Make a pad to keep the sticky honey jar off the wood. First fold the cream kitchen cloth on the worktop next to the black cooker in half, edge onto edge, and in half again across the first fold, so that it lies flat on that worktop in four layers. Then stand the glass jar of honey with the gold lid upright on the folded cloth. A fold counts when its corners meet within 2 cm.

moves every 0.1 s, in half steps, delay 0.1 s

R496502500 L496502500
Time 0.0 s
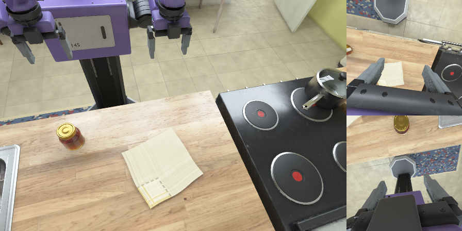C558 R418614368500600500404500474094e332574382 L506610375499600500597501525094e535580446

R496498500 L498496498
R496488500e532474498 L498486498e515504513
R496474500e532458496 L498472500e515488513
R496458500e532442496 L496456500e515472515
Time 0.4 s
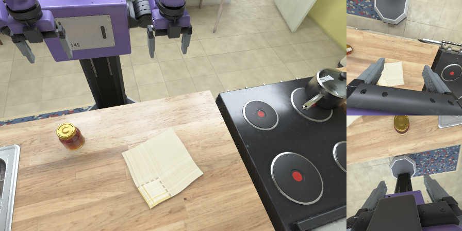C558 R418613368500600501404500474094e332573382 L506608375499600500597501525094e534580446

R496444500e532434498 L496442500e513460515
R496438500e534430500 L498436500e511456515
R496440498e534430500 L498440500e513460515
R496446498e532432498 L498446498e515464513
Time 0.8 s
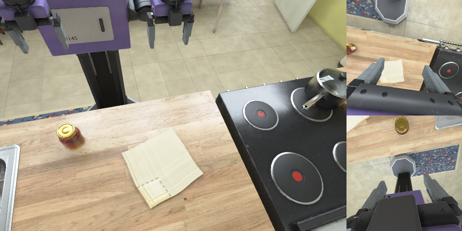C558 R418603368500600500404500474094e332565382 L506598375499600500597501525094e534571446

R496450498e532434498 L498448498e517464513
R496448498e532434498 L498446498e515462513
R496448500e532434498 L498446500e515464515
R496450500e532434496 L496448500e515466515
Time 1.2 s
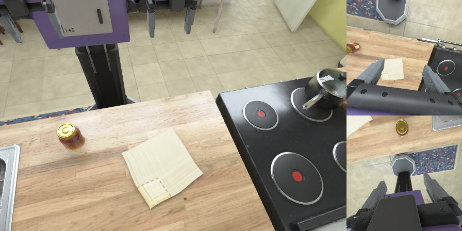C558 R418594368500600501404500474094e332556383 L506589375499600500597501525094e534562446

R496450500e532434496 L496450500e517466513
R496450500e532434496 L496450498e517464513
R496450498e534432496 L498448498e517464515
R496454498e532434496 L498452498e519468515
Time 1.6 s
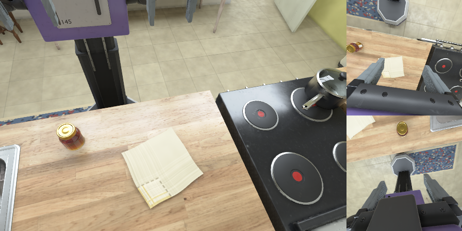C558 R418585368500600500404500474094e332547383 L506580375499600500597501525094e534553446

R494466498e532440494 L498464500e523476515
R494480500 L496480500
hold
hold
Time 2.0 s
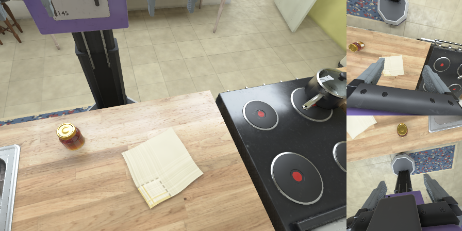C558 R418580368500600500404500474094e332539382 L506575376499600500597501525094e534546446

R496500498
hold
hold
L493538474500496500500
L489576449500492500500
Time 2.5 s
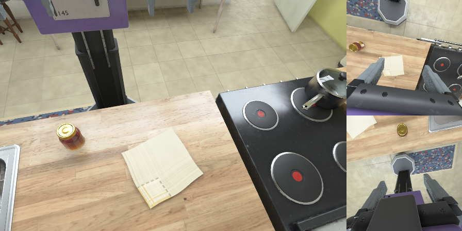C558 R418580368500600500404500474094e332539382 L506575375499600500597501525094e534545446

L486608431500490500500
L484618427500490500500e528552457
L484620427500490500500e524554455
L482620427498488500500e519552453
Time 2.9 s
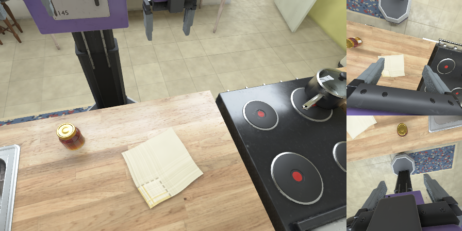C558 R418579368500600500404500474094e332539382 L504589366499600500595501530094e535549438

L482618427498488500500e513548453
L484616425498488500500e509548450
L486616425498490500500e505550450
L488618425498488500500e501552450
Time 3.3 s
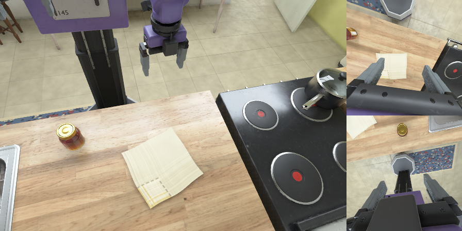C558 R418579368500600500404500474094e332539382 L502609354499600501593501536094e535555426

L484620427498488500500e497552450
L482620429498488500500e493554448
L480620429498490498500e487558445
L482620427498490498500
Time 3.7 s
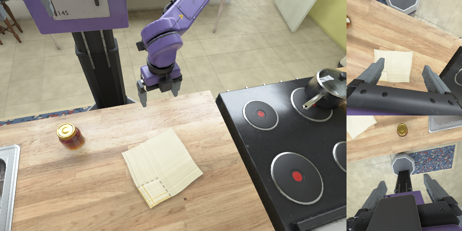C558 R418579368500600500404500474094e332539382 L500629342498600501590501543094e531562414

L484620427498490500500
L484620425498488500500
L486620427496488500500e471572450
L486616433496488500500e470580454
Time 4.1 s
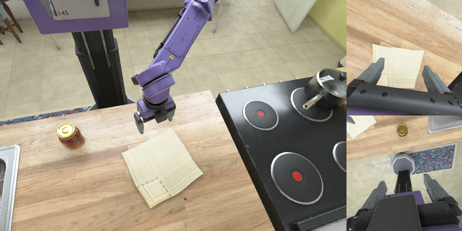C558 R418579368500600500404500474094e332539382 L497649330499600501588500548094e524571402

L491602451
L493584474
L497572490
L498562498
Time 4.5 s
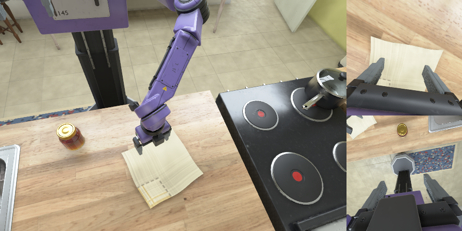C558 R418580368500600500404500474094e332539382 L495666321499600501585501553094e517583394

L496544502
L498524500
hold
hold
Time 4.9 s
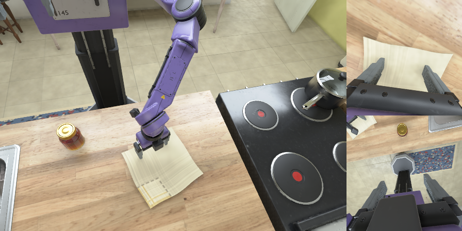C558 R418579368500600500404500474094e332539382 L495674321499600500585501553094e516586393

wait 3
L496500498
L494502498
hold
L496502498
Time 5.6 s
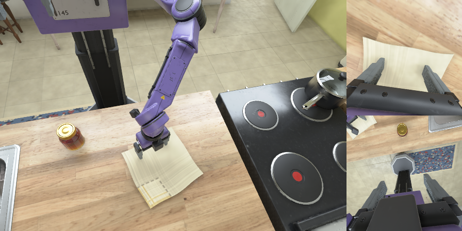C558 R418579368500600500404500474094e332539382 L495674321499600499585501553094e516586393

hold
hold
hold
L498512500
L498520500
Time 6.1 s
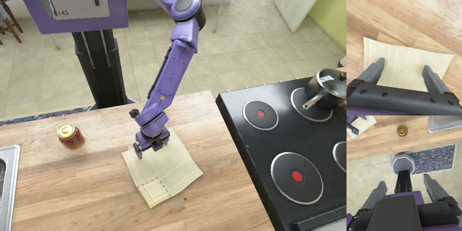C558 R418579368500600500404500474094e332539382 L495675321499600499585501553094e516587393

L498524500
L500518500
L504512508
L507506520
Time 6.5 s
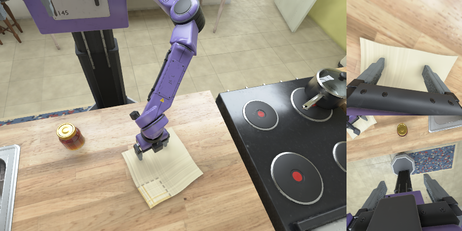C558 R418579368500600500404500474094e332539382 L495678321499600499585501553094e515588392

L518504541500502500500e556492535
L527504558500506500500e570488548
L534502572502510500500e579486560
L536504580502512500500e580482570
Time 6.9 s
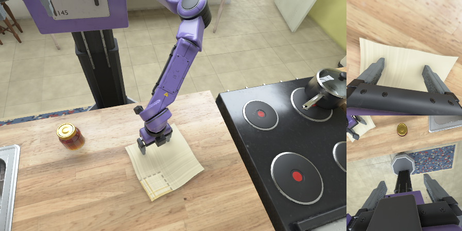C558 R417580368500600501404500474094e332539382 L498678328499600499586501551094e521586396

L538504584502512500500e578484574
L537506586502512500500e576488580
L537504586502512500500e572494582
L537504586502512500500e567498586
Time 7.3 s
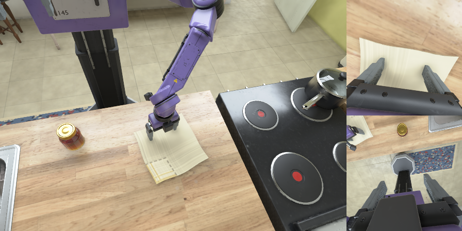C558 R418579368500600501404500474094e332539382 L505678342499600499589501545094e531583406

L539506586502510500500e563500590
L539506586502510498500e559504593
L537506586502510498500e557510599
L536506584502512500500
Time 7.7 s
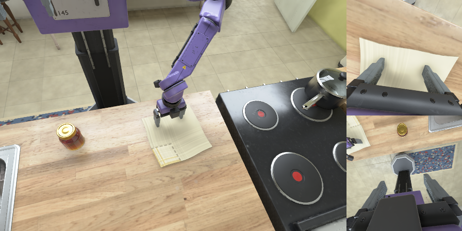C558 R418579368500600501404500474094e332539382 L512678356499600499592501539094e541581418

L536506584502512500500
L536506584502512500500
L536506582502512500500
L534506574502510500500
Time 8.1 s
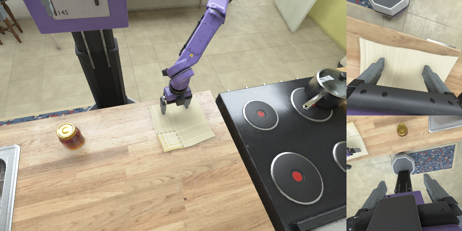C558 R418579368500600501404500474094e332539382 L518678370499600499594501533094e547582433

L529506564502508498500
L523506553502506498500
L519506547502506498500
L516504541502506500500
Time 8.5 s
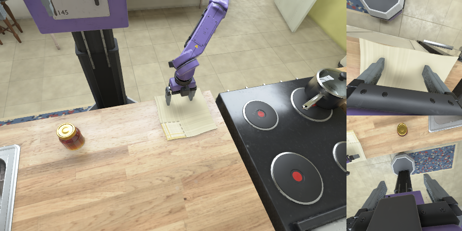C558 R418579368500600501404500474094e332539382 L523678380499600499596501528094e551585446

L510494529
L501482514502502500490
L483470487502502496490
L462462464502500492481
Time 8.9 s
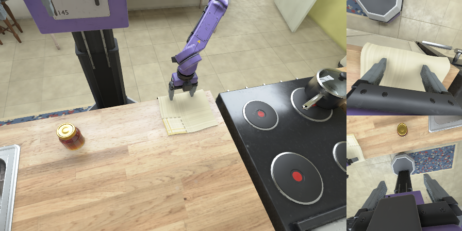C558 R418579368500600500404500474094e332539382 L525676385499600500597501526084e552588455

L441464443503500490500e492470431
L432472432503500490489e483466411
L430486428503502490500e477470407
L432498428503502490490e469476404
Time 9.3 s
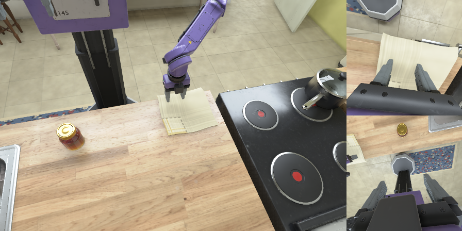C558 R418579368500600500404500474094e332539382 L516671376504600502597496526055e550582442

L434508430503502490500e463484408
L437510435503500490500e460490418
L454508453e477502453
L473504475e495506488
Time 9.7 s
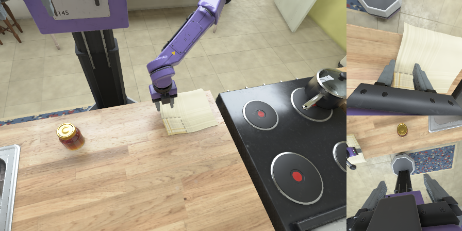C558 R418579368500600500404500474094e332539382 L506671365510599503596489525045e542577422

hold
hold
hold
hold
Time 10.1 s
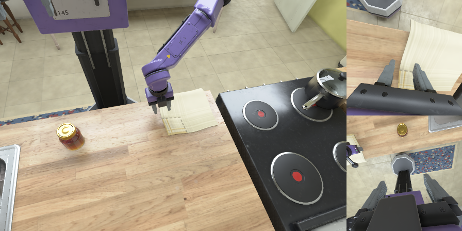C558 R418579368500600500404500474094e332539382 L504671363511599503596489525045e539577417

L496522494
L494540492
L496544494
L498532496
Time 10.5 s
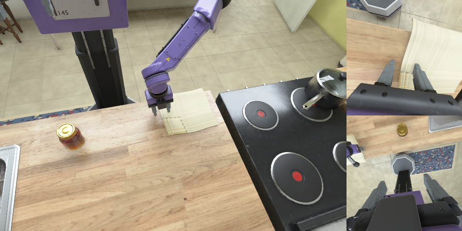C558 R418579368500600500404500474094e332539382 L503675362511599503596489525045e539578416

L500520500
L498512500
L498508500
L498508500500500500491
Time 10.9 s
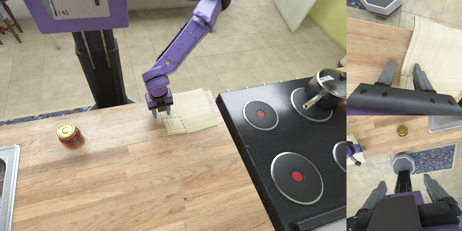C558 R418579368500600500404500474094e332539382 L504678362511599503596489525045e538580414

hold
L500508498500500498486
L500508498
L498508498500500500491
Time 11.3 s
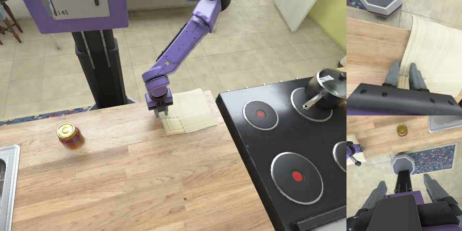C558 R417579368500600500404500474094e332539382 L503678362511599503596489525027e538580415

hold
L498506498500500500490
hold
L500506500500500500493
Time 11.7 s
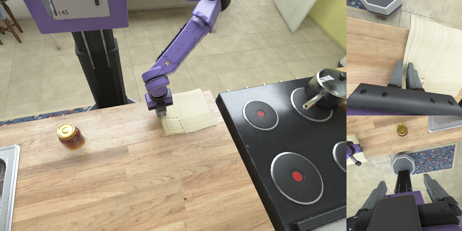C558 R418579368500600500404500474094e332539382 L503678362511599503596489525014e538580414

L500506500500500500493
L502506500500500500494
L500506500500500500494
L500508500502500500495
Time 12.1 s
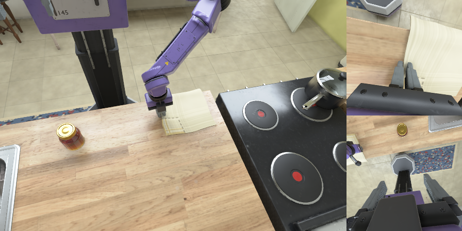C558 R417579368500600500404500474094e332539382 L504678362511599503596489525010e538579414

L500508500
hold
hold
R498502498
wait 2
L500496502
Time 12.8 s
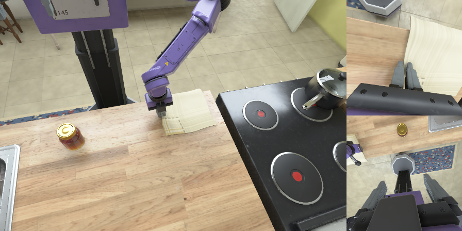C558 R417579368500600500404500474094e332539382 L504678362511599503596488525010e538579414

L504484502500500502500
L520466505498500506500e537498560
L538450506497502510500e549502585
L555444511497502516500
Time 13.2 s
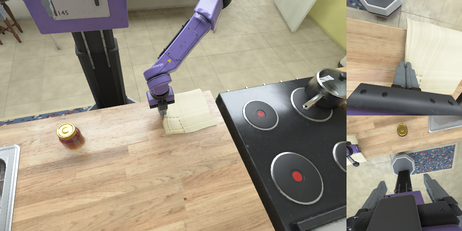C558 R418580368500600501404500474094e332539382 L505675362509600503596490525005e539578416

L567448516497502518500
L575460518495504522500
L581472516495504522500
L583482517495504522500
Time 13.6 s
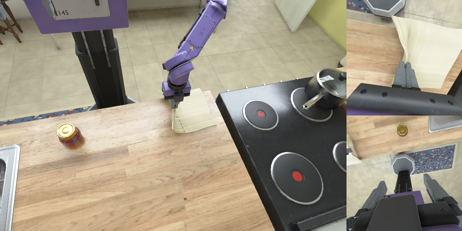C558 R418579368500600501404500474094e332539382 L517666365498600500597502523004e546579431

L583488517497504522500
L585494517497504524500
L587502517497504524500
L587508517495504524500
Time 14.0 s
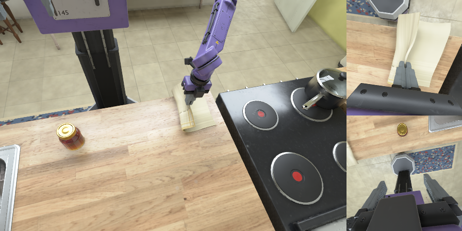C558 R418579368500600501404500474094e332539382 L532664368484599498597516520004e550583445

L585516517495504522500
L583524519495504522500
L577532518497502520500
L565536516497502516500
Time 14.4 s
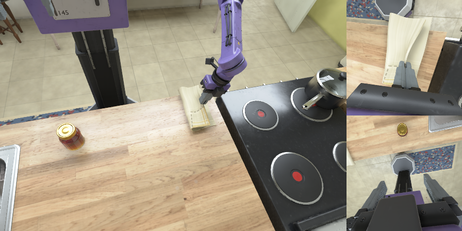C558 R418579368500600500404500474094e332539382 L547667371471596495594529517004e551587452

L549538513497502512500
L536540510498502508500
L526538507498502506500e501518486
L516528507500500504500
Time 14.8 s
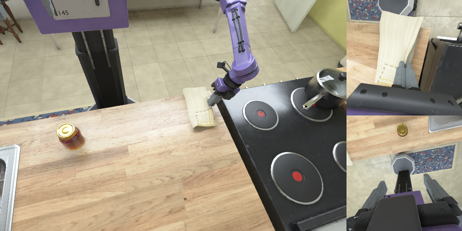C558 R418579368500600500404500474094e332539382 L556673373464593494592537516004e551588451

hold
L500506502500500500490
hold
hold
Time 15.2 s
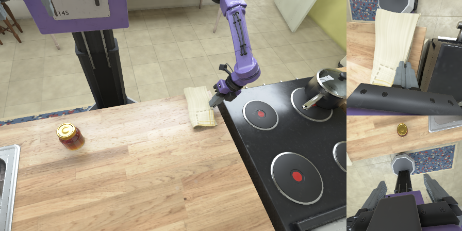C558 R418579368500600500404500474094e332539382 L558675374462592494591538515004e551590450

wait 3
L498502502500500500516
L500502502
L506500502
L510496503
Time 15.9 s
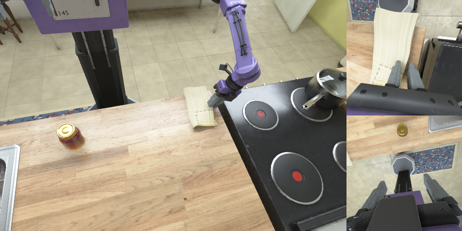C558 R418579368500600500404500474094e332539382 L558676374462592494591538515020e551590450

L516486503
L518474505500504498505
L512452509495522490500
L499438514487544479504
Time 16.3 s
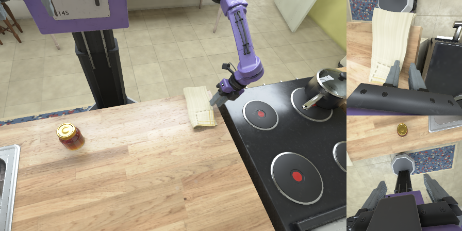C558 R418579368500600500404500474094e332539382 L561674374462592494591538515025e551590450

L485446525481562473500
L474470535480568469503
L468492542482570469500
L464502544482570469503
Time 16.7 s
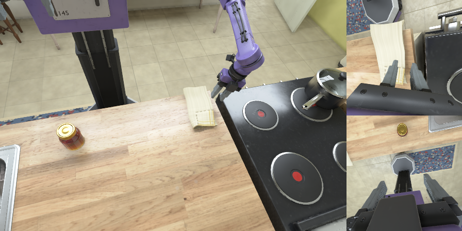C558 R418579368500600501404500474094e332539382 L560665377474596495595525484032e552590459

L463504546482570469500
L466504544480570469503
L464504544480568469500
L464504544480568469504e469538586
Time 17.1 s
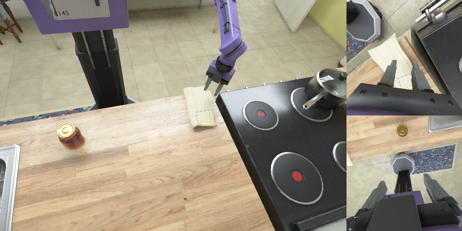C558 R418579368500600501404500474094e332539382 L555665385489599491583504445038e550595472

L462504544480568469500e463534586
L462504544482570469503e455538592
L462506542480568469500e445542595
L464510540476562469500
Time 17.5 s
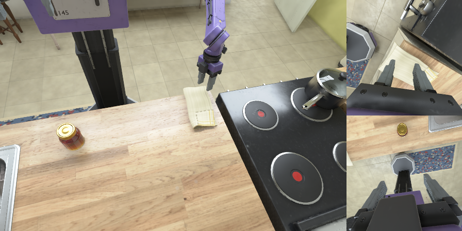C558 R418579368500600501404500474094e332539382 L550666392502598481553482417045e544601486

L466520540461542472500
L468530538445522475500e361558635
L470536532433508478500e347534630
L474536529429502480500e360500607
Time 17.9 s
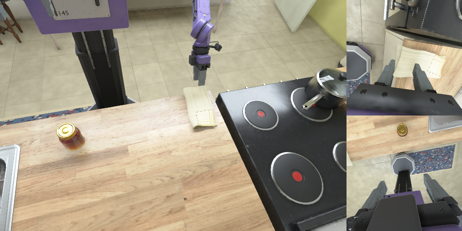C558 R418579368500600501404500474094e332539382 L544669399510591459524458412045e529610504

L481530519441500483500e404480569
L487524509453498487500e446478537
L490520499464500492500e479482517
L492520498470500494500e494488508
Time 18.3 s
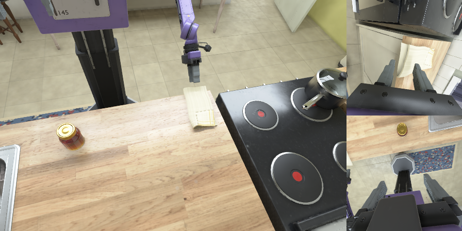C558 R417579368500600500404500474094e332539382 L541673403519569430517428433045e508611519

L494514498480500495500e508488500
Le518486497
L494504500496500500500
hold
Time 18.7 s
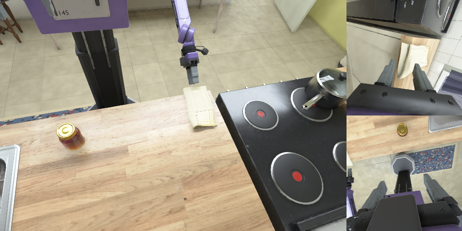C558 R418579368500600500404500474094e332539382 L541675402520558421514419443045e504612520

hold
hold
L501508482500508500515
L506512466500514500521
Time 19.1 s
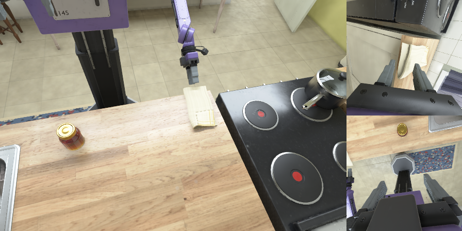C558 R418579368500600500404500474094e332539382 L541676403520558421514419444045e504611520

L509512450500518500500
L507512446500516500500
L503512446500512500500
L499512452500506500488
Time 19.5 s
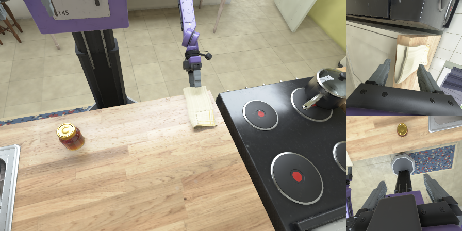C558 R418579368500600500404500474094e332539382 L543677396514558420510418443066e516610515

L498504472
L494498494502500498482
L493494510
L493496514500500500490
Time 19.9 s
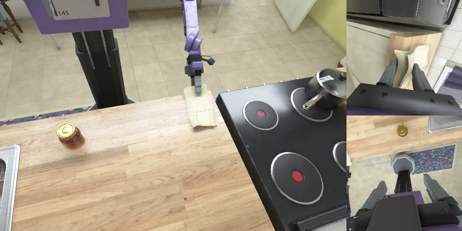C558 R418579368500600500404500474094e332539382 L544678391512558419508418443036e520613511

L493500516500500500490
L493502512500500500490
L493502510500500500490
L494502506500500500490
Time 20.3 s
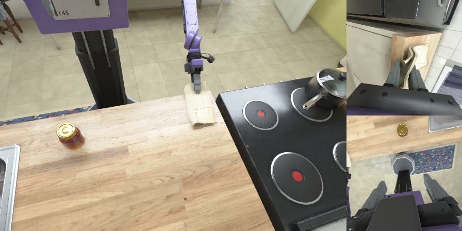C558 R418579368500600500404500474094e332539382 L544677393512558419508418443022e519610513

L494502504500500500490
L494500502502500500490
L494500500502500500490
L494500498502500500490
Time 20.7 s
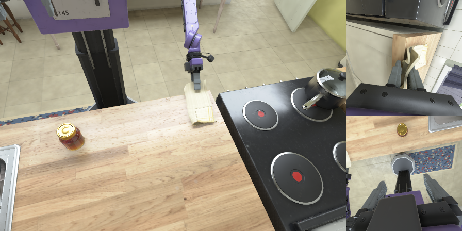C558 R418579368500600500404500474094e332539382 L544677394512558419508418443019e519609513

L494502498
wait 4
L492504500
hold
hold
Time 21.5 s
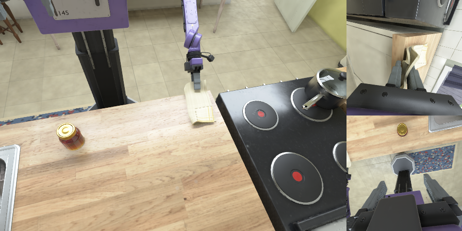C558 R418579368500600500404500474094e332539382 L543676394512558419508419442019e519609513

hold
L496500498486500497514
L496496498472500496517
L496494502460500494500
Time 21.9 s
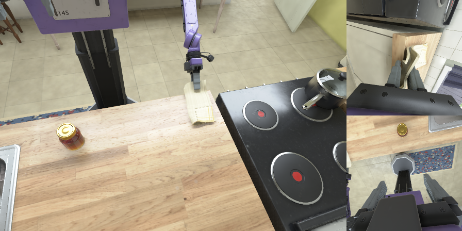C558 R418579368500600500404500474094e332539382 L543676394512557419508418444032e518610514

L494492506456500494504e514486495
L493494514456500494500
L495496518456500494500
L495498522456500494500e539490476
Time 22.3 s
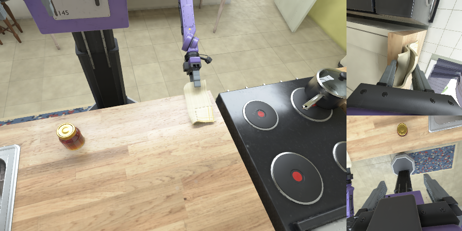C558 R418579368500600500404500474094e331539382 L543675395513535407505406465040e516611515

L493500522456500494500e542498472
L495500516468500496500
L496500508
L496500502
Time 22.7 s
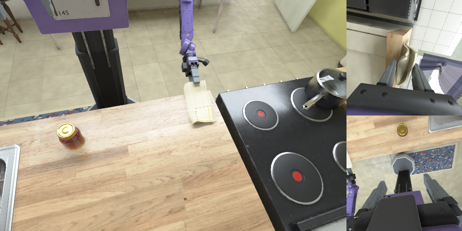C558 R418579368500600500404500474094e331539382 L543674399514512402502401488040e519610513

hold
hold
hold
L498502504500500500494
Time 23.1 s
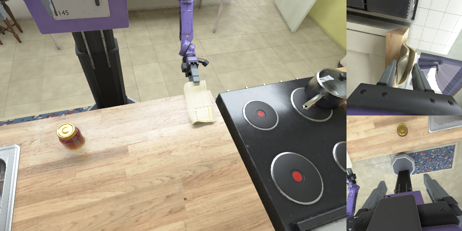C558 R418579368500600500404500474094e331539382 L542674399514509401501400491040e520611512

L496504508500500500490e521490487
L496508508500500500490e529484484
L496512506500500500490e529492480
L496516502e525498481
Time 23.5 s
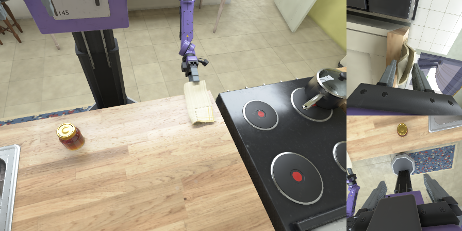C558 R418579368500600500404500474094e331539382 L542675400514509401502400491038e521610512

L496516502500500500490e519502485
L496512500502500500490e517500487
L496508500502500500490e513502489
L496504500500500500490e513502489
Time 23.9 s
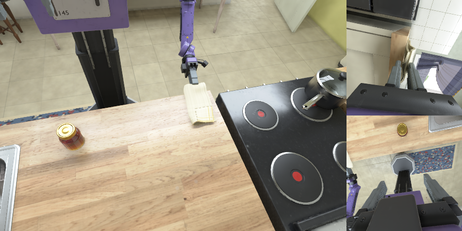C558 R418579368500600500404500474094e331539382 L542677401514510401502400490011e522610511

L496500500500500498495e513498491
L496500500500500498495e515496489
hold
hold
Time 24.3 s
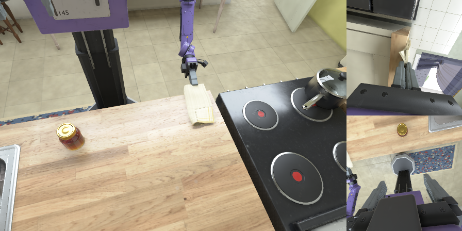C558 R418579368500600500404500474094e331539382 L542677401514510401501400490006e522610511

hold
L498488494516498503490
L499476488532498506500
L499470484546498506500
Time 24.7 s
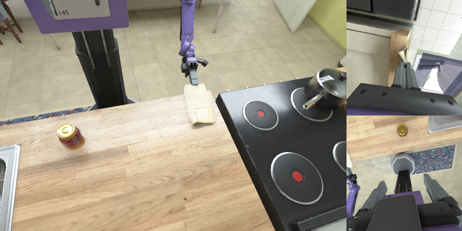C558 R418579368500600500404500474094e331539382 L542676400514514402502401486005e522609511

L497470478548500507500
L496472472550500507500
L494472466550502507500e475528511
L494472464552502507500e492542496
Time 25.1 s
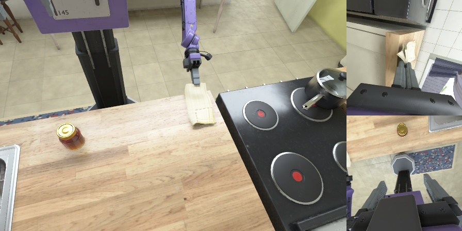C558 R418579368500600500404500474094e331539382 L543671396513540409506409460005e518603515

L498474464552500507500e536524470
L500480464554498507500e581492448
L500482462552498507500
L500484458552498507500
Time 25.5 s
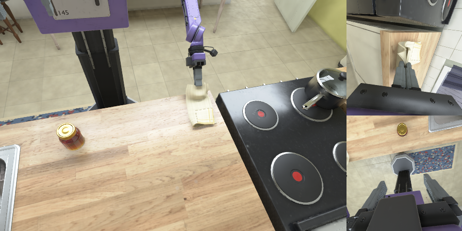C558 R418579368500600500404500474094e331539382 L544666391511565425510424436005e517612513

L498488458552498507500
L498492454552498507500
L497494452552498507500e591458379
R494502498 L499494450550500507500
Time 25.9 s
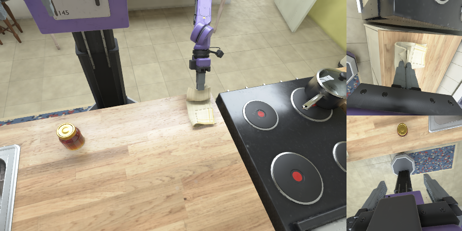C558 R418579368500600500404500474094e331539382 L544664384508585447514447417005e536605498

L501494452550500507500
L502494454550500507500
L502494454550500507500
L502490454550498507500
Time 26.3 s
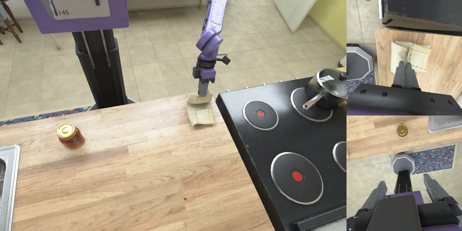C558 R418580368500600500404500474094e331539382 L545664376504596474516473405005e549596475

L500488454548498507500
L498490466534498506500
L497494482518500503500
L496500496
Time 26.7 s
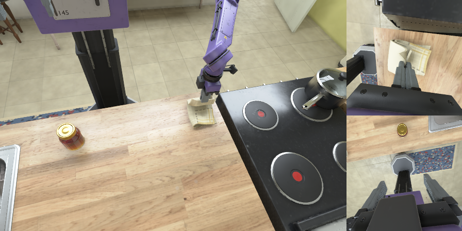C558 R418580368500600500404500474094e331539382 L546662369501600498517498401005e551587452

hold
hold
hold
hold
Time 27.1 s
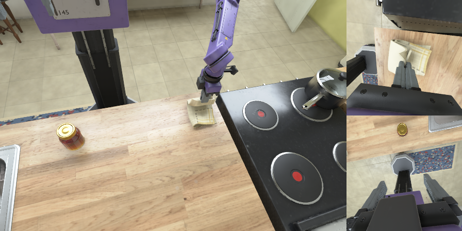C558 R418579368500600500404500474094e331539382 L546662369500600499517499401005e551586450

L499502482516500503500
L502502466530498506500
L503502450540498506500
L501502444542498506500
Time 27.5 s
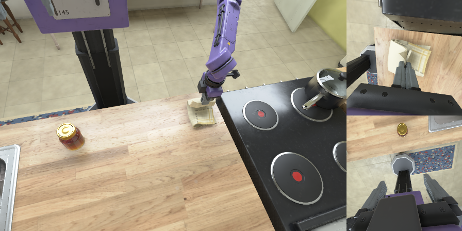C558 R418579369500600500404500474094e331539382 L547662366498600509517509402005e550584443

L501506442542498506500e449508369
L501508446540500506500
L498508462528500504500
hold
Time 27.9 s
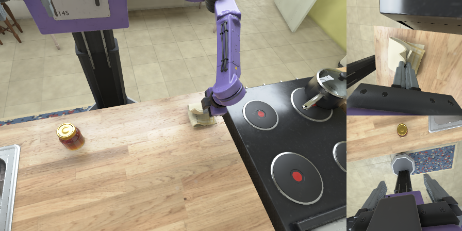C558 R418580368500600500404500474094e331539382 L548663357494594533517534407005e542583420

hold
L498500500
hold
hold
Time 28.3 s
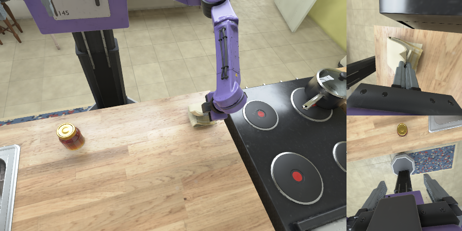C558 R418579368500600500404500474094e331539382 L548663355494593536517537408005e538584414

L501516488506500500500
L503532478512500503500
L503542476512500503500
L501542480
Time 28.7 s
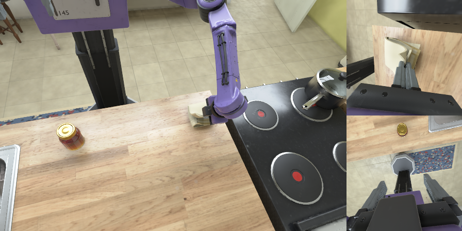C558 R418579368500600500404500474094e331539382 L548666353493591540516540410005e536586410

L499532488
L496522494
L496512498
hold
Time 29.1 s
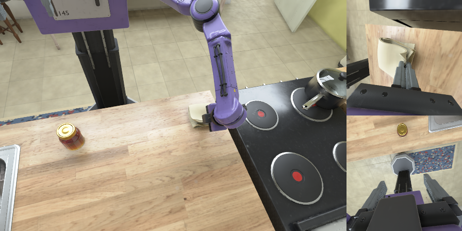C558 R418579368500600500404500474094e331539382 L549671351493591541516542411005e531591404

hold
hold
L496488508502492500500
L497474516502486500500
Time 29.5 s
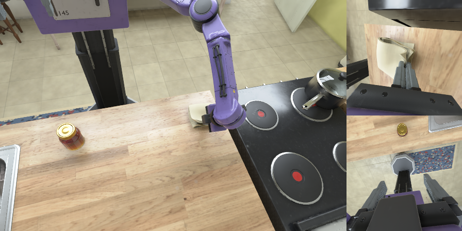C558 R418580368500600500404500474094e331539382 L549672350493591542516542411005e531592404

L497478518502480500500
L499494514504480500500
L498514508
L498524500502492500500
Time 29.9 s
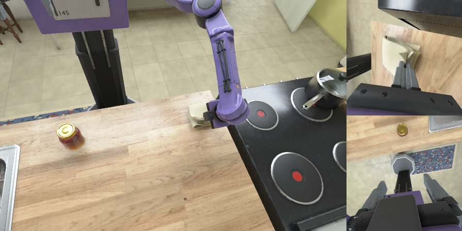C558 R418579368500600500404500474094e331539382 L549669353488590542525543414005e533589406

L498522498
hold
hold
hold
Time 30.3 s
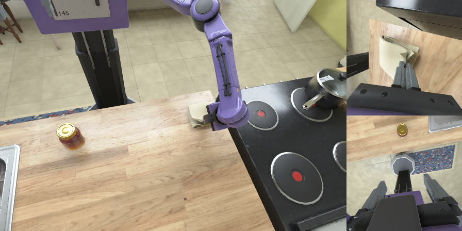C558 R418579368500600500404500474094e331539382 L549672352487590542527544414005e531592405

L494504502
hold
hold
hold
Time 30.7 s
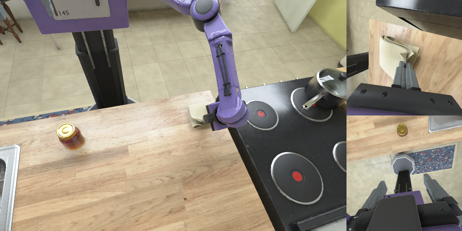C558 R418580368500600500404500474094e331539382 L549672353487590542527544414005e531592405

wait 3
L496502500500500500515
L498502496498500500500
L501498490492500498500
L503494482484500495500
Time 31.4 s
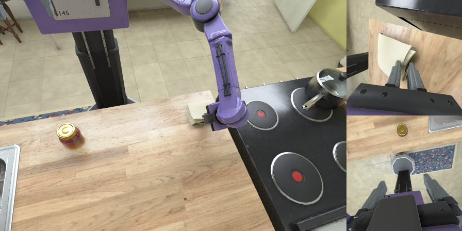C558 R418580368500600500404500474094e331539383 L549672352487590542527544414020e531592405

L503488474480500495500
L506476470476500493511
L495452474470500490500e539466552
L477430479465500488508e554452579
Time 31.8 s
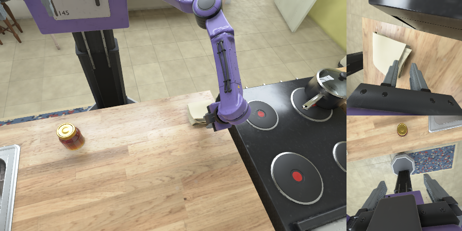C558 R418579368500600500404500474094e331539383 L550670348490594533528534410031e533589407

L437432483468500490500e546458569
L399452485478500495507
L371470483488500497500
L361480480494500498507
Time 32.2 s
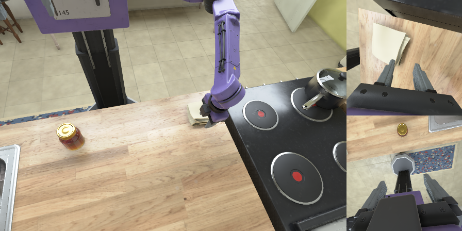C558 R418579368500600500404500474094e331539382 L543660345496599515530516406046e539581416

L359482478496500500500
L361484480496500500507e483486481
L367482483494500500500e481488479
L367482483494500500507e479488479
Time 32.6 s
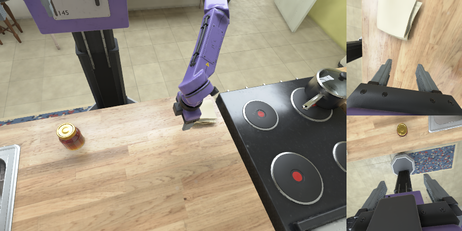C558 R418580368500600501404500474094e331539382 L520656341497599512530512405060e536575412

L367482483494500500500e473486475
L363486481494500500507e468486470
L363486481494500498500e462484470
L363486479494500498508e458488468
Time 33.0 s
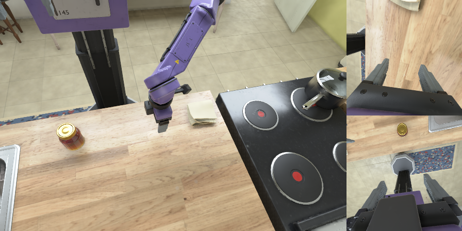C558 R418579368500600500404500474094e331539382 L498653339498600508530509405074e528572405

L367486479494500498500e454490467
L367486479494500500507e452490469
L367488479494500500500e448494469
L365490481494500500505
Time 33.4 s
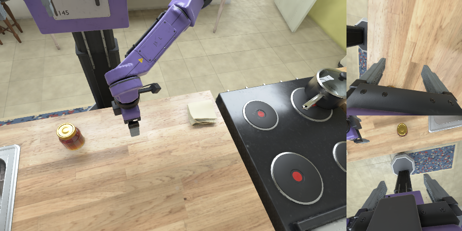C558 R418579368500600500404500474094e331539382 L475651335499600505530505405089e516570397

L365492481494500500500
L369490481
L379494481496500500500e441502479
L387500484e449510483
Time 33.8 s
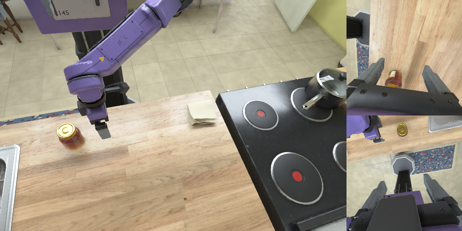C558 R418580368500600500404500474094e331539382 L453649332500600502530502405094e501569390

L395506482
L397510482
L399510483
L405510485
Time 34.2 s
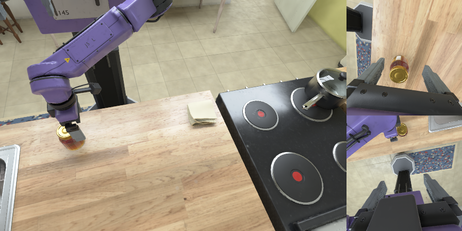C558 R418579368500600500404500474094e331539382 L434649329500600501530501405094e486572385

L433508488
L464506492
hold
hold
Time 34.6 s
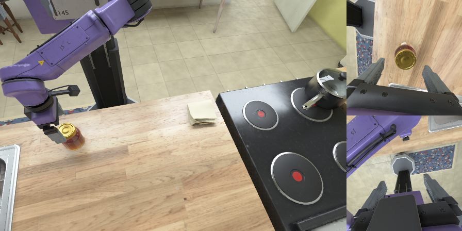C558 R417579368500600500404500474094e331539382 L422649328500600501530501405094e474575384

hold
hold
hold
hold
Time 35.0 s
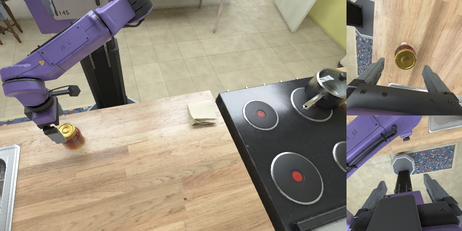C558 R418579368500600500404500474094e331539382 L422650328500600501530501405094e474575384

L496502492
hold
hold
hold
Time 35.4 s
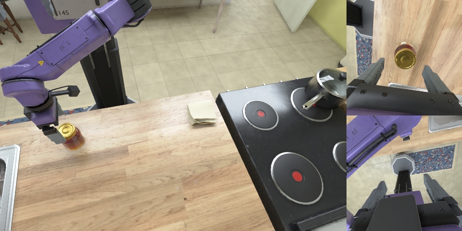C558 R418579368500600500404500474094e331539382 L422650327500600501530501405094e474575384

hold
L542506508500504502492e590478505
L587508521500506504483e637468513
L625510531498506506500e673464525
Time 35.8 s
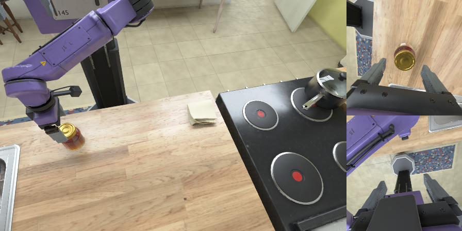C558 R417579368500600500404501474094e331539382 L425650328499600501529501404077e475575384

L636510535500506508492e676472540
L638510536500508508500e669482551
L636512533500508506491e661492563
L633512531500508506500e652500572
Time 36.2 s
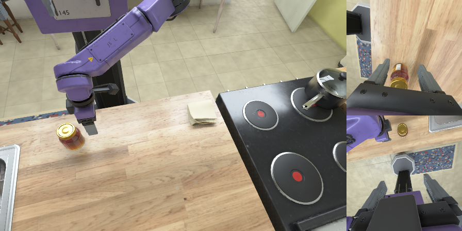C558 R418580368500600500404500474094e331539382 L448651334494600500525501403060e499571389

L633510531500508506492e644508580
L635510531502508506500e634516585
L637510531502508506492
L639510530500508506500
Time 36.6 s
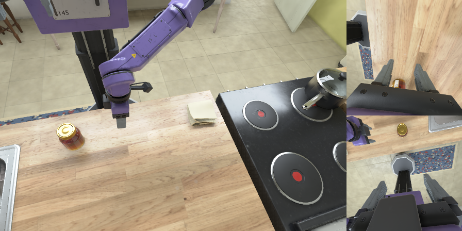C558 R418580368500600501404500474094e331539382 L471653339490600499521501402044e520571399

L639510530500508506491
L637508529500508506500e595536603
L637508529500508506492
L637510529500508508500
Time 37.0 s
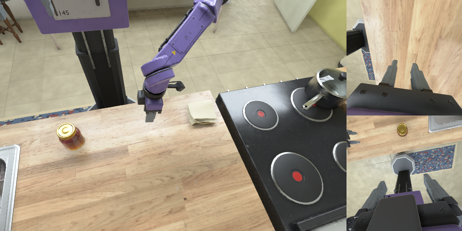C558 R418580368500600501404500474094e331539382 L494654344486599499516501401027e535574412

L639512530500508508492
L637512531500508506500
L635510531500506506491
L632510533500506506500e534538576
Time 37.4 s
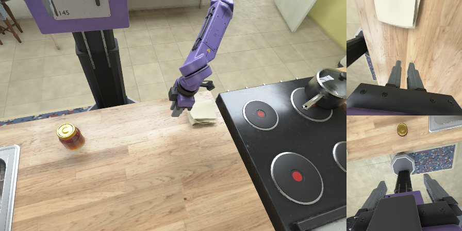C558 R418579368500600501404500474094e331539382 L518656350481598499511501401010e544579426

L632510533500506506500
L628514533500508506500
L625518531500506506497
L615522528500506504500
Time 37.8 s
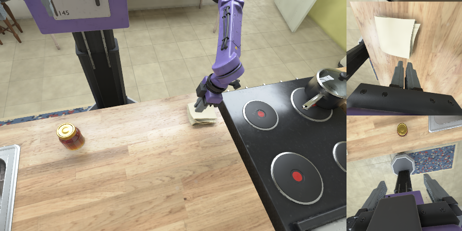C558 R418579368500600500404500474094e331539383 L540657355477597499507501400004e549583436

L607524528500504502500
L597528527500504502500
L587536527
L563548521500502502500
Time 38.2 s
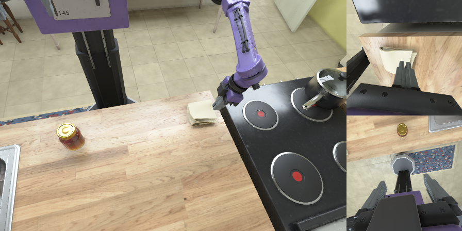C558 R418579368500600500404500474094e331539383 L559662360475597500504501400004e550586439

L537560512
L514570505
L502572498
L496552498
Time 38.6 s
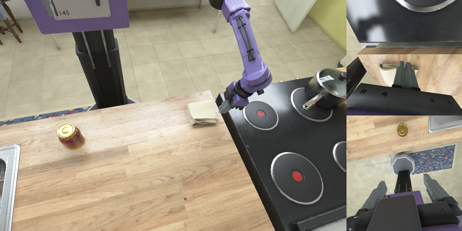C558 R418579368500600500404500474094e331539383 L566672362473596500504501400004e549589437

hold
L496508502
hold
hold
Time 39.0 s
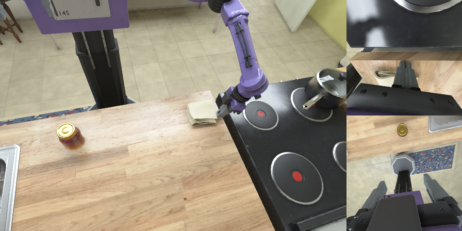C558 R418580368500600500404500474094e331539383 L566677362474597500504501400004e549590435

hold
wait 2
L496498504
hold
hold
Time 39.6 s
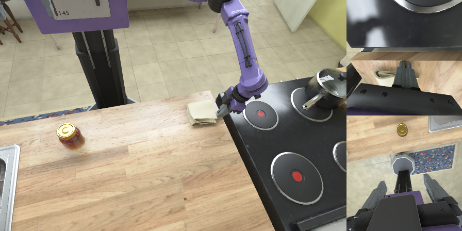C558 R418580368500600501404500474094e331539383 L566677362474597500504501400004e549590435

hold
hold
L486500499
L478500497e502512500
L476502495e500512498
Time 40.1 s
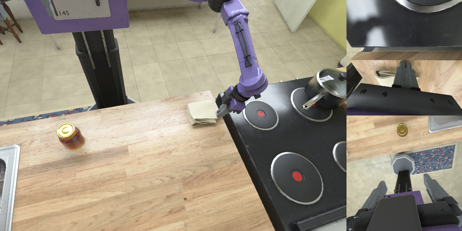C558 R418580368500600501404500474094e331539383 L565677362474597500504501400004e549590435

L478500495e498512494
L486500495e498508494
L492500498e498508494
L506494500e500508496
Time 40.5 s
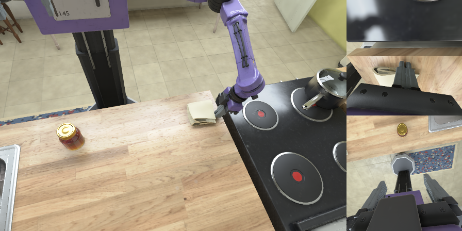C558 R418579368500600500404500474094e331539383 L563677361474597500504501400004e549591435

L516484501500500500540e500506494
L520466493500500500540e497502490
L513450485500500500540e497500486
L503448480500500500534e495498486
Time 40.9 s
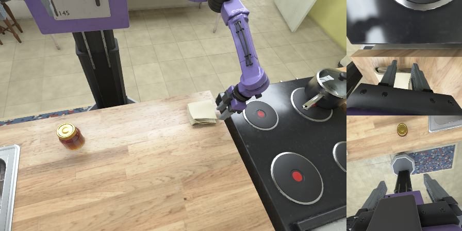C558 R418579368500600500404500474094e331539383 L566673360474597500504501400044e549590435

L493456482e495496484
L493474488
L492488494
hold
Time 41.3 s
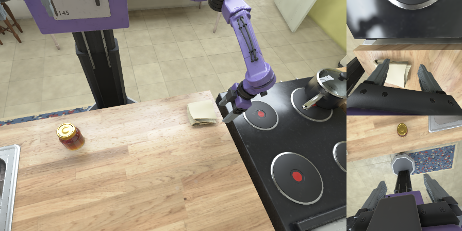C558 R418580368500600501404500474094e331539383 L566666357474597500504501400070e548588433

hold
L496500502
hold
hold
L495522480
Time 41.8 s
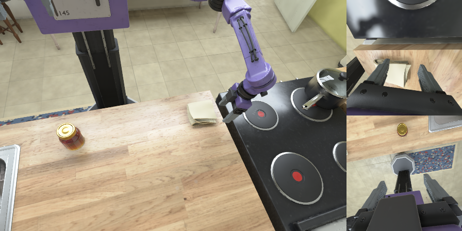C558 R418579368500600500404500474094e331539383 L566666357474597500504501400070e548588433

L494542460
L490556453
L488556461
L481540475
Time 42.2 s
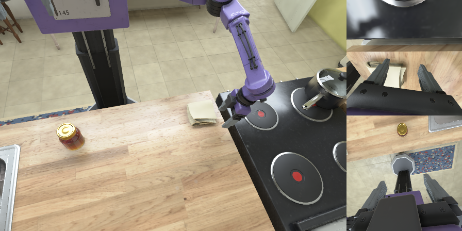C558 R418579368500600500404500474094e331539383 L566671352474596500504501400070e545591425

L479522485
L476506491
L476500495
L480500495
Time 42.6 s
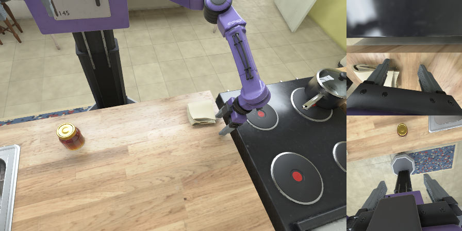C558 R418580368500600500404500474094e331539383 L564676348474596500504501400070e543593421

L488500497
L506494502
L522484509
L523466511
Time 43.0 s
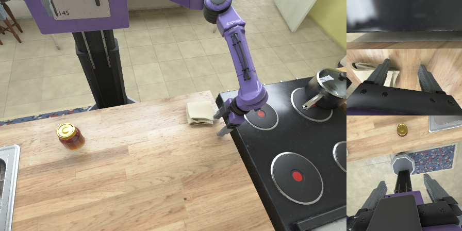C558 R418580368500600501404500474094e331539383 L562676347474597500504501400070e543593421

L515454513
L504460508
L498478506
hold
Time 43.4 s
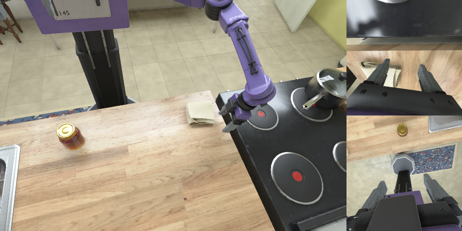C558 R418579368500600500404500474094e331539383 L566670349474597499504500400070e544590422

hold
hold
L490500505498526492496
L481500511497552484493
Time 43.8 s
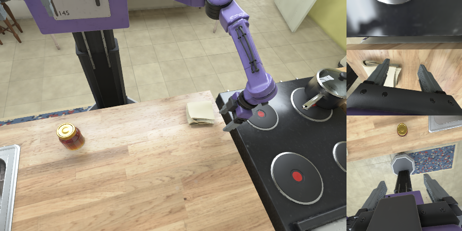C558 R418580368500600501404500474094e331539383 L566669349474597500504501400070e544590423

L475498513495572480500e507502512
L473498513495576478497e509502519
L473498511495578478500e511506523
L473498509495578478496e511502523
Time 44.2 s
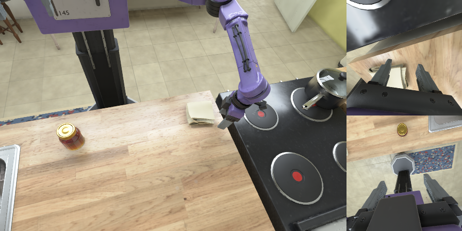C558 R418579368500600500404500474094e331539383 L563669350485599504470500405060e545588425

L476498507495578478500
L478500507495574480500
L480512505497558484500
L486522503499538490500
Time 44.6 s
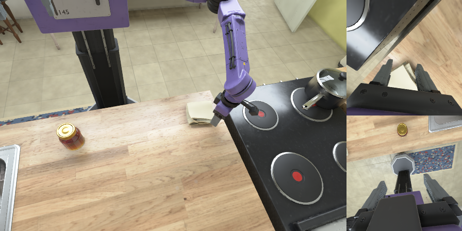C558 R418579368500600501404500474094e331539382 L560669351500600505431504428056e546587428

L490522501498518496500
L494514502
hold
hold
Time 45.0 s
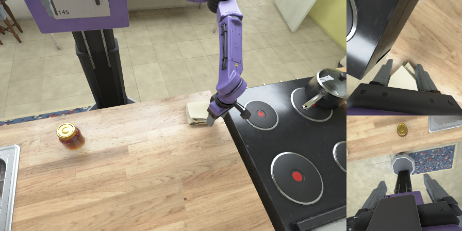C558 R418580368500600501404500474094e331539382 L558672352505600503420506440056e547588429

hold
hold
L496508500
L496514502
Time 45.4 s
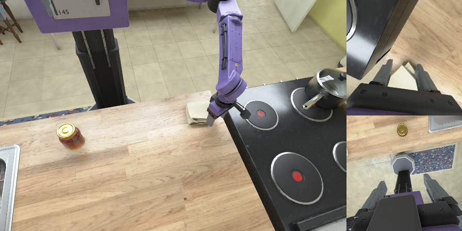C558 R418579368500600500404500474094e331539382 L558672352505600503420506440056e547588429

L494520502
L494518502500500500490
L492512500
L490506497500500500488
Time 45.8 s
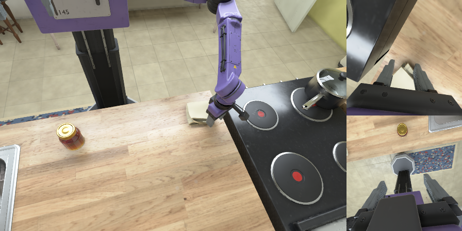C558 R418580368500600500404500474094e331539382 L558675352505600503420506440046e547589428

L488504493
L486502491500500500490
L486502491500500500490
L486500493
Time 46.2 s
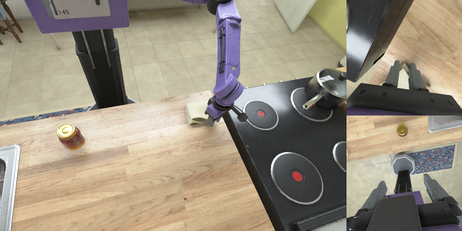C558 R418579368500600500404500474094e331539382 L557675351505600503420506440026e546589427

hold
L492500498
hold
L496502500500500500505
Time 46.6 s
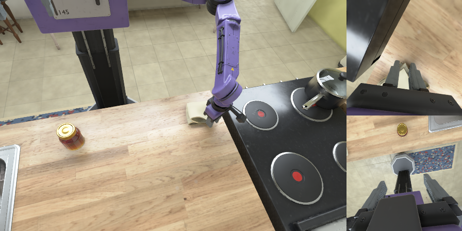C558 R418580368500600500404500474094e331539382 L555675350505600503420506440025e546589426

hold
hold
L496500500500500500496
hold
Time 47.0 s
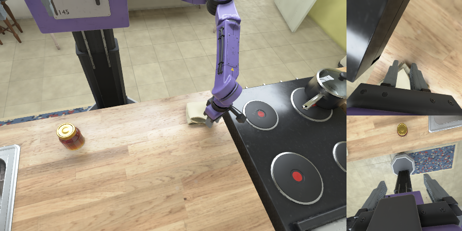C558 R418580368500600500404500474094e331539382 L555675350505600503420506440028e546589426

hold
L498498502500500500506
L500496504500500500514
L502490506
L504480506502500500505
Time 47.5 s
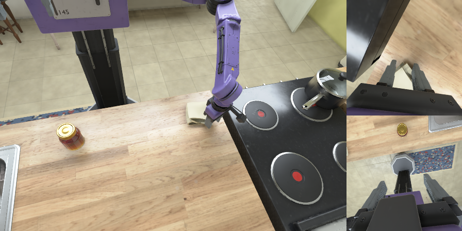C558 R418580368500600501404500474094e331539382 L556675350505600503420506440040e546589427

L502462506
L500446504500500500514
L498444500
L496454500
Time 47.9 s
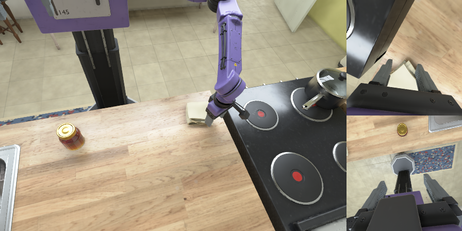C558 R418580368500600501404500474094e331539382 L557669351505600503420506440059e547587428

L496474500e504504508
L496488500e504508506
Le504512506
hold
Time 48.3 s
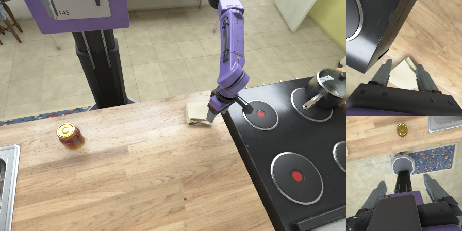C558 R418580368500600501404500474094e331539383 L557664351505600503420506440059e547585430

hold
hold
L458486492500500500506
L419472482500500500510
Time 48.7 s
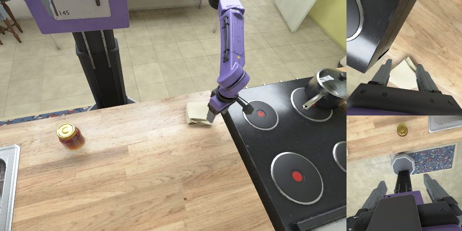C558 R418579368500600500404500474094e331539383 L556663351505600503420506440060e547585430

L381468476
L369474477500500500503e491490481
L365480477e489496477
L367484477500500502503
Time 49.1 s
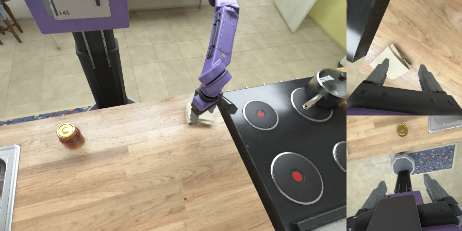C558 R418579368500600500404500474094e331539383 L538658347505600503420506440072e545582426

L367484477
L367484477500500504503
L365484477
L365484477498500502504e472490462
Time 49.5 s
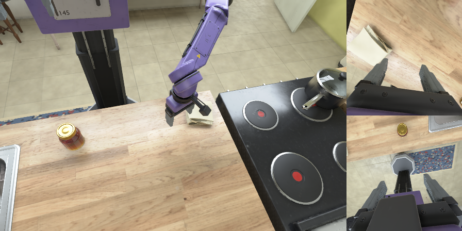C558 R418580368500600500404500474094e331539383 L516656343504600503420505440078e540579418

L365484477498500502500e470492462
L367484479498500502503e468496462
L367486479
L369488479500500502503
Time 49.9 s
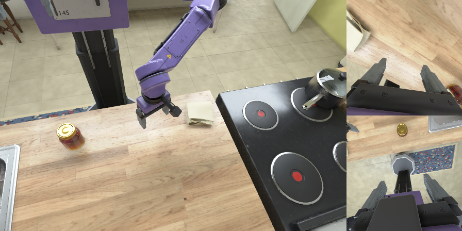C558 R418579368500600500404500474094e331539383 L494653339503600502420504440085e532576408

L367488477
L365486475498500504503e450496461
L365484475e448496465
L367486479e446498467
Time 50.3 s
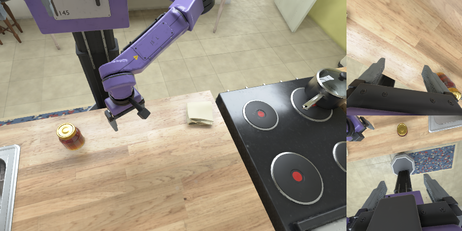C558 R418579368500600500404500474094e331539383 L472650336502600501420502440091e520573398

L371488481e443498471
L377492481e443500475
L383496482e447504479
L391500480
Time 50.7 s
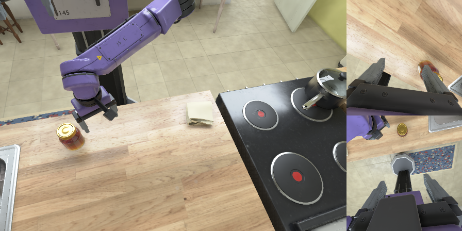C558 R418580368500600500404500474094e331539383 L450648332501600501420502440091e504573390

L397506480
L403510481498500502500
L403510481
L409510481
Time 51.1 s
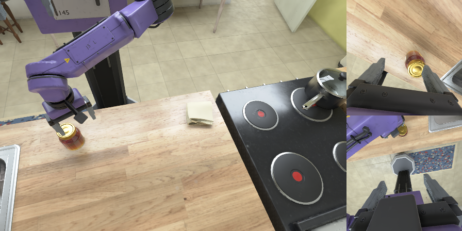C558 R418580368500600500404500474094e331539383 L433648329501600501420501440091e489575385

L435508484e478514495
L465506488
hold
hold
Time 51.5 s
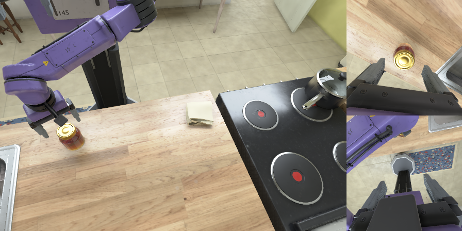C558 R417580368500600500404500474094e331539383 L423649328501600501420501440091e478579384

hold
hold
hold
hold
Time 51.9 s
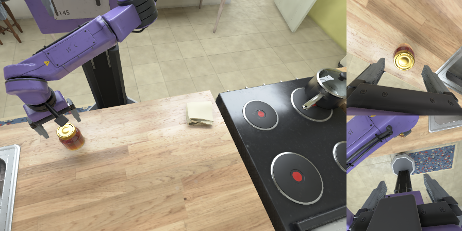C558 R418579368500600500404500474094e331539383 L423649328500600500420500440091e478579384

L496504492
L498504492
hold
L498504494
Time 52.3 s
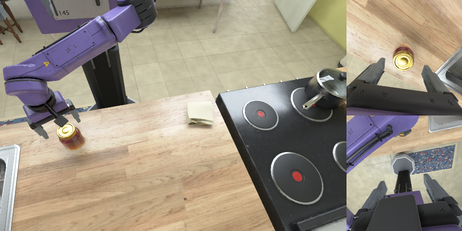C558 R418579368500600500404500474094e331539383 L423649327500600500420500440091e478579384

hold
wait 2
L496526496
L498552496
L498576496
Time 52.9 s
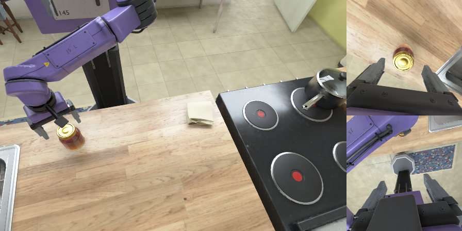C558 R418579368500600500404500474094e331539383 L423650327500600500420500440091e478579383

L498584494
L496582494
L496576496
L496564498e532530498
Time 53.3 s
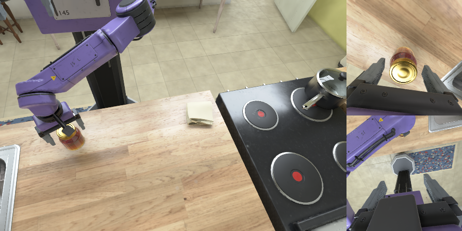C558 R418580368500600500404500474094e331539383 L423663327500600500420500440091e476586383

L496550498500500500479e532522498
L496530496
L496514496500500500460
L494512496500500498460
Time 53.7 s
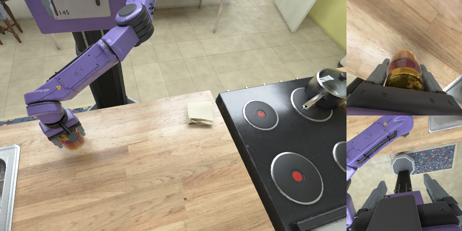C558 R418579368500600500404500474094e331539383 L423671327500600500420500440071e475591383

L494512496500500498490
L494512496500500500490
L494510496500500500490
hold
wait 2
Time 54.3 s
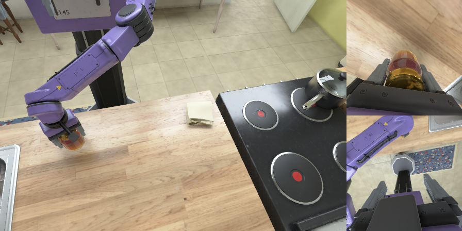C558 R418579368500600500404500474094e331539382 L423671327500600500420500440071e475591383

hold
L494500496
L496488496
L500466498
L508448500
L508454500
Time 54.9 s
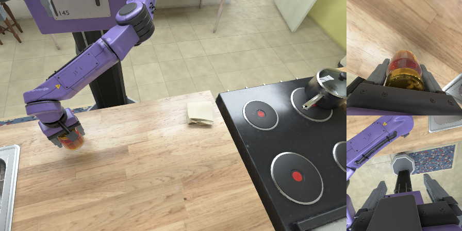C558 R418580368500600501404500474094e331539383 L424668327500600500420500440071e476590383

L504470500
hold
hold
hold
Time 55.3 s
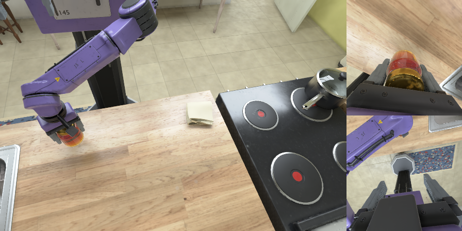C558 R418579368500600500404500474094e331539383 L425663328500600500420500440071e478586383

hold
L526492505
L557486515e602472509
L593482523
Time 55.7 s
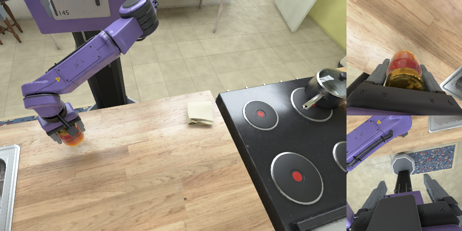C558 R417580368500600501404500474094e331539382 L427663328500600500420500440071e479585383

L613484530
L626484533
L630486537e649472552
L632486539
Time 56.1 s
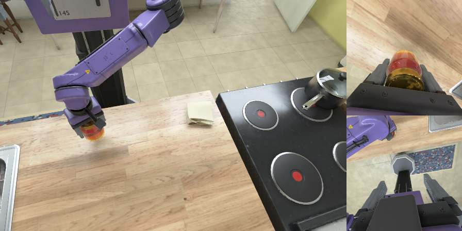C558 R418580368500600501404500474094e331539383 L446660333500600500420500440070e497579386

L634488543
L636488543
L636490545e629492593
L634488541e621502599
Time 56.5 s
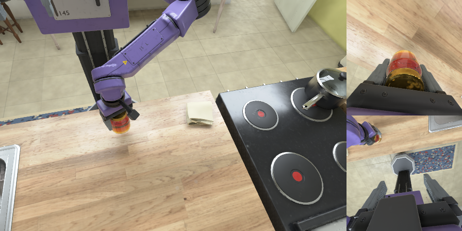C558 R418580368500600501404500474094e331539383 L469658340500600500420500440070e517575395

L634486539e613510604
L632486537
L632488537
L632490537
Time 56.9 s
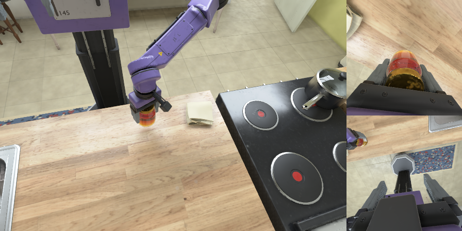C558 R418580368500600501404500474094e331539383 L492657347500600500420500440070e533575409

L632490537
L630490539e564528612
L628488537e554534605
L622490535
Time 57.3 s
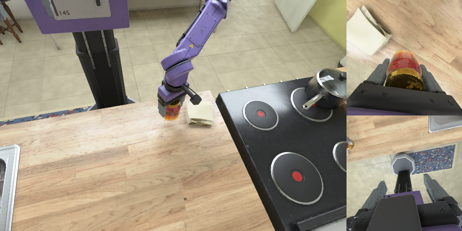C558 R418580368500600501404500474094e331539383 L514655353500600500420500440070e543576424

L616490532
L610494532
L605500530
L581514524
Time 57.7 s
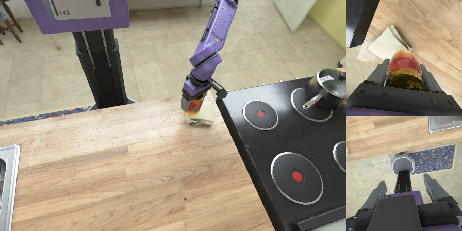C558 R418580368500600501404500474094e331539383 L534654359500600500420500440070e548580437

L555526519
L527540511
L512546505
L502542502
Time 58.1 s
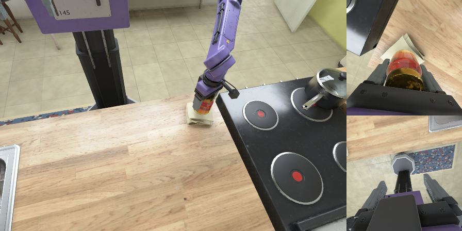C558 R418580368500600500404500474094e331539383 L544659362500600500420500440071e550583442

L498534500
L496526500
L496520498
L496514500
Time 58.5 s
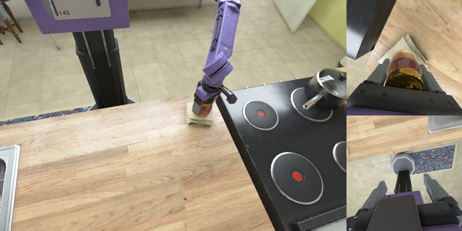C558 R418580368500600501404500474094e331539383 L544666362500600500420500440071e550584441

hold
hold
hold
hold
L498502500500500500523
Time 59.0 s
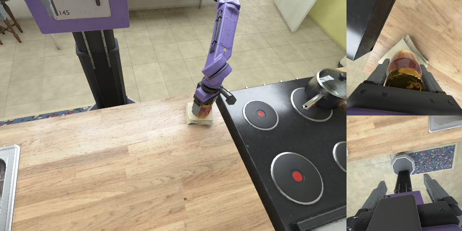C558 R418580368500600500404500474094e331539383 L544667362501600500420500440071e550584440

L498500500
hold
L496492500
L498462502
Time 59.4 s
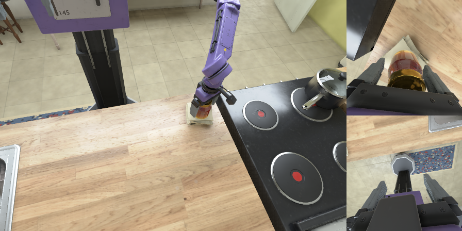C558 R418580368500600500404500474094e331539383 L545667362501600500420500440094e550584440

L498428502e506500532
L498404502
L494396504
L489406525
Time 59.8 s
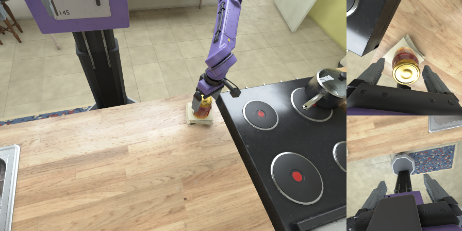C558 R418580368500600501404500474094e331539383 L545655362501600500420500440094e550583443

L481418551
L473432583
L471442597
L476462577
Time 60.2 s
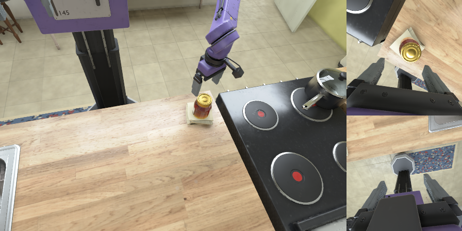C558 R418580368500600501404500474094e331539382 L542641371501600499420500440094e551582452

hold
hold
hold
hold
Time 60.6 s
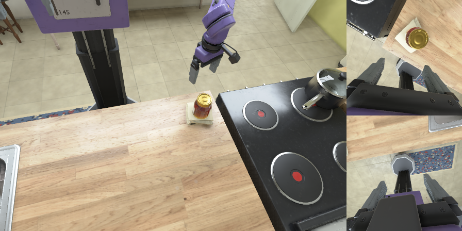C558 R418579368500600500404500474094e331539383 L540638379501600499420500440094e551586460

hold
hold
hold
L498498502
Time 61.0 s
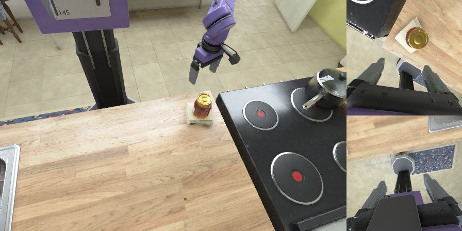C558 R418579368500600500404500474094e331539383 L540638379501600500420500440094e551586460

L498498502
hold
hold
L496500502
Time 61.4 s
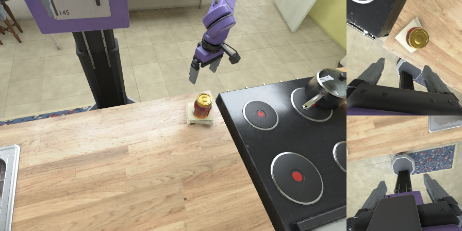C558 R418580368500600501404500474094e331539383 L540637379500600500420500440094e551586461

hold
hold
hold
hold
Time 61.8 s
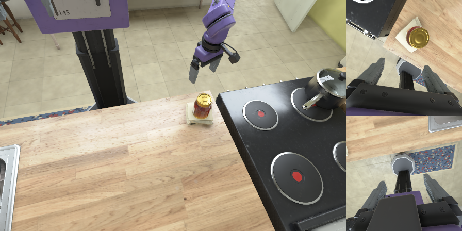C558 R418580368500600500404500474094e331539383 L540637380501600500420500440094e551586461

hold
hold
hold
hold
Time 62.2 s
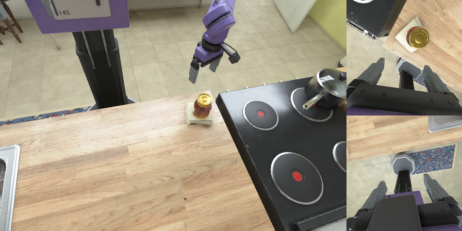C558 R418579368500600500404500474094e331539383 L540637380501600500420500440094e551586461

hold
hold
hold
hold
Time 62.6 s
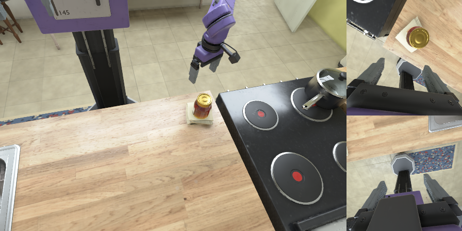C558 R418579368500600500404500474094e331539383 L540637380501600500420500440094e551586461

done
